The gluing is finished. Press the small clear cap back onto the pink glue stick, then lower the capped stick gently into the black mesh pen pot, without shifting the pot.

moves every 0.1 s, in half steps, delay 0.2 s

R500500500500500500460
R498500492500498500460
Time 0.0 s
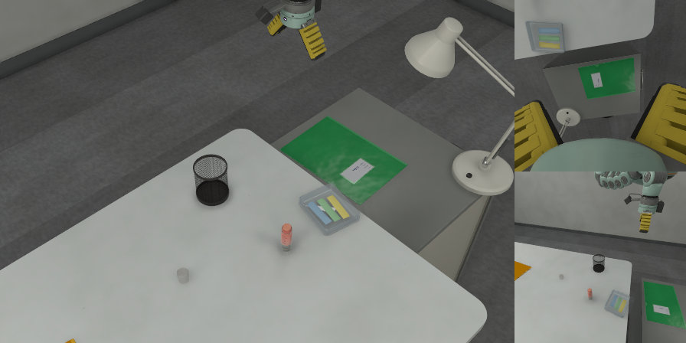C546 R520688527499600500432499574087e481641533

R493502478498494500460
R487508453496488502500
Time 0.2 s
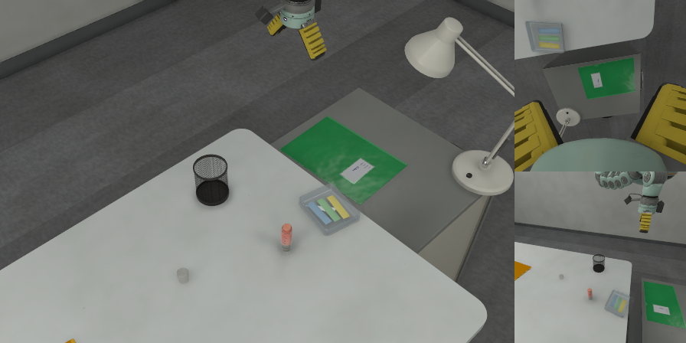C546 R520688526499600500432499573087e481641533

R478512429496482502460e490514473
R469514406494476502464e488522473
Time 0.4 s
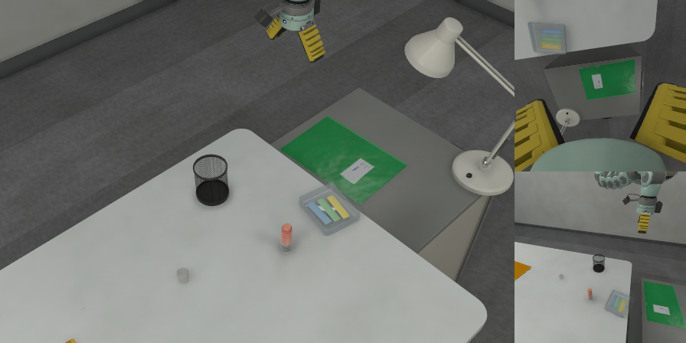C546 R519688522499600499429500571078e480641530

R462516398494472502500e484524469
R454518393492470504500e484522461
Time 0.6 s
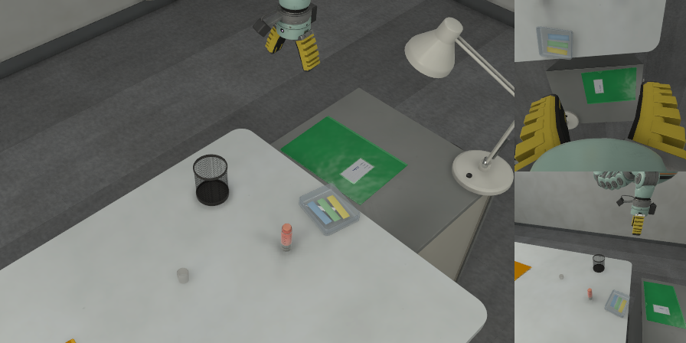C546 R516690513499600497424501565063e479643528

R452516393492470504500e482522459
R446514397492470504500e480522459
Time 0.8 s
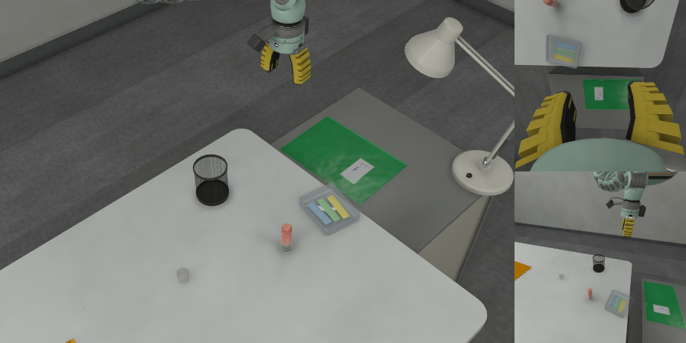C546 R512691502498600495417502556046e477645524

R444514399492468504500
R440514400492468504500
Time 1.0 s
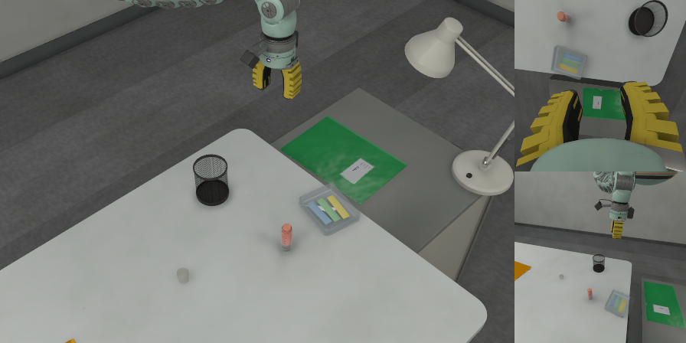C546 R508693494498600493413502550043e476646521

R435512402492468504500
R431510406492470502500
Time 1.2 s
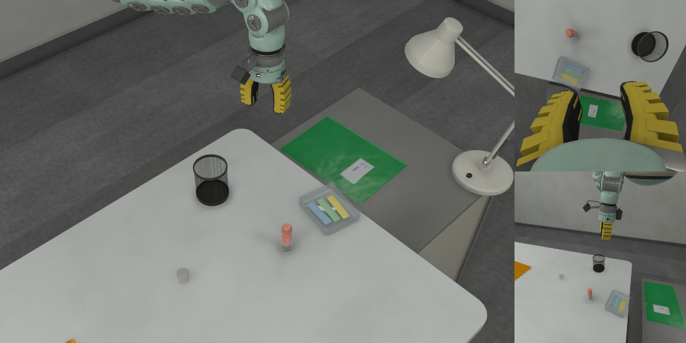C546 R502694484498599490408502540043e474648517

R427508408492470502500
R423508411492468502500
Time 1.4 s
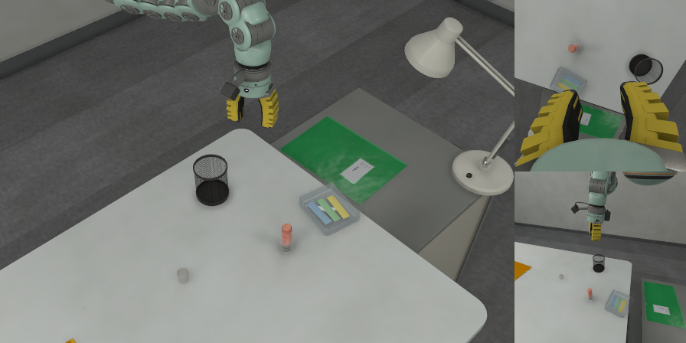C546 R493695472499599487404502527043e468650509

R419508413492468504500
R417508417492470504500
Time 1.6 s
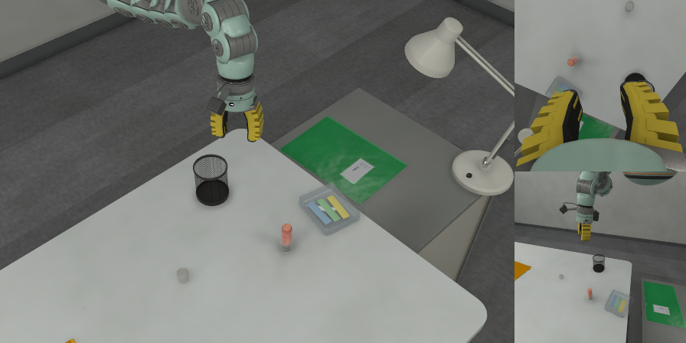C546 R488696465500599485402502519043e466651506

R414506419492470502500
R416504427492472502500
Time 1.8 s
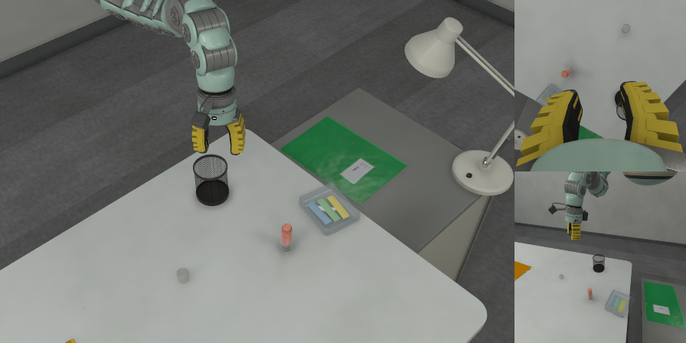C546 R477697454501598482400502505043e459652499

R418504435492474502500
R435502450494478502500
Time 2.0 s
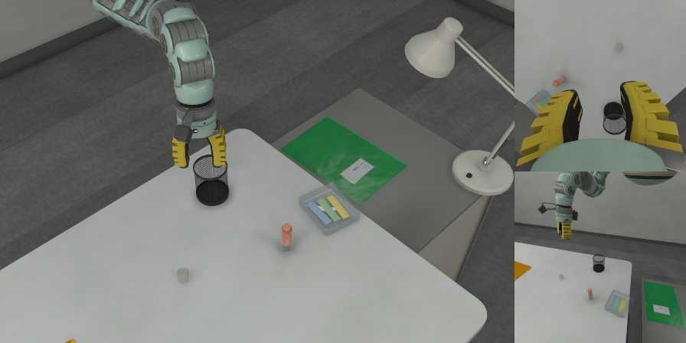C546 R471698448502598480400501497043e456653496

R454500465496484502500
R477500481
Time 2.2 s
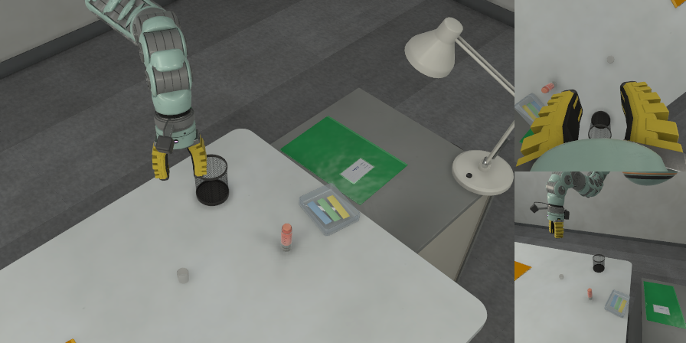C546 R461698440503597478401500487043e447654490

R490500491
hold
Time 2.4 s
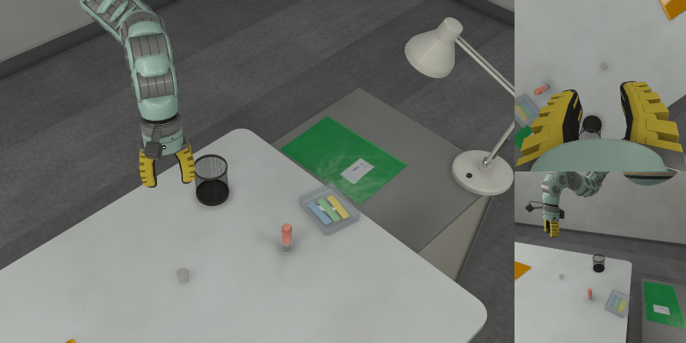C546 R458698438504597477401500483043e445653489

hold
hold
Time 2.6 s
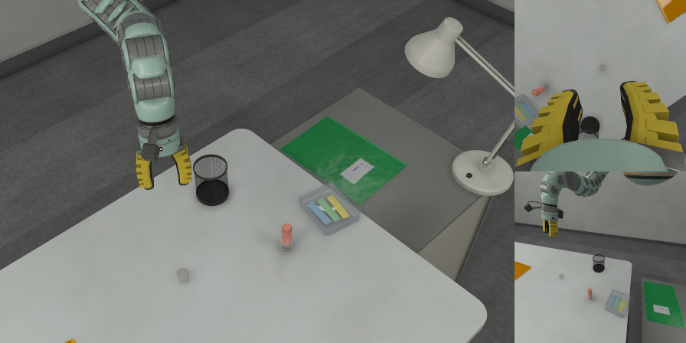C546 R458698438504597477401500484043e445653488

R500504502
R500510500e502514502
R500520500e502524502
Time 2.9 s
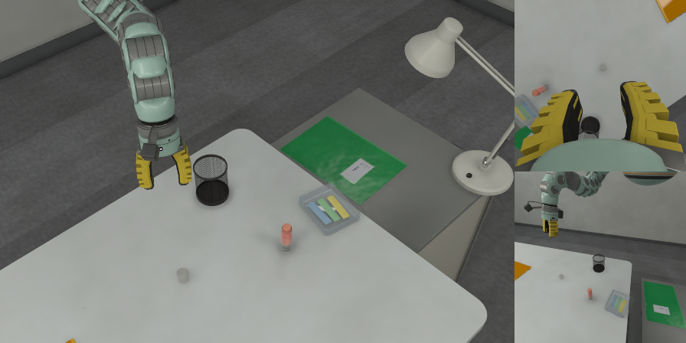C546 R458698438504597477401500484043e445653488

R500528500e502532500
R500536500e500536504
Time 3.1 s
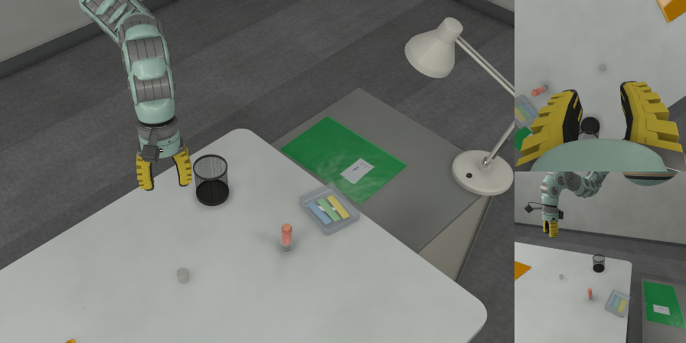C546 R458700438504597477401500484043e445654489

R500546500e498542502
R500554500e498550502
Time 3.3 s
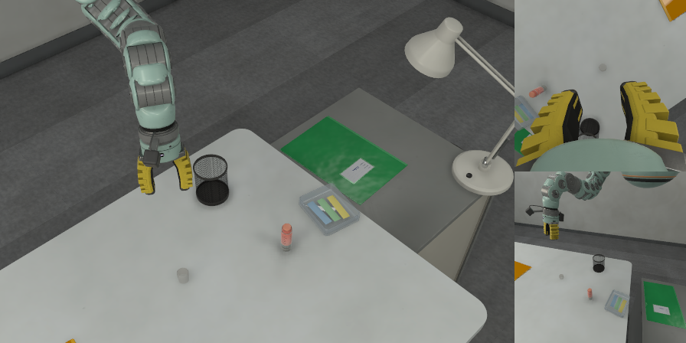C546 R458703438504597477401500484043e445658489

R500552500e498550502
R500550500500498500500e500550502
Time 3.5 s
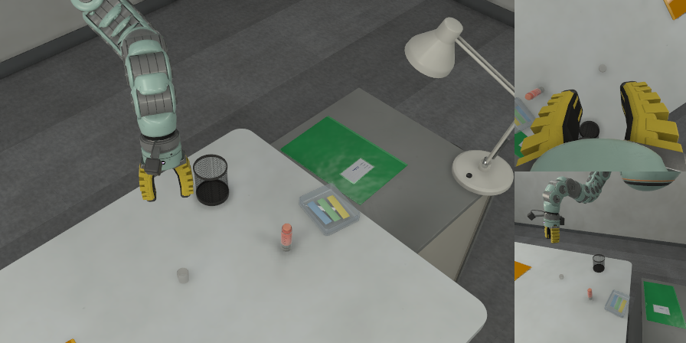C546 R458709438504597477401500484043e445665489

R500542500e500542502
R500536500e500536502
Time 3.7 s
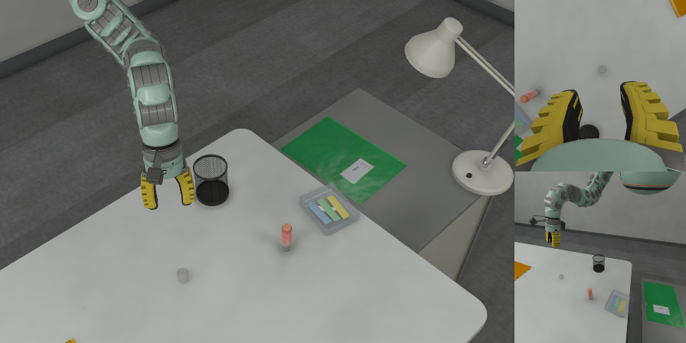C546 R458713438504597477401500484043e445667489

R500532500e500532502
R500530500e500532502
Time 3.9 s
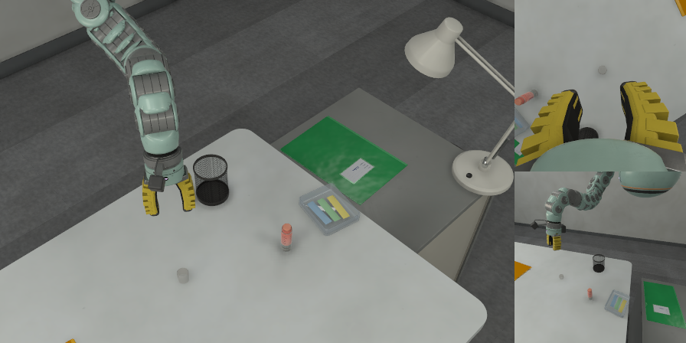C546 R458718438504597477401500483043e445672489

R500536500e500538502
R500544500e498542502
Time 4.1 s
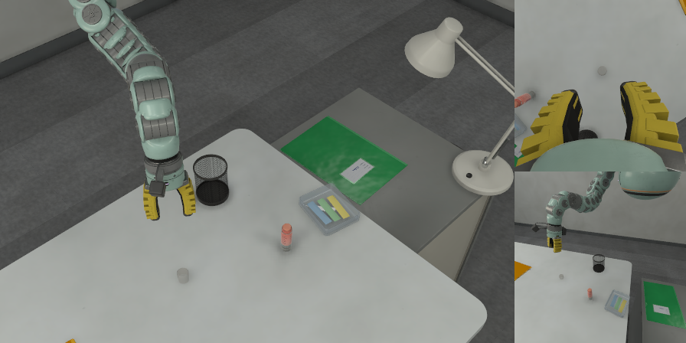C546 R458721438504597477401500483043e445675489

R500548500e500548502
R500544500e500544500
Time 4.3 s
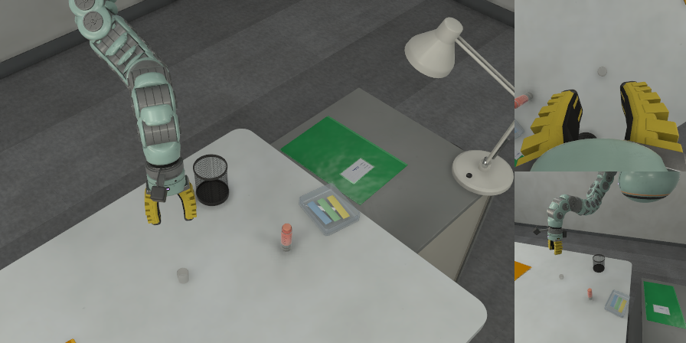C546 R458726438504597477401500483043e445681489

R500542500e500542502
R498538500e498536500
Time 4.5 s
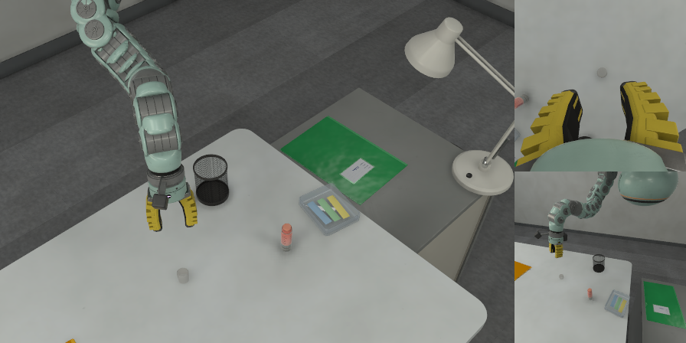C546 R458730438504597477401500483043e445683489

R500540500e500540502
R500536500e500538502
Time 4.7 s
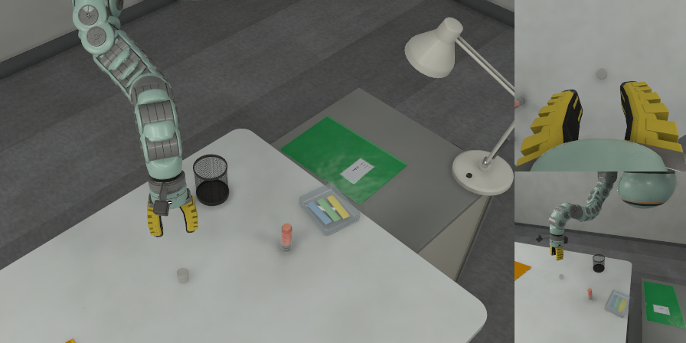C546 R458734438504597477401500483043e445688489

R502540500e500540502
R500546500e500546500
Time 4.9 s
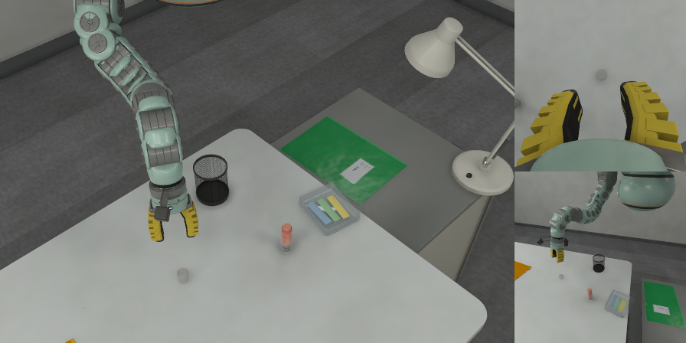C546 R458738438504597477401500483043e445692489

R500546500e500548502
R500544500e500546500
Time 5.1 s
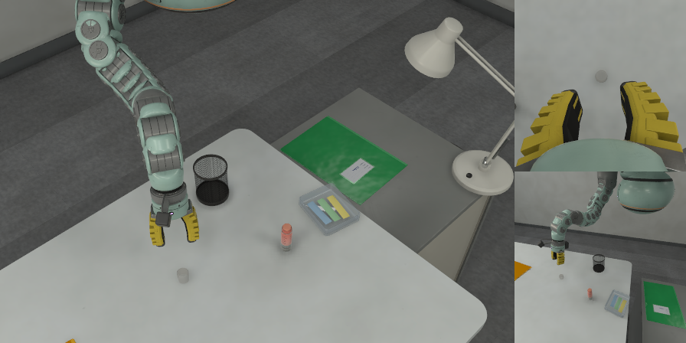C546 R458742438504597477401500483043e445696489

R500546500e500546502
R500546500e500546502
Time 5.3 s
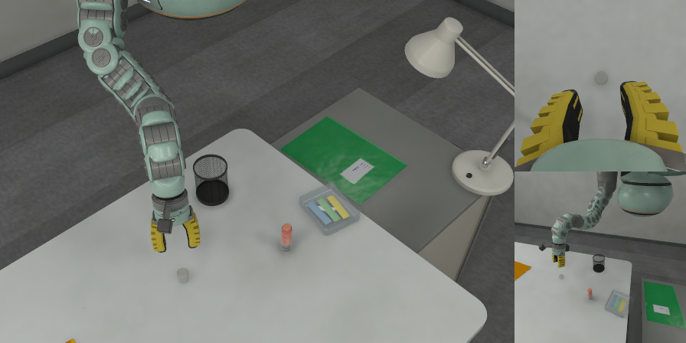C546 R458748438504597477401500483043e445703489

R500544500e500544502
R500542500e500542500
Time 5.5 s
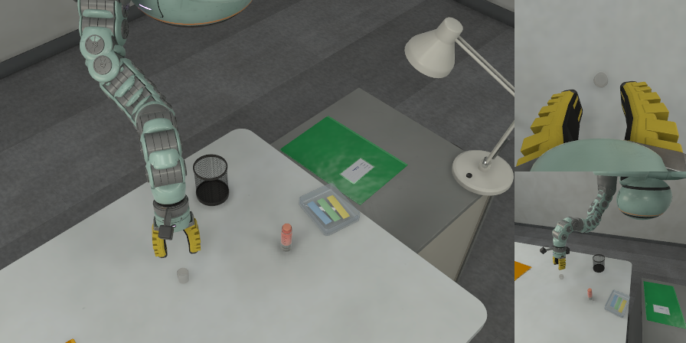C546 R458753438504597477401500483043e445708489

R500538500e500540502
R500532500e502538500
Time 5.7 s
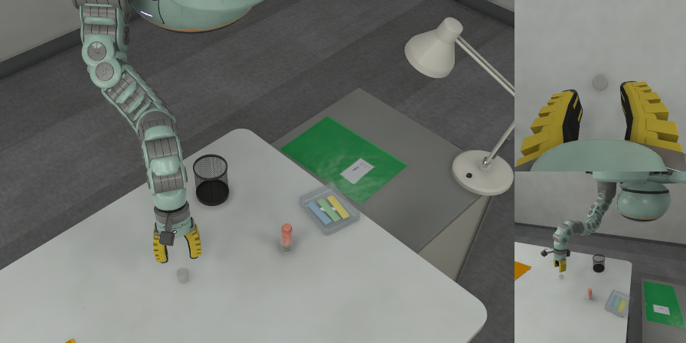C546 R458756438504597477401500483043e445710489

R500522500e502528500
R502510498
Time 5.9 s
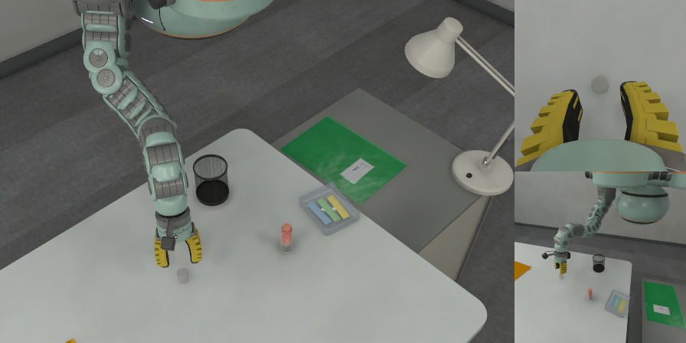C546 R458760438504597477401500483043e445714489

hold
hold
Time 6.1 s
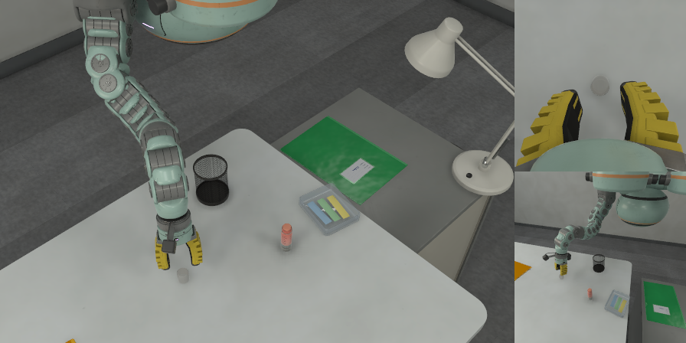C546 R458762438504597477401500483043e445717489

hold
hold
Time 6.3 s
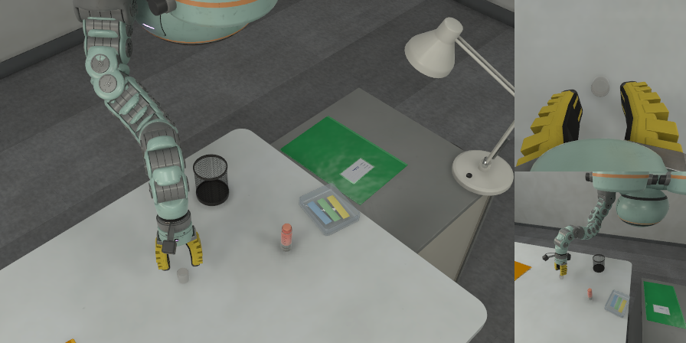C546 R458762438504597477401500483043e445717489

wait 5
R500502500500500500495
R500508500
R500516500
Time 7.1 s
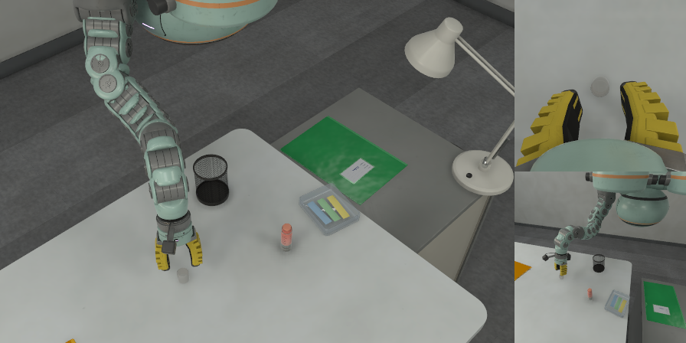C546 R458762438504597477401500483043e445717489

R500526498
R502532498
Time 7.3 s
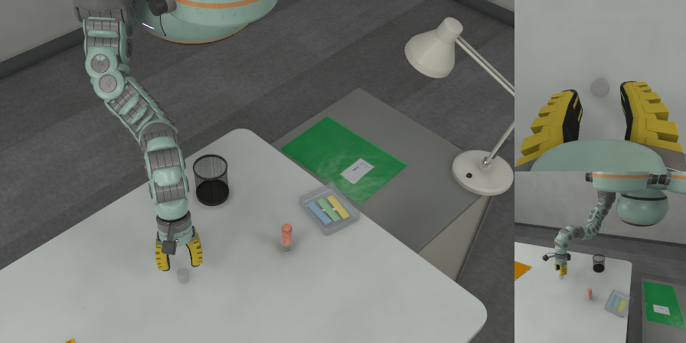C546 R458762438504597477401500483043e445718489

R502534500
R502530500
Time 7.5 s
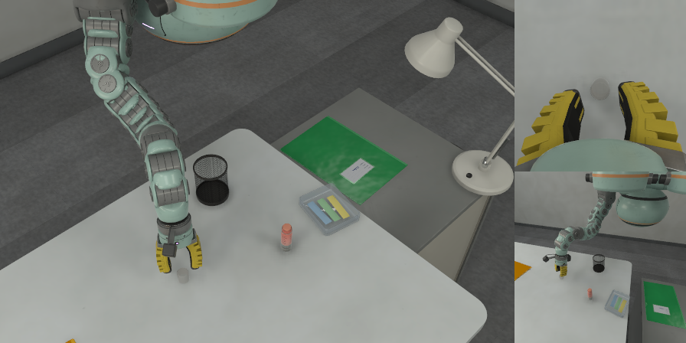C546 R458765438504597477401500483040e445719488

R500524500
R500520500
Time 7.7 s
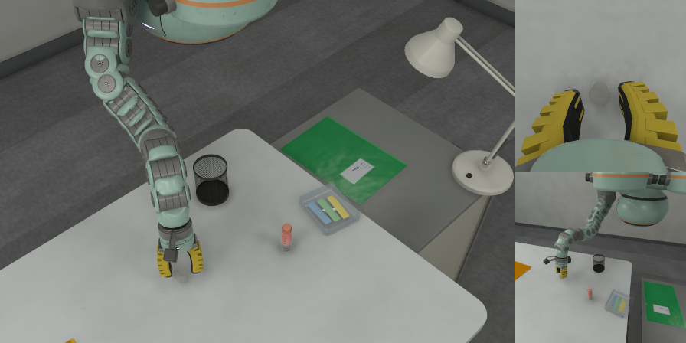C546 R458768438504597477401500483040e444720488

hold
hold
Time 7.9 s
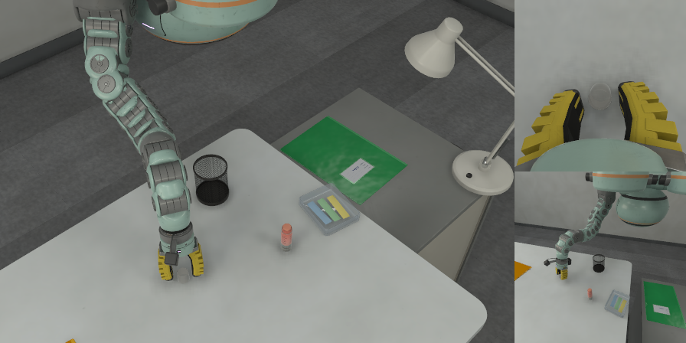C546 R458771438504597477401500483040e443722488

hold
R500500500500500500460
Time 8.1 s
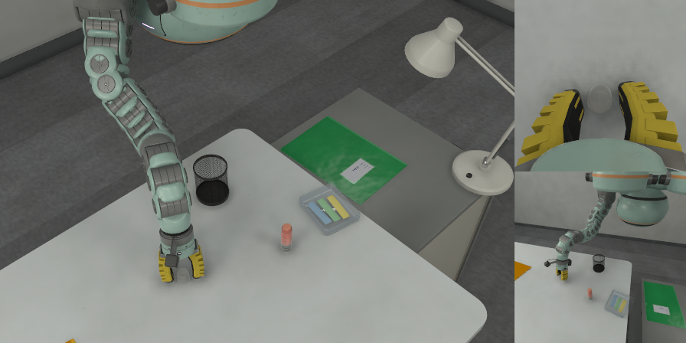C546 R458772438504597477401500483040e443722488

hold
hold
hold
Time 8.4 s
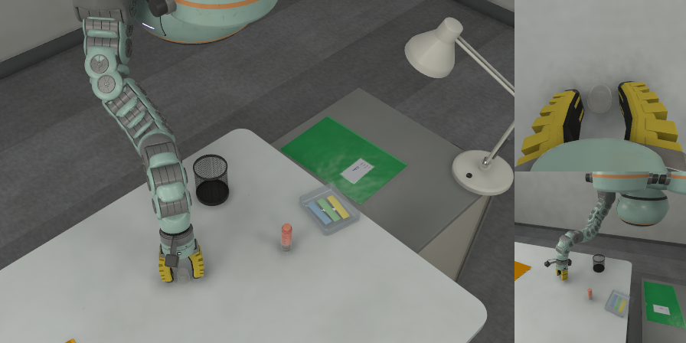C546 R458772438504597477401500483040e443722488

hold
hold
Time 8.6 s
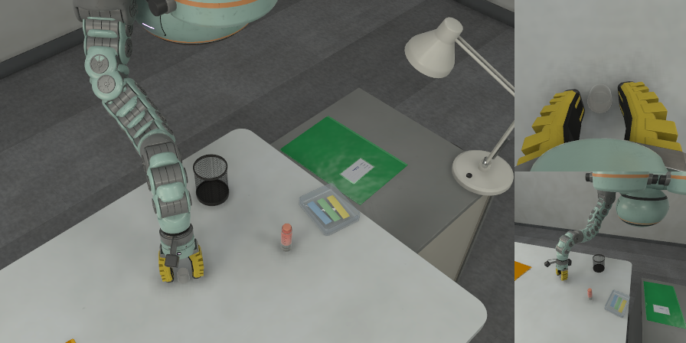C546 R458772438504597477401500483037e443722488

hold
hold
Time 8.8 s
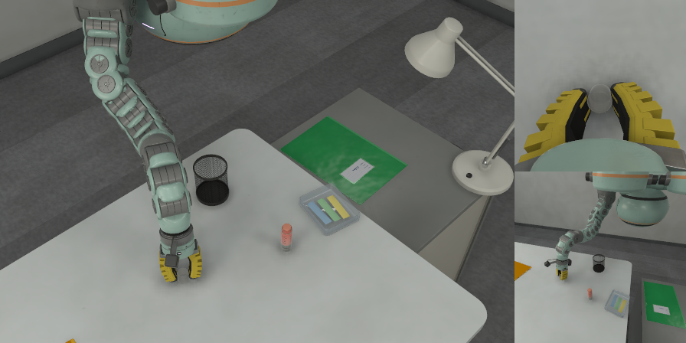C546 R458772438504597477401500483023e443722488

R500502500
hold
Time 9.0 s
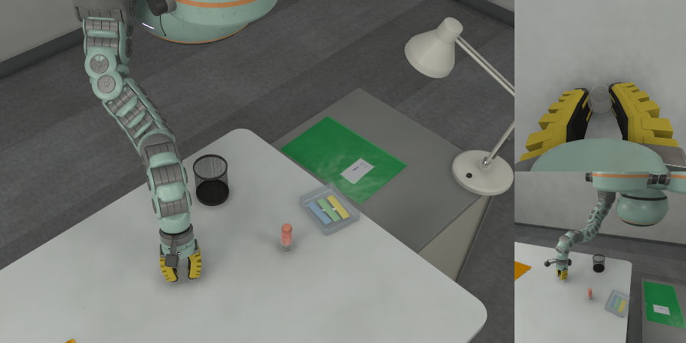C546 R458772438504597477401500483020e443722488

hold
R508496502
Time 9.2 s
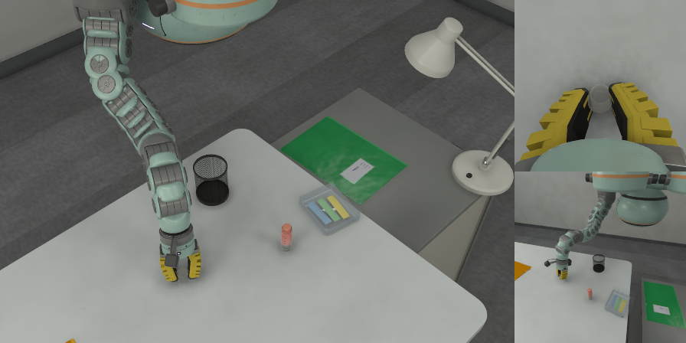C546 R458772437504597477401500483020e443722488

R518486507500496500500
R537466514500492500500
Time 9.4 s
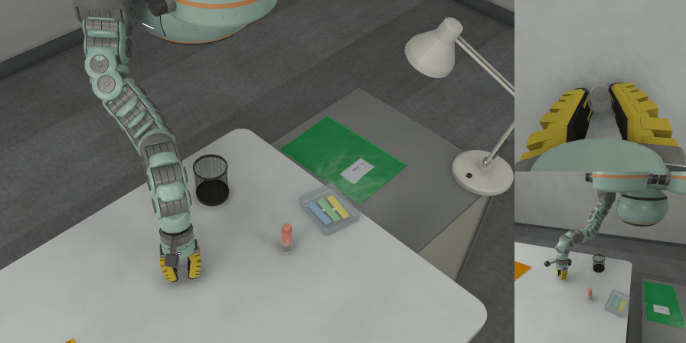C546 R458772437504597477401500483020e443722488

R553450519500488500500
R567438524500488500500
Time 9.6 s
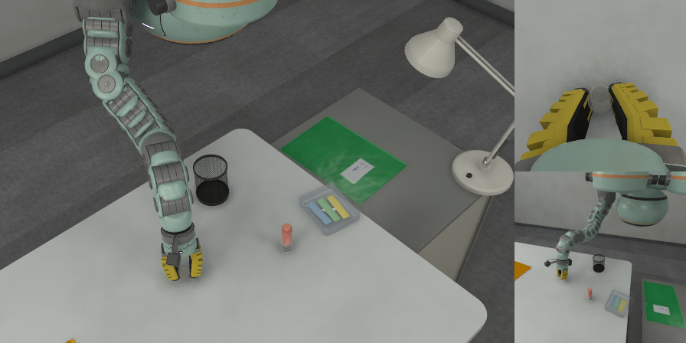C546 R461770438504597477402500481020e446720489

R575434526500486500500
R582438531500484500500
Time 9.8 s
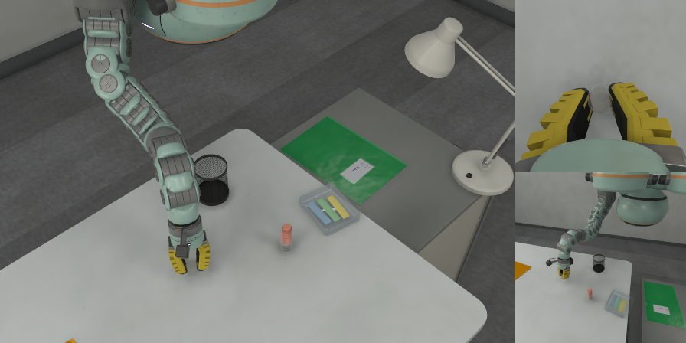C546 R465766440505597477402500478020e448719490

R588448533500484500500
R594462533500480500500
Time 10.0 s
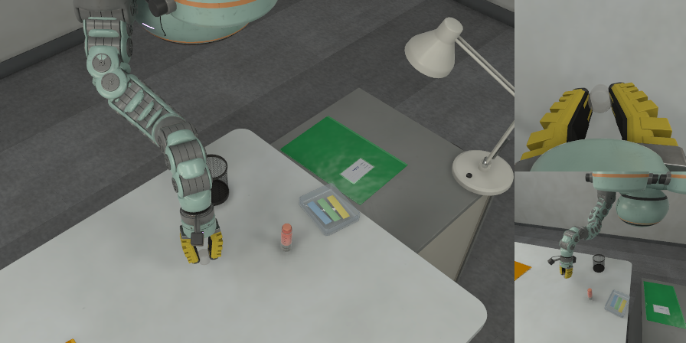C546 R474757443507597477404500472020e454712492

R598474536502478500500
R598484538500478500500
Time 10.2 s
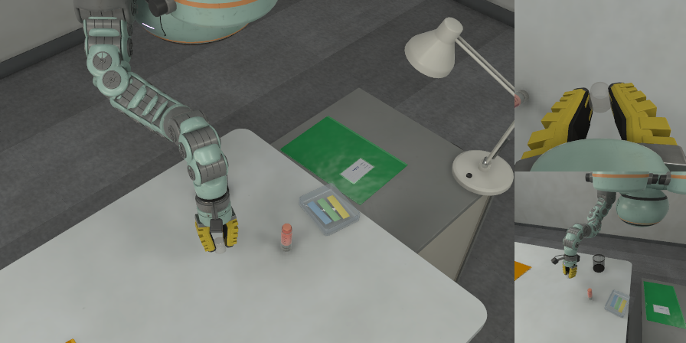C546 R481753446508597477405500468018e455710492

R598492538500478500500
R594500537500478498500
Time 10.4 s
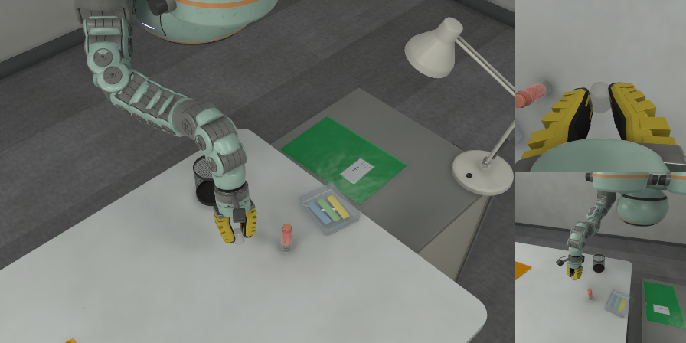C546 R494750450509597478409500459018e461703490

R582500531500482498500
R563500524500488498500
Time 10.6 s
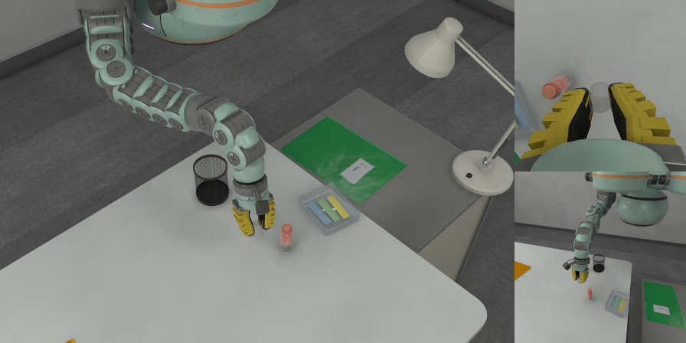C546 R501750453510597479411499454018e464701490

R539496514500492500500
R518498505
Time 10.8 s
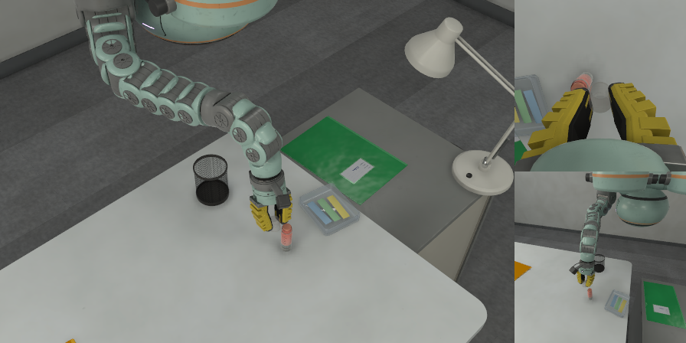C546 R509750457512597480414500448018e469697490

hold
hold
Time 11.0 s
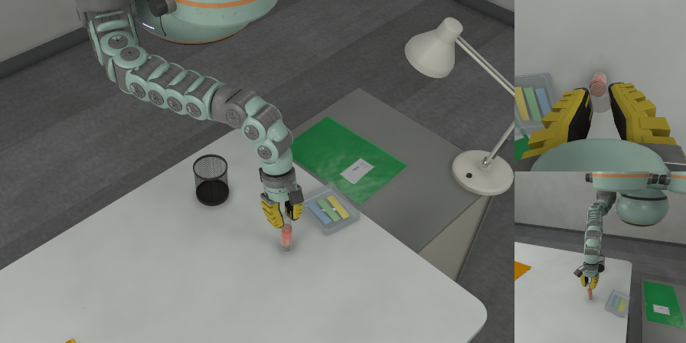C546 R514750458513597480416500446018e473694491

hold
R498502500506500500500
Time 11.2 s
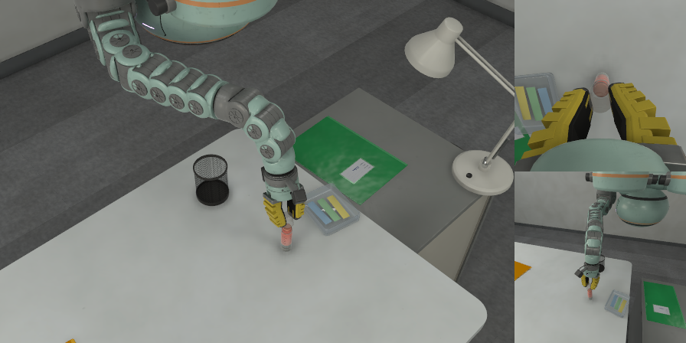C546 R515750458513597480416500445018e474693491

R496502500512498499500
R496504500512498499500
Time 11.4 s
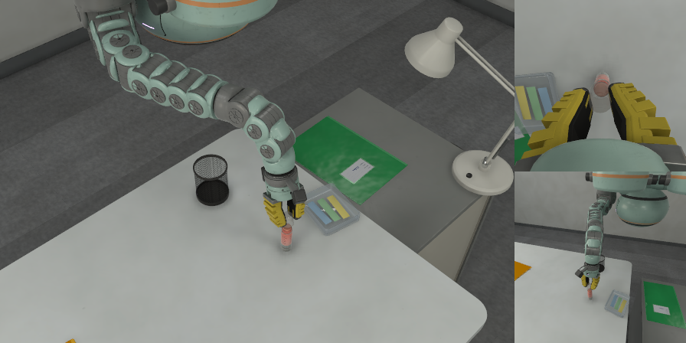C546 R515750458513597480416500445018e474693490

R498506502508500500500
R500506502504500500500
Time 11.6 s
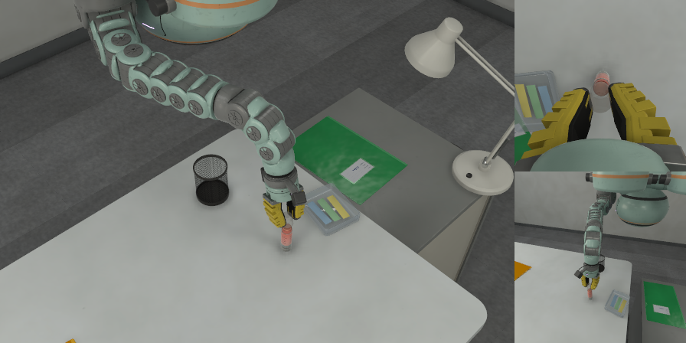C546 R514750458513598485417503445018e474693489

R502502500502500500500
hold
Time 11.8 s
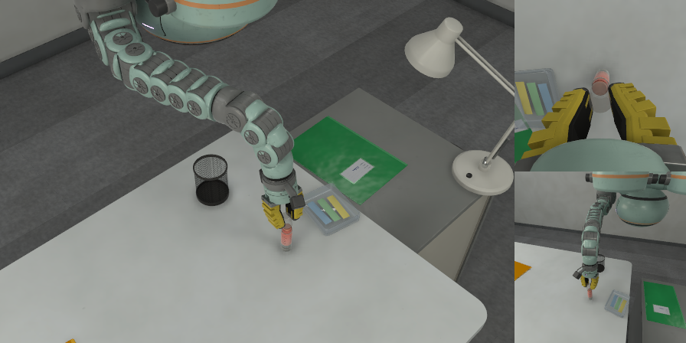C546 R514751459513598487417504445018e474692489

R500500500
hold
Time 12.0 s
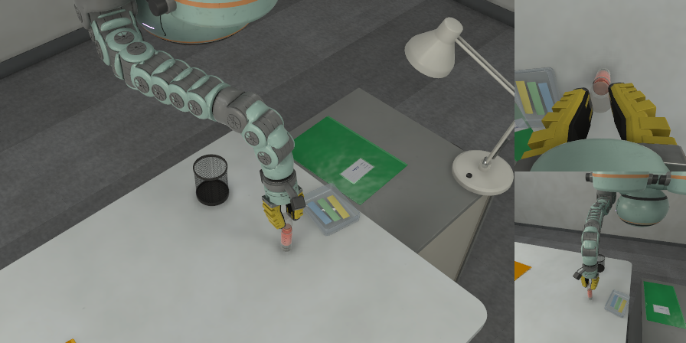C546 R514751459513598488417504445018e474692489

hold
R500504500
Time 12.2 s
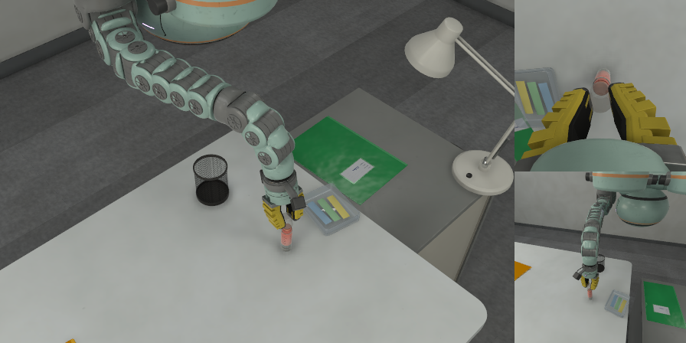C546 R514751459513598488417504445018e474692489

R500506500
R500508500
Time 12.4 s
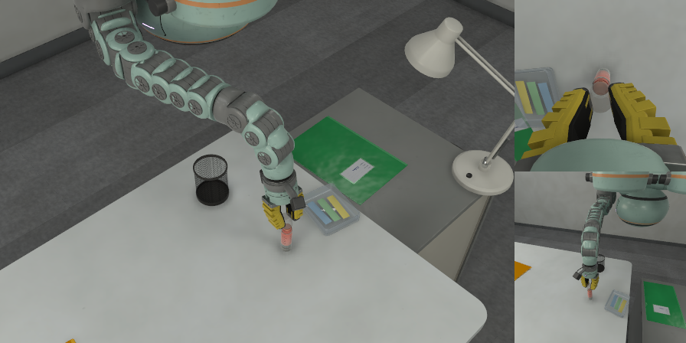C546 R514751459513598488417504445018e474692489

R500506500
R500506500
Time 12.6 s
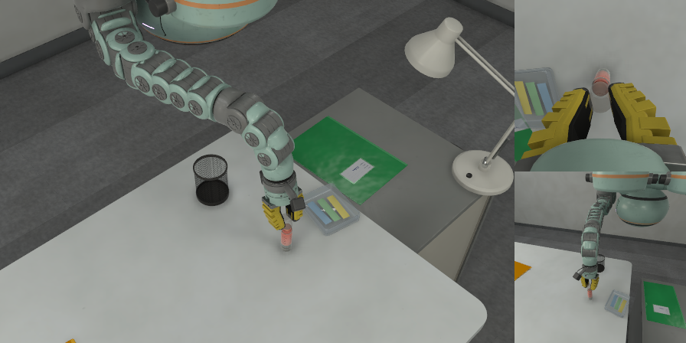C546 R514752459513598488417504445018e474693489

R500506500
hold
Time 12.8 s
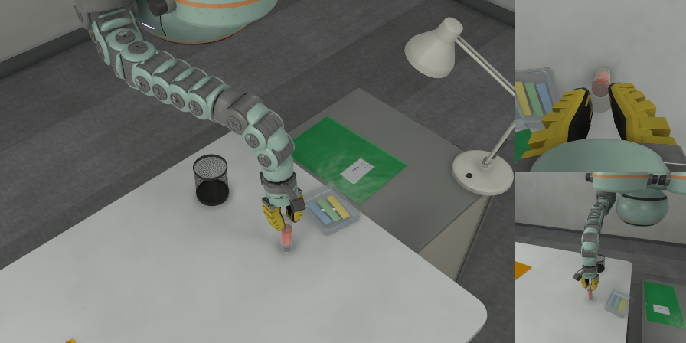C546 R514753459513598488417504445018e474693489

R500504500
R500504498
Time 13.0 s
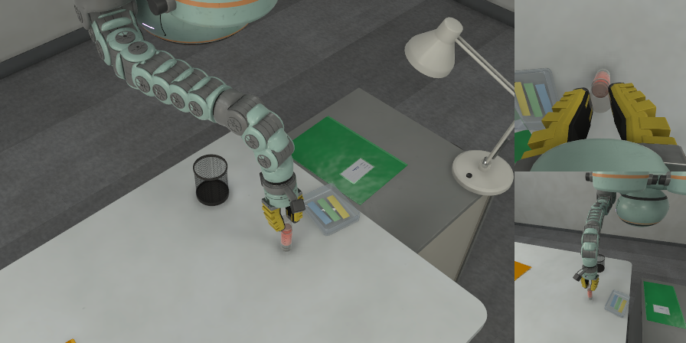C546 R514753459513598488417504445018e474693489

hold
R502502500
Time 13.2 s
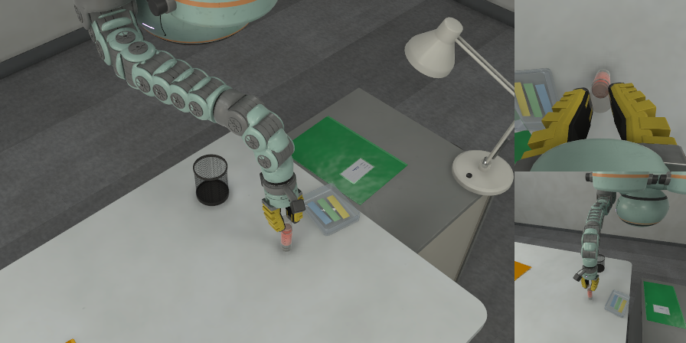C546 R514754459513598488417504445018e475693489

R502502500
hold
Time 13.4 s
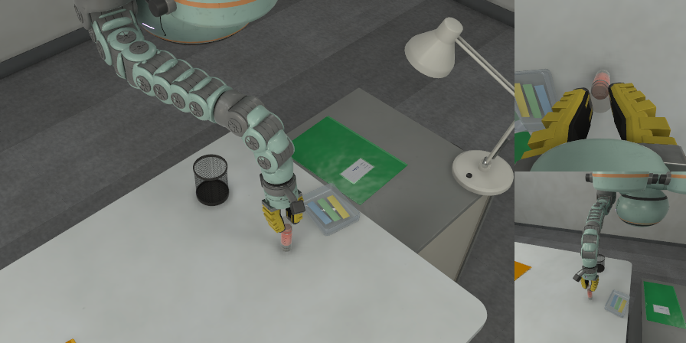C546 R514754458513598488417504445018e475693489

R500502500
R498502500
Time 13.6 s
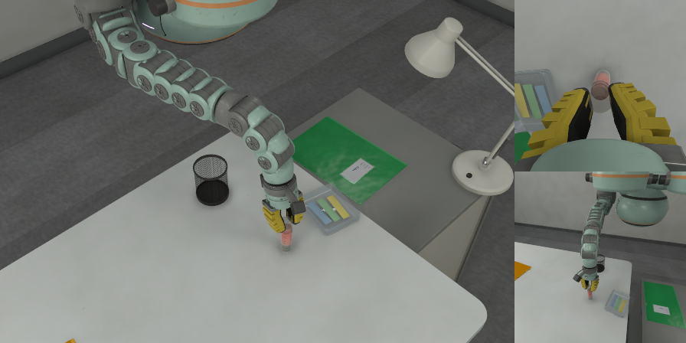C546 R514754458513598488417504445018e475693489

hold
hold
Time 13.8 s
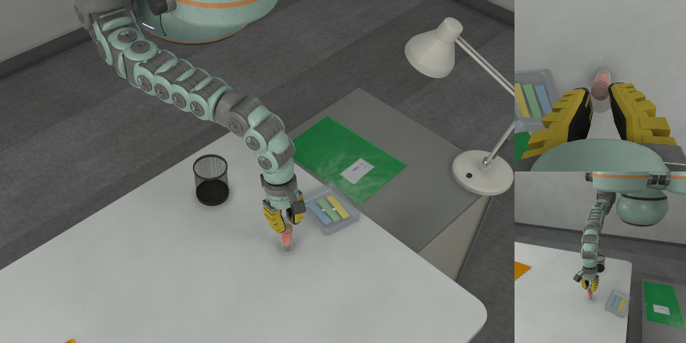C546 R514754458513598488417504445018e475693489

hold
R498500504
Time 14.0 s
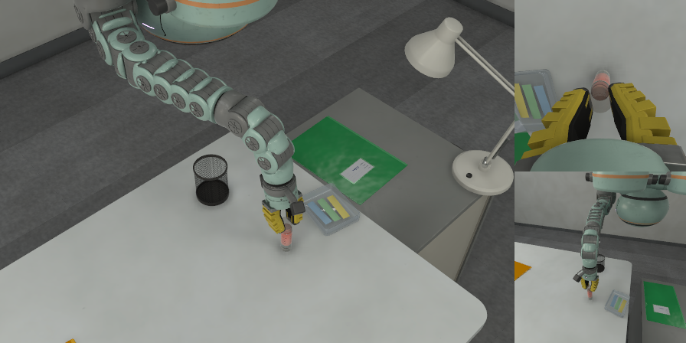C546 R514754458513598488417504445018e475694489

R496500506502500502500
R494500506504500504500
R496502504
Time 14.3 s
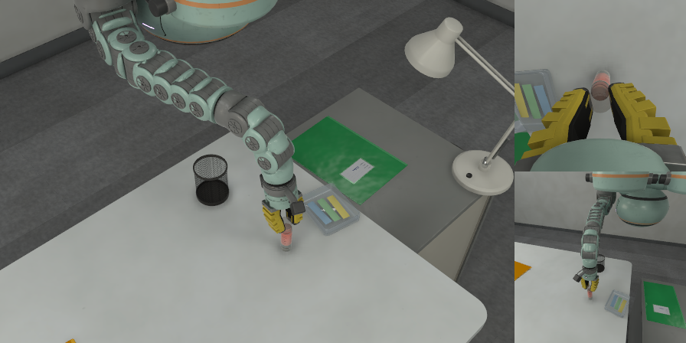C546 R514754459513598488417504445018e475694489

R496502504502500502500
R498502504502500502500
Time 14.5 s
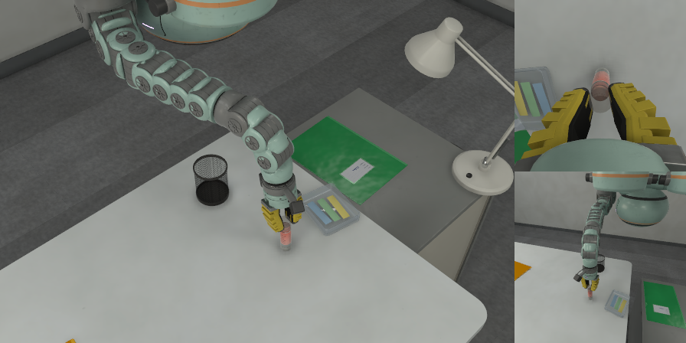C546 R513754459512599489417504445018e475693489

R498502500
R500504498
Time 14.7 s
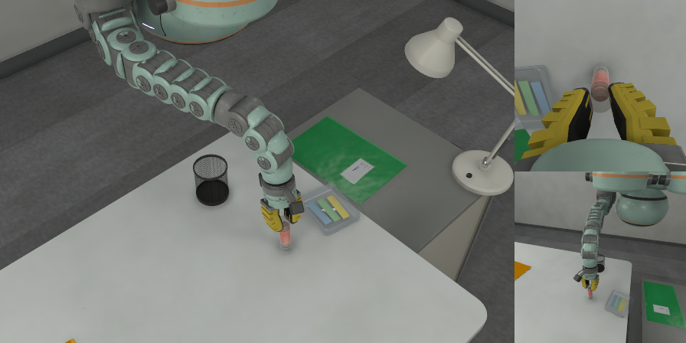C546 R513755460511599490417503445018e475693489

R500506500
R500510500
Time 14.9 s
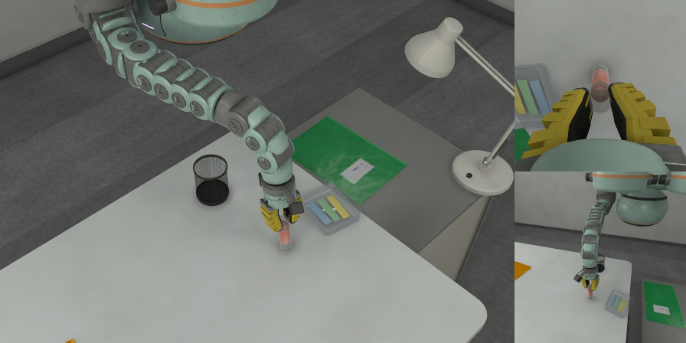C546 R513755460510599491417503445018e475693489

R500512500
R498512502
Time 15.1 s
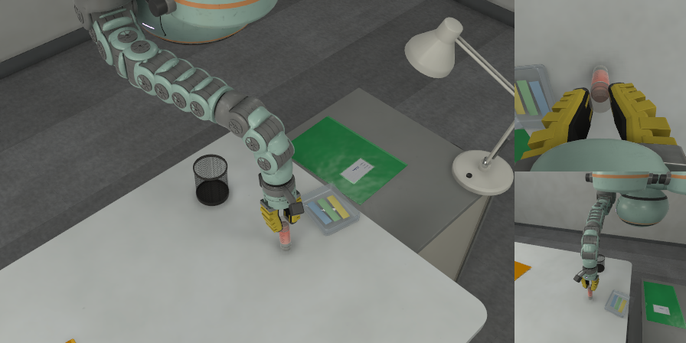C546 R513755460510599490417503445018e475693489

R498514506
R496514506
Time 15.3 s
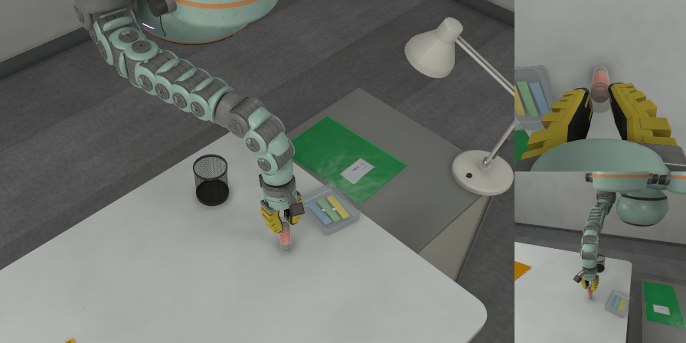C546 R513755459511599490417503445018e476694489

R498514506502500502500
R496512504
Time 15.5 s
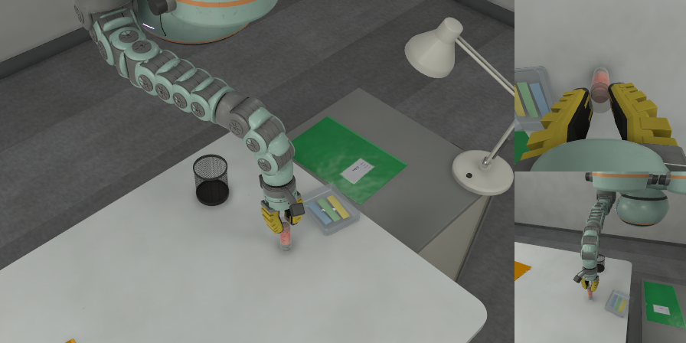C546 R513756459511599490417503445018e476694489

R496506504
R496498504
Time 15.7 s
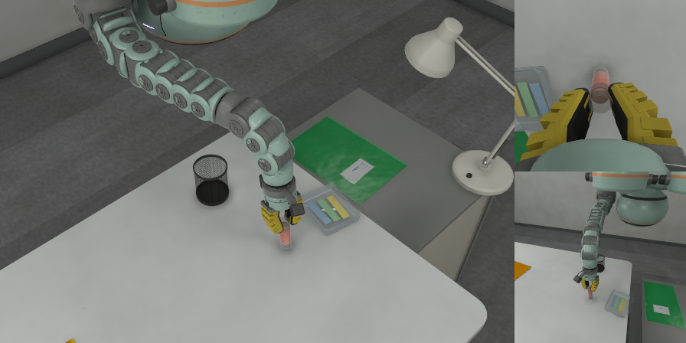C546 R513756459510599490417503445019e476694489

R496490504
R498484504
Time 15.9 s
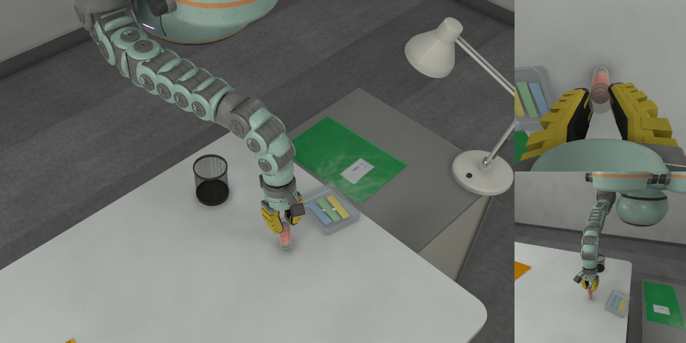C546 R513756459510599490417503445019e476694489

R498486500
hold
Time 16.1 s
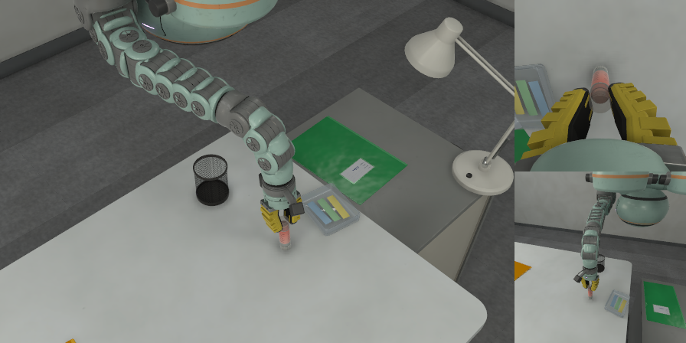C546 R512755460510599491417503445018e475693489

hold
hold
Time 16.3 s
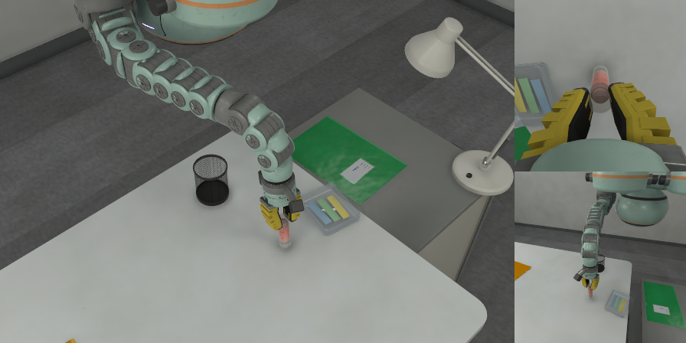C546 R512753460510599491417503445018e475692489

R500492500
R500482500e498484502
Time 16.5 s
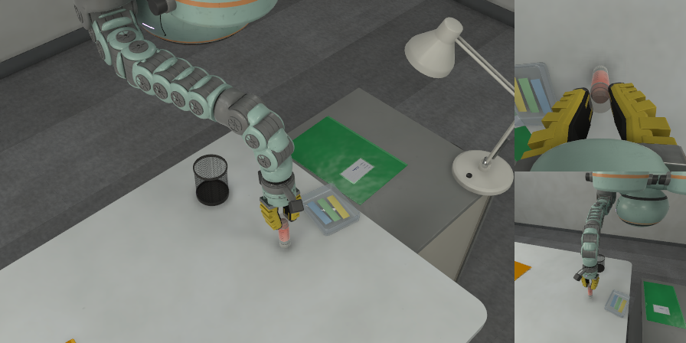C546 R512753460510599491417503445018e475692489

R500468500e500468500
R500456500e500456500
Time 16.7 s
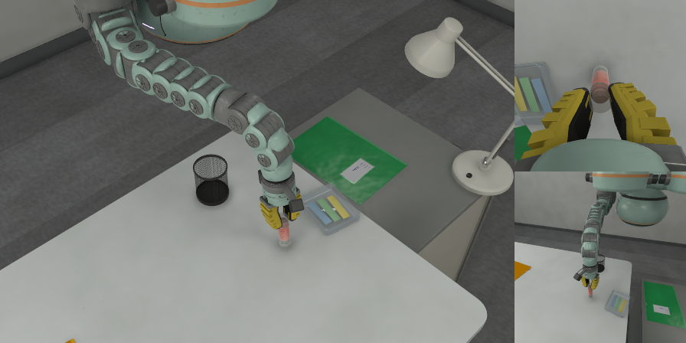C546 R512752460510599491417503445018e475691488

R500446500e500448502
R500444500e498450498
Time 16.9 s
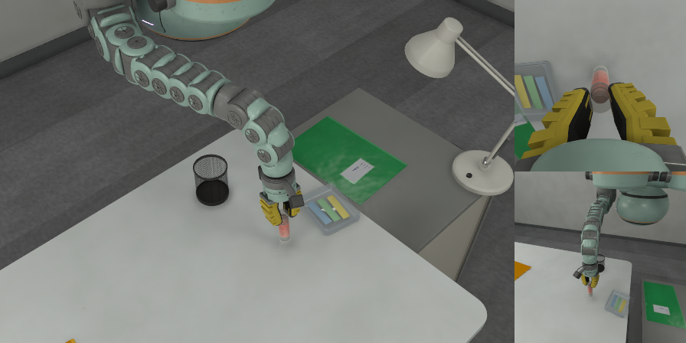C546 R512747460510599491417503445018e475686489

R500458500e500460500
R498462500e500462500
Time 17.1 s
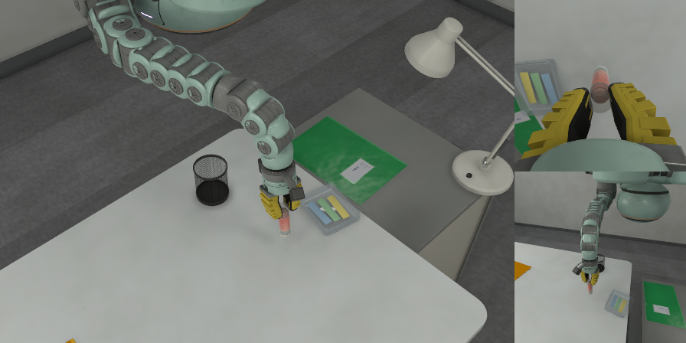C546 R512741460510599490417503445018e474681488

R500458502e500458500
R500462500e500464500
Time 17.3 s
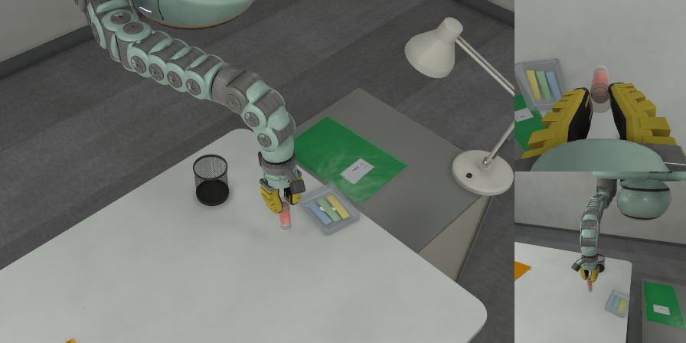C546 R512739460510599491417503445018e474679488

R500462500e500464500
R500464500e502458502
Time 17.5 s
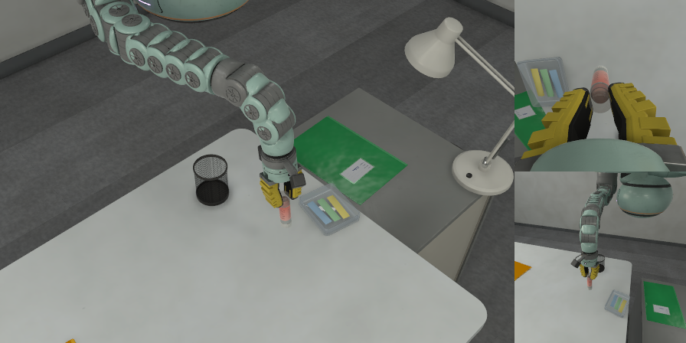C546 R512733460510599491417503445018e474673488

R500458500e500456500
R500458500e500460502
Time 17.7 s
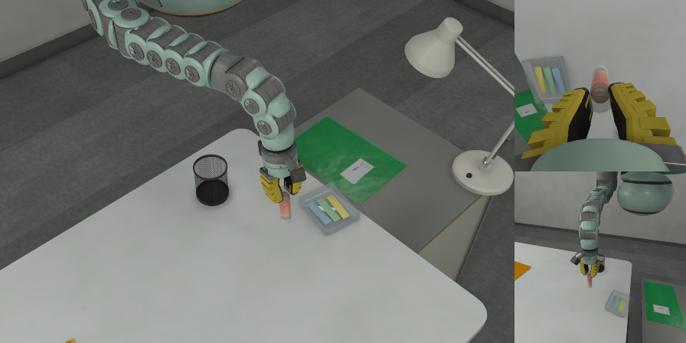C546 R512730460510599491417503445018e474672488

R500456500e500458502
R500456500e500456500
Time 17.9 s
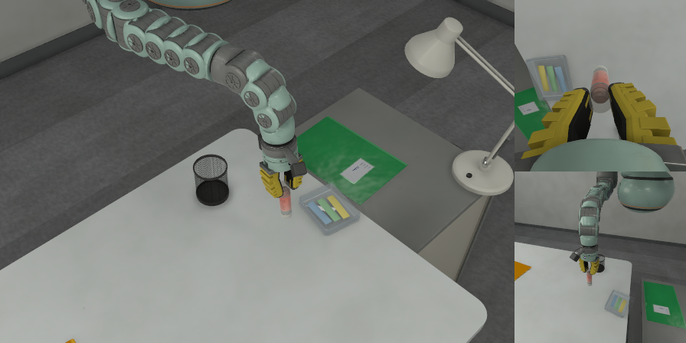C546 R512726460510599491417503445018e475667488

R500456500e500456500
R498458500e498458500
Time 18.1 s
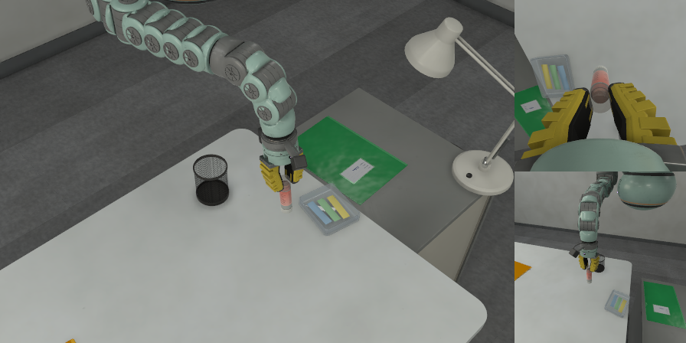C546 R512721460510599491417503445018e475660488

R500466500e502460500
R500478500e502470500
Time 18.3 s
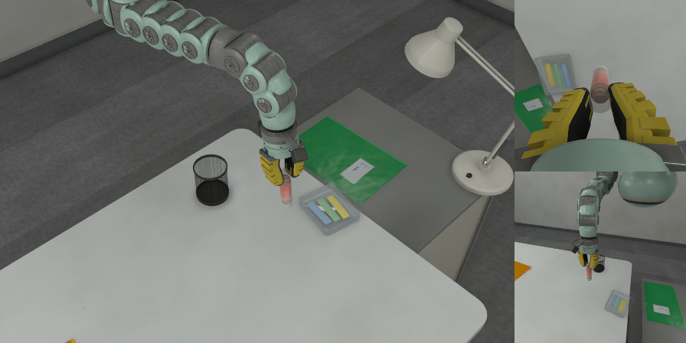C546 R512717460510599491417503445018e475658488

hold
R500496500
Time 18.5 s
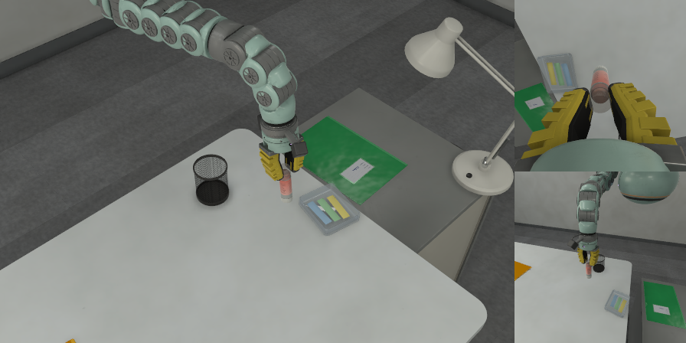C546 R512714460510599491417503445018e475653489

R500496498
hold
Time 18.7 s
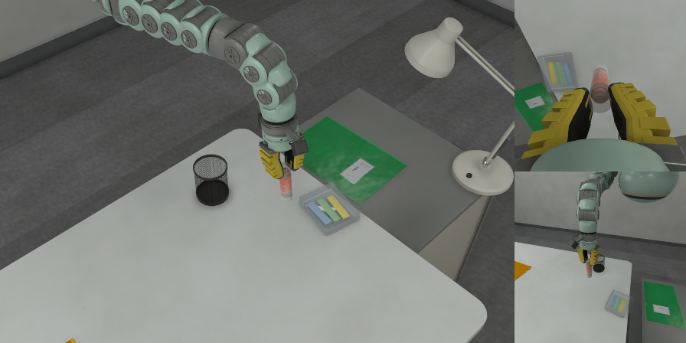C546 R512714460510599491417503445018e475652489

hold
R492502508
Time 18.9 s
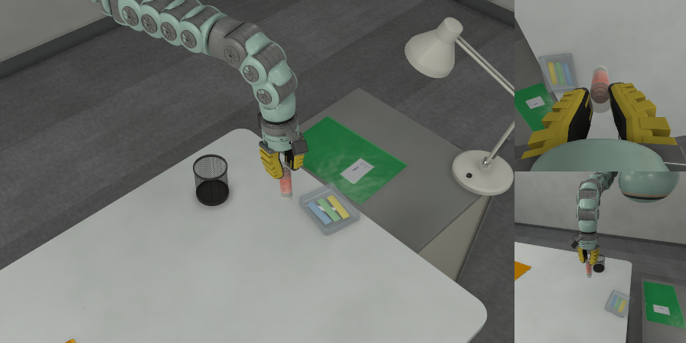C546 R512713460510599491417503445018e475652488

R481506517500500502500e474510501
R466512528502500504500e461530510
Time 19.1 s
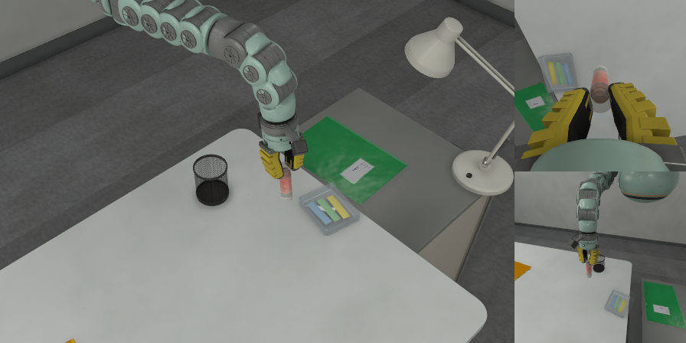C546 R512713460510599491417503445018e475652488

R462514536504500502500e455542517
R458518540506500502500e456546526
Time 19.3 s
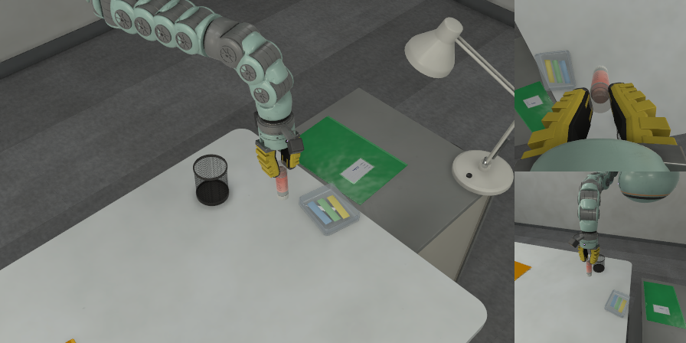C546 R509714463509599490417502445018e470655489

R466512532e468534526
R477508523502500502500e481524525
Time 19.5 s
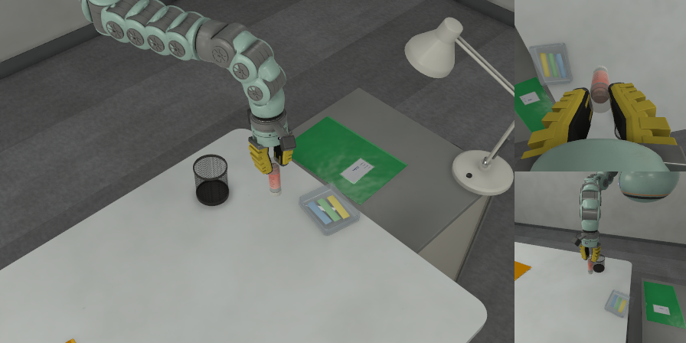C546 R505716467508599492417502445018e465659492

R479510519e487518519
R481508517502500502500e489516519
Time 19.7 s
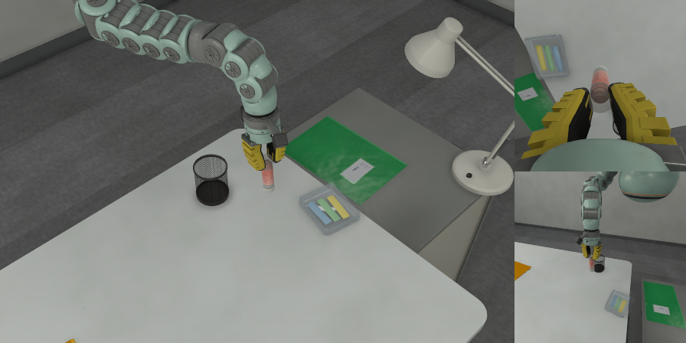C546 R502716470508599492417503445018e463662494

R491500516500498500500e500522532
R489498513e515536549
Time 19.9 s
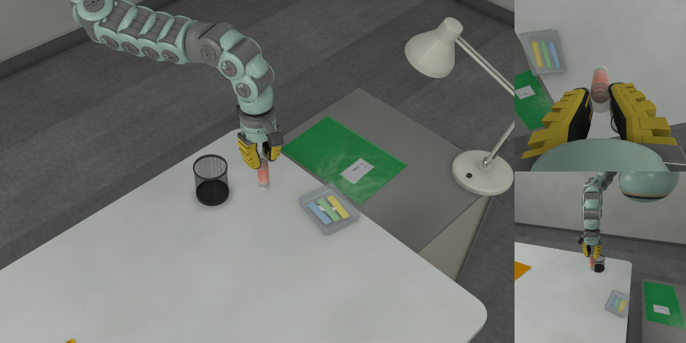C546 R501717471507599493417502445018e462663495

R481508519502500502500e521540555
R473514520504502504500e517532549
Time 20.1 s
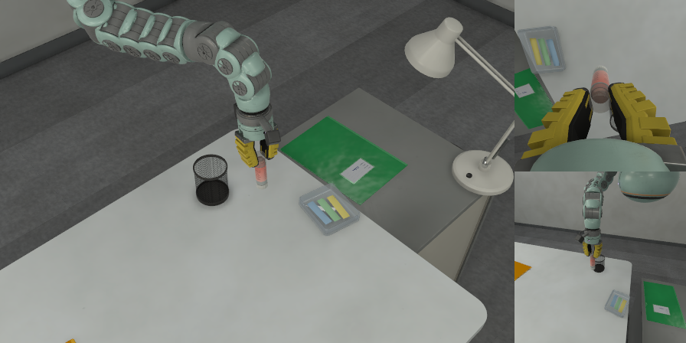C546 R500717472508599493417503444018e462665498

R473512524e519524551
R468512532502500504500e517520561
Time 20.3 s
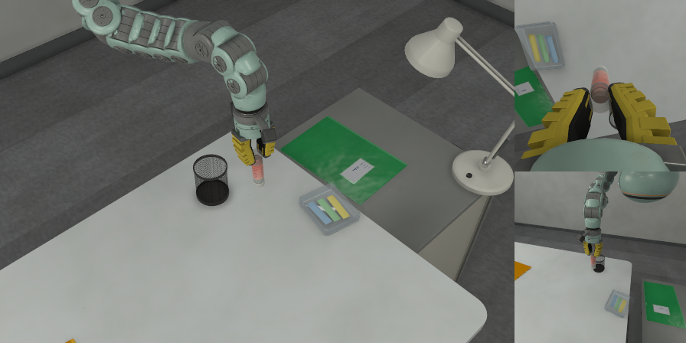C546 R497718475507600494417503445018e464670506

R460516542504500506500e516522569
R453518545e514518567
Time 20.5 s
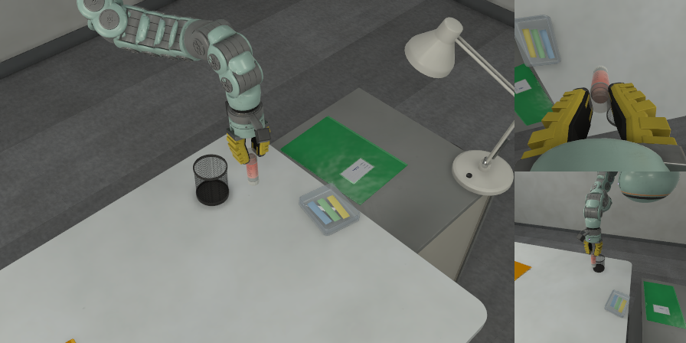C546 R495719476507600494416503445018e465671509

R447518553504498506500e508516573
R438522561504498506500e504514576
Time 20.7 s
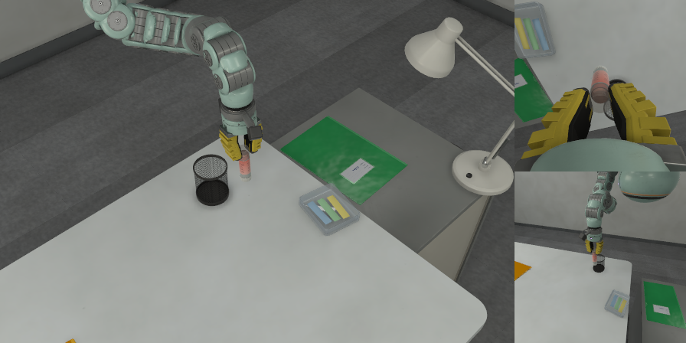C546 R489721482505600496416502446018e467674519

R434524564504500508500
R436524564504500508500e494528564
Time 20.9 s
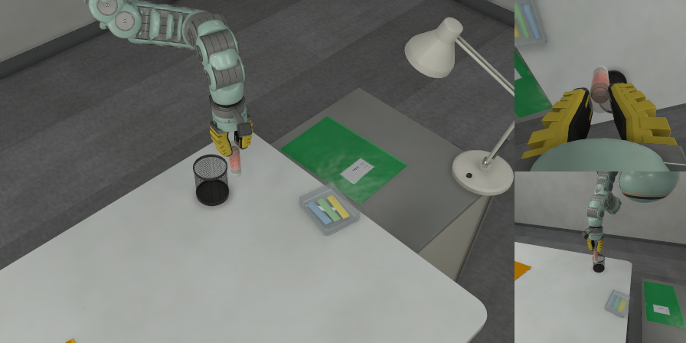C546 R485722486505600497416502445018e468675523

R449516551504498506500
R466510536
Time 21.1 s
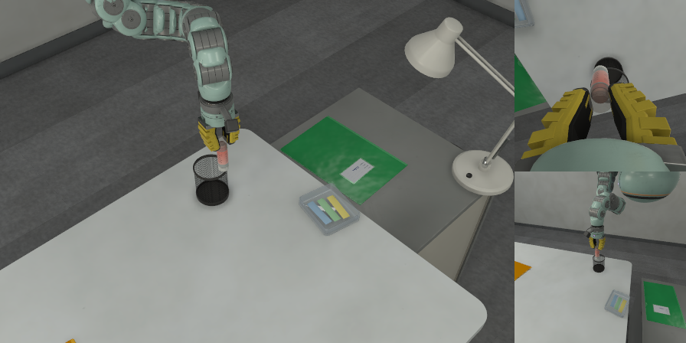C546 R477725493502600498416501446018e467676531

R481506519
R494502508
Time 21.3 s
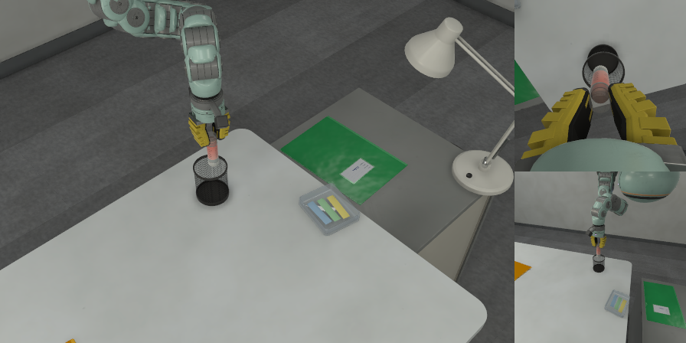C546 R472726498501600500416500445018e466679538

hold
hold
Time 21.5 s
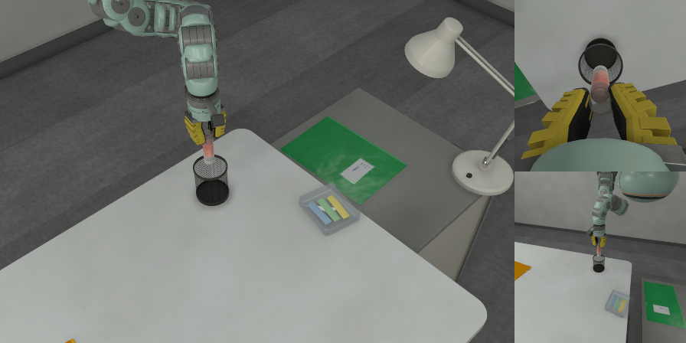C546 R471727499500600500417500445018e466680539

hold
hold
R500506500
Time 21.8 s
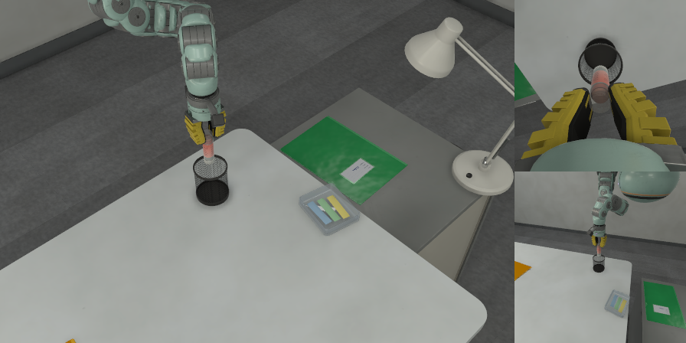C546 R471727499500600500417500445018e466680539

R500512500e496514498
R500524500e492524498
R500534498e488528499
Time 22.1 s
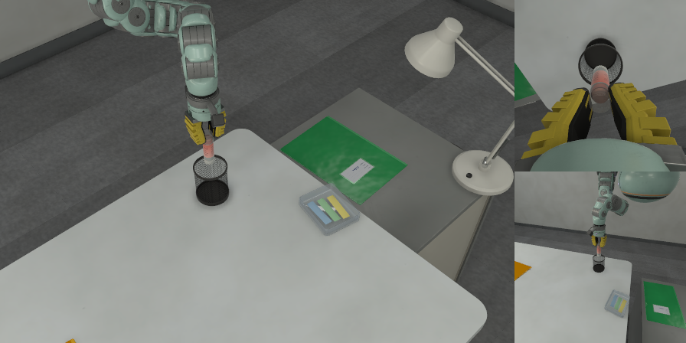C546 R471727499500600499417500445018e466680539

R500546498
R500552500
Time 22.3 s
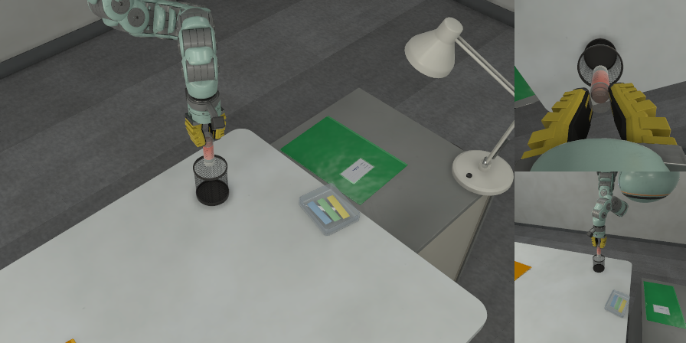C546 R471730499500600500417500445018e464684539

R500552500e484536499
R500548500e484536499
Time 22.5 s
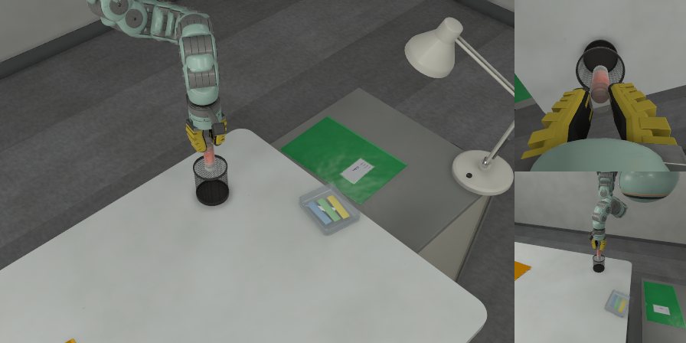C546 R471734499500600500417500445018e463685538

R500544500
R500540500
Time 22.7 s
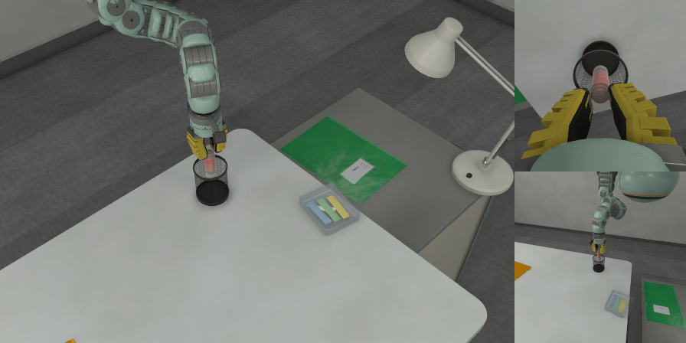C546 R471741499500600500417500445018e461691538

R500528498
R498518500
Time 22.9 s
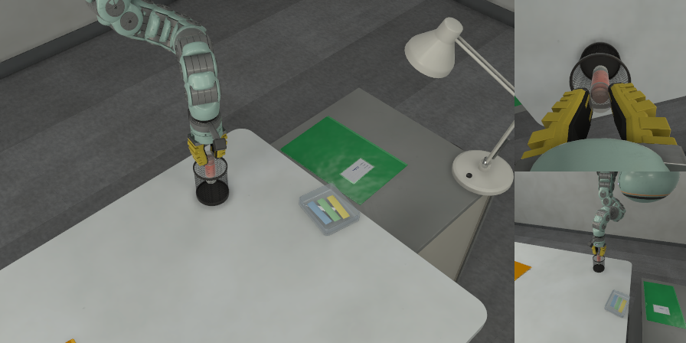C546 R471744499500600500417500445018e460692538

R500508500
hold
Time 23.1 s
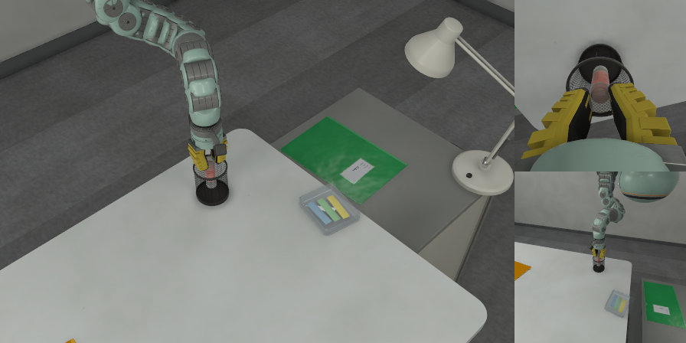C546 R471748499500600500417500445018e460694538

hold
hold
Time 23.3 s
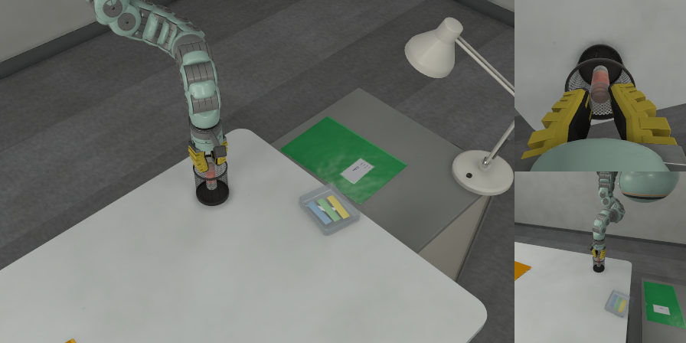C546 R471749499500600500417500445018e459694538

R500504500
R500506500
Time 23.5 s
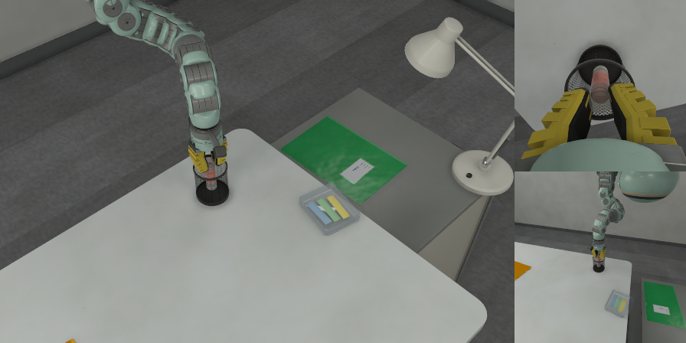C546 R471749499500600500417500445018e459694538

R500506502
R500506502500500500514
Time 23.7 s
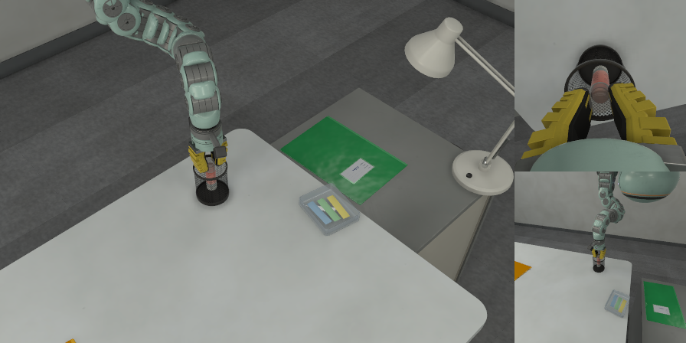C546 R471749499500600500417500445018e459694538

R500504500500500500513
hold
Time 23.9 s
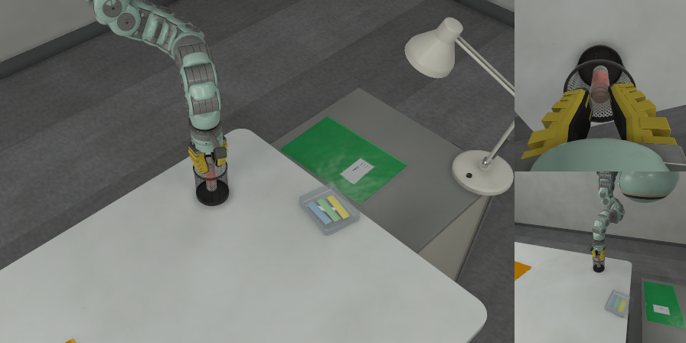C546 R471750499500600500417500445018e459694538

hold
hold
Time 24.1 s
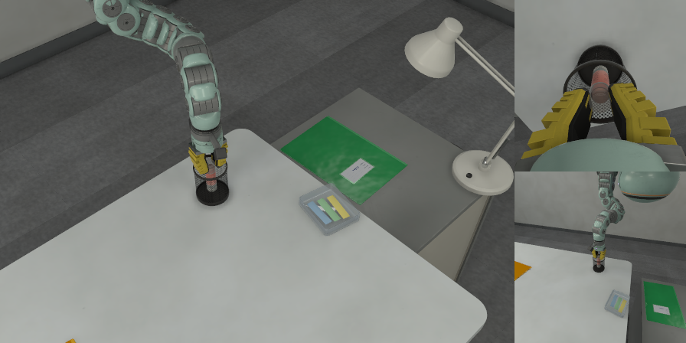C546 R471750499500600500417500445019e459695538

hold
hold
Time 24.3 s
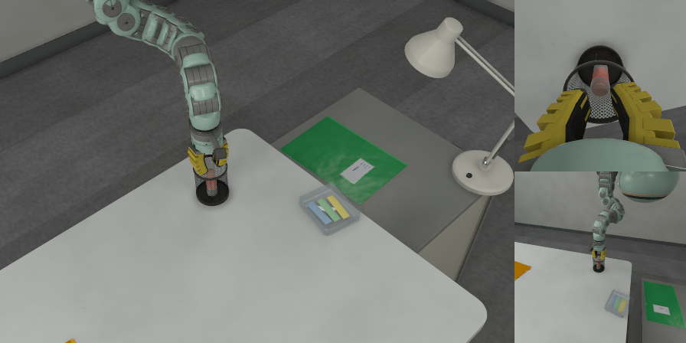C546 R471750499500600500417500445027e459695538

R500494502
R500486502
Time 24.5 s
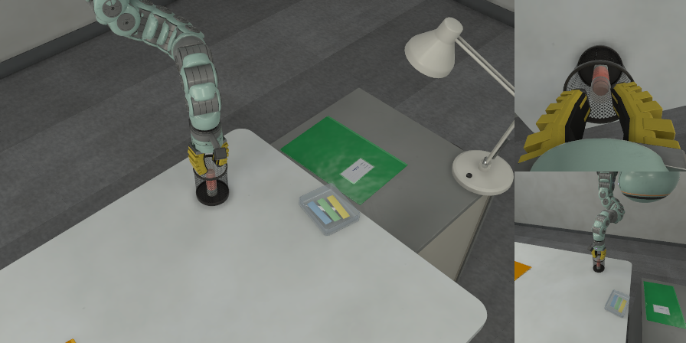C546 R471750499500600500417500445026e459694538

R498472502
R494462506500500500540
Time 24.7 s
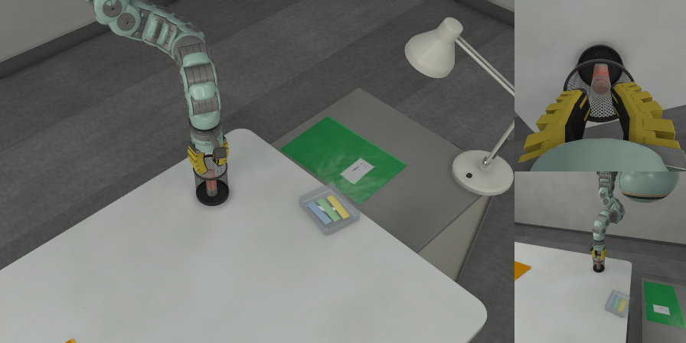C546 R471749499500600500417500445026e459694538

R485452513500500500540
R479448523500500502540
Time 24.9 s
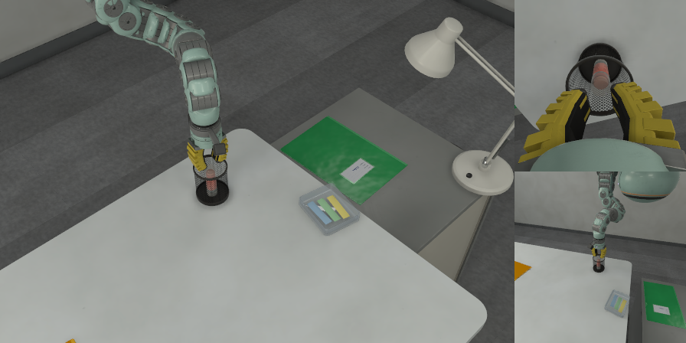C546 R470745500501600499417500445026e460692539

R475446525500500500540e507466526
R475452525502500500540e507464524
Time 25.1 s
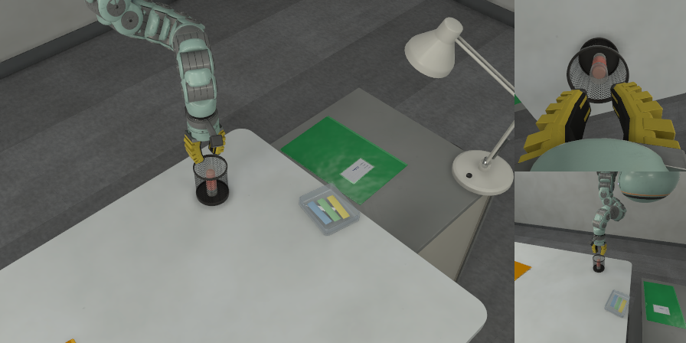C546 R468739502500600499417500445026e460690542

R479466519502500502540e505476516
R485478511502500502540e502490508
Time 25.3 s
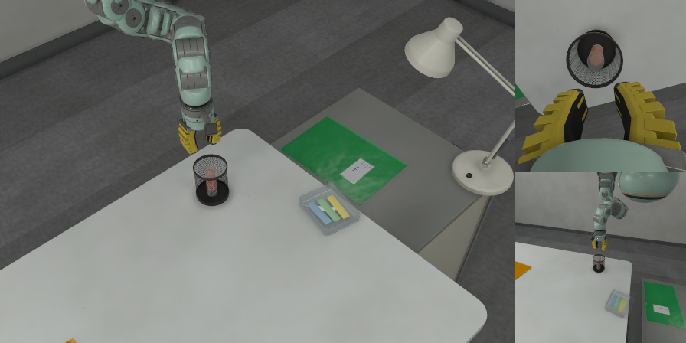C546 R466735504501600499417500445037e460688543

R494490506502500502537e502496504
R498496502
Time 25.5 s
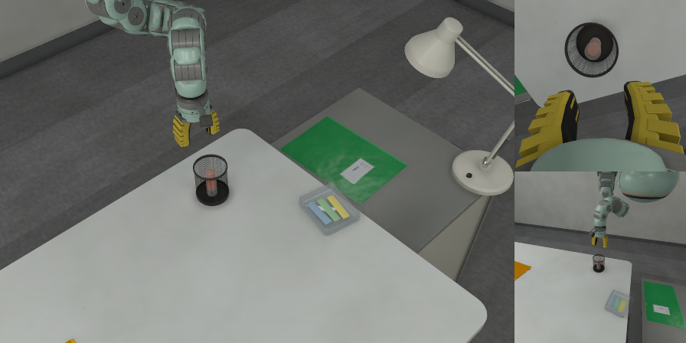C546 R464732506501600499417500445058e461685546

hold
hold
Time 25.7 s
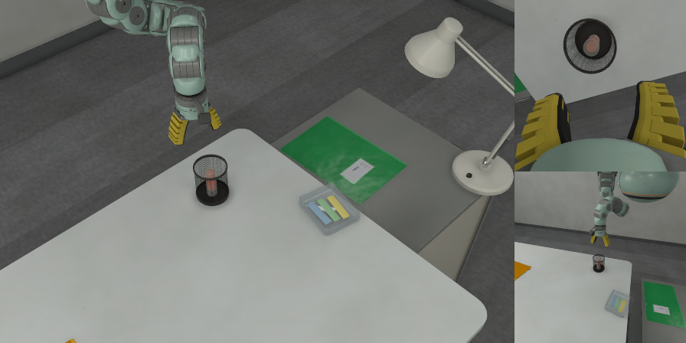C546 R463731506500600500417500445070e461685546

hold
hold
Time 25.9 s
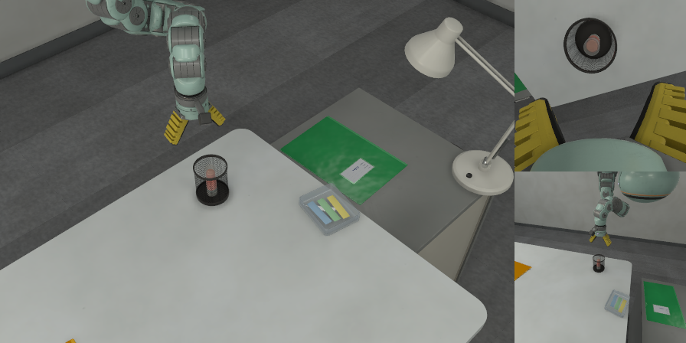C546 R463731506500600500417500445085e461685546

hold
hold
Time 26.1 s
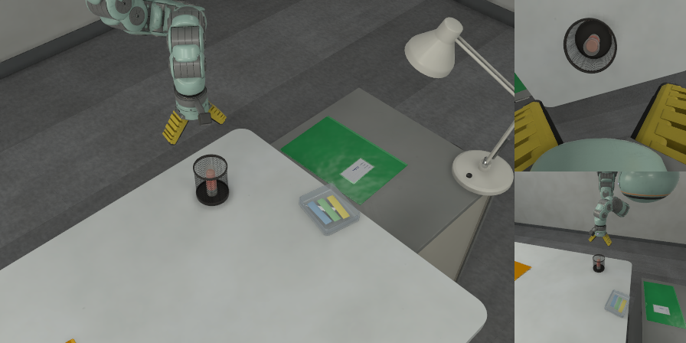C546 R463731506500600500417500445087e461685545

hold
hold
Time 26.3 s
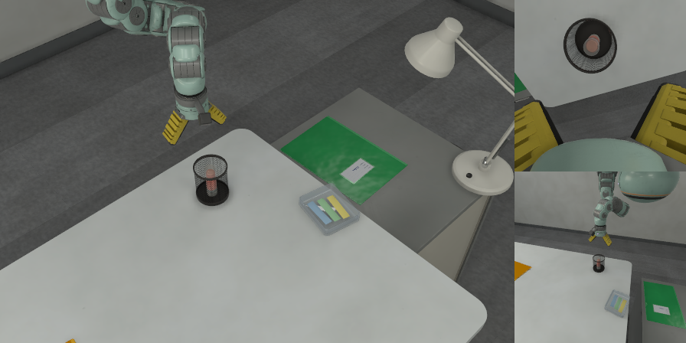C546 R463731506500600500417500445087e461685545

hold
hold
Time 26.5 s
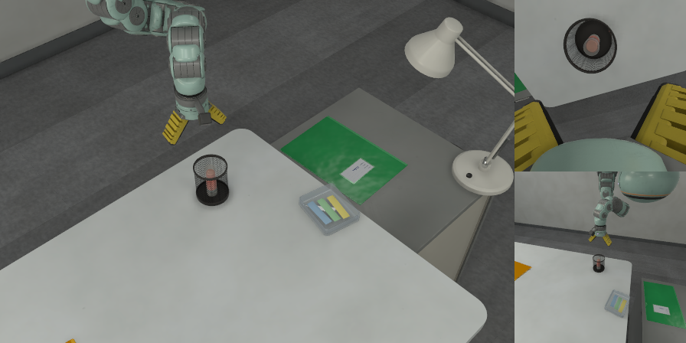C546 R463731506500600500417500445087e461685545

hold
hold
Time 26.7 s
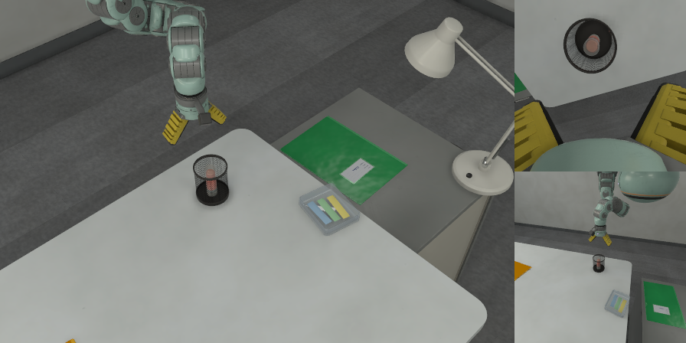C546 R463731506500600500417500445087e461685545

done
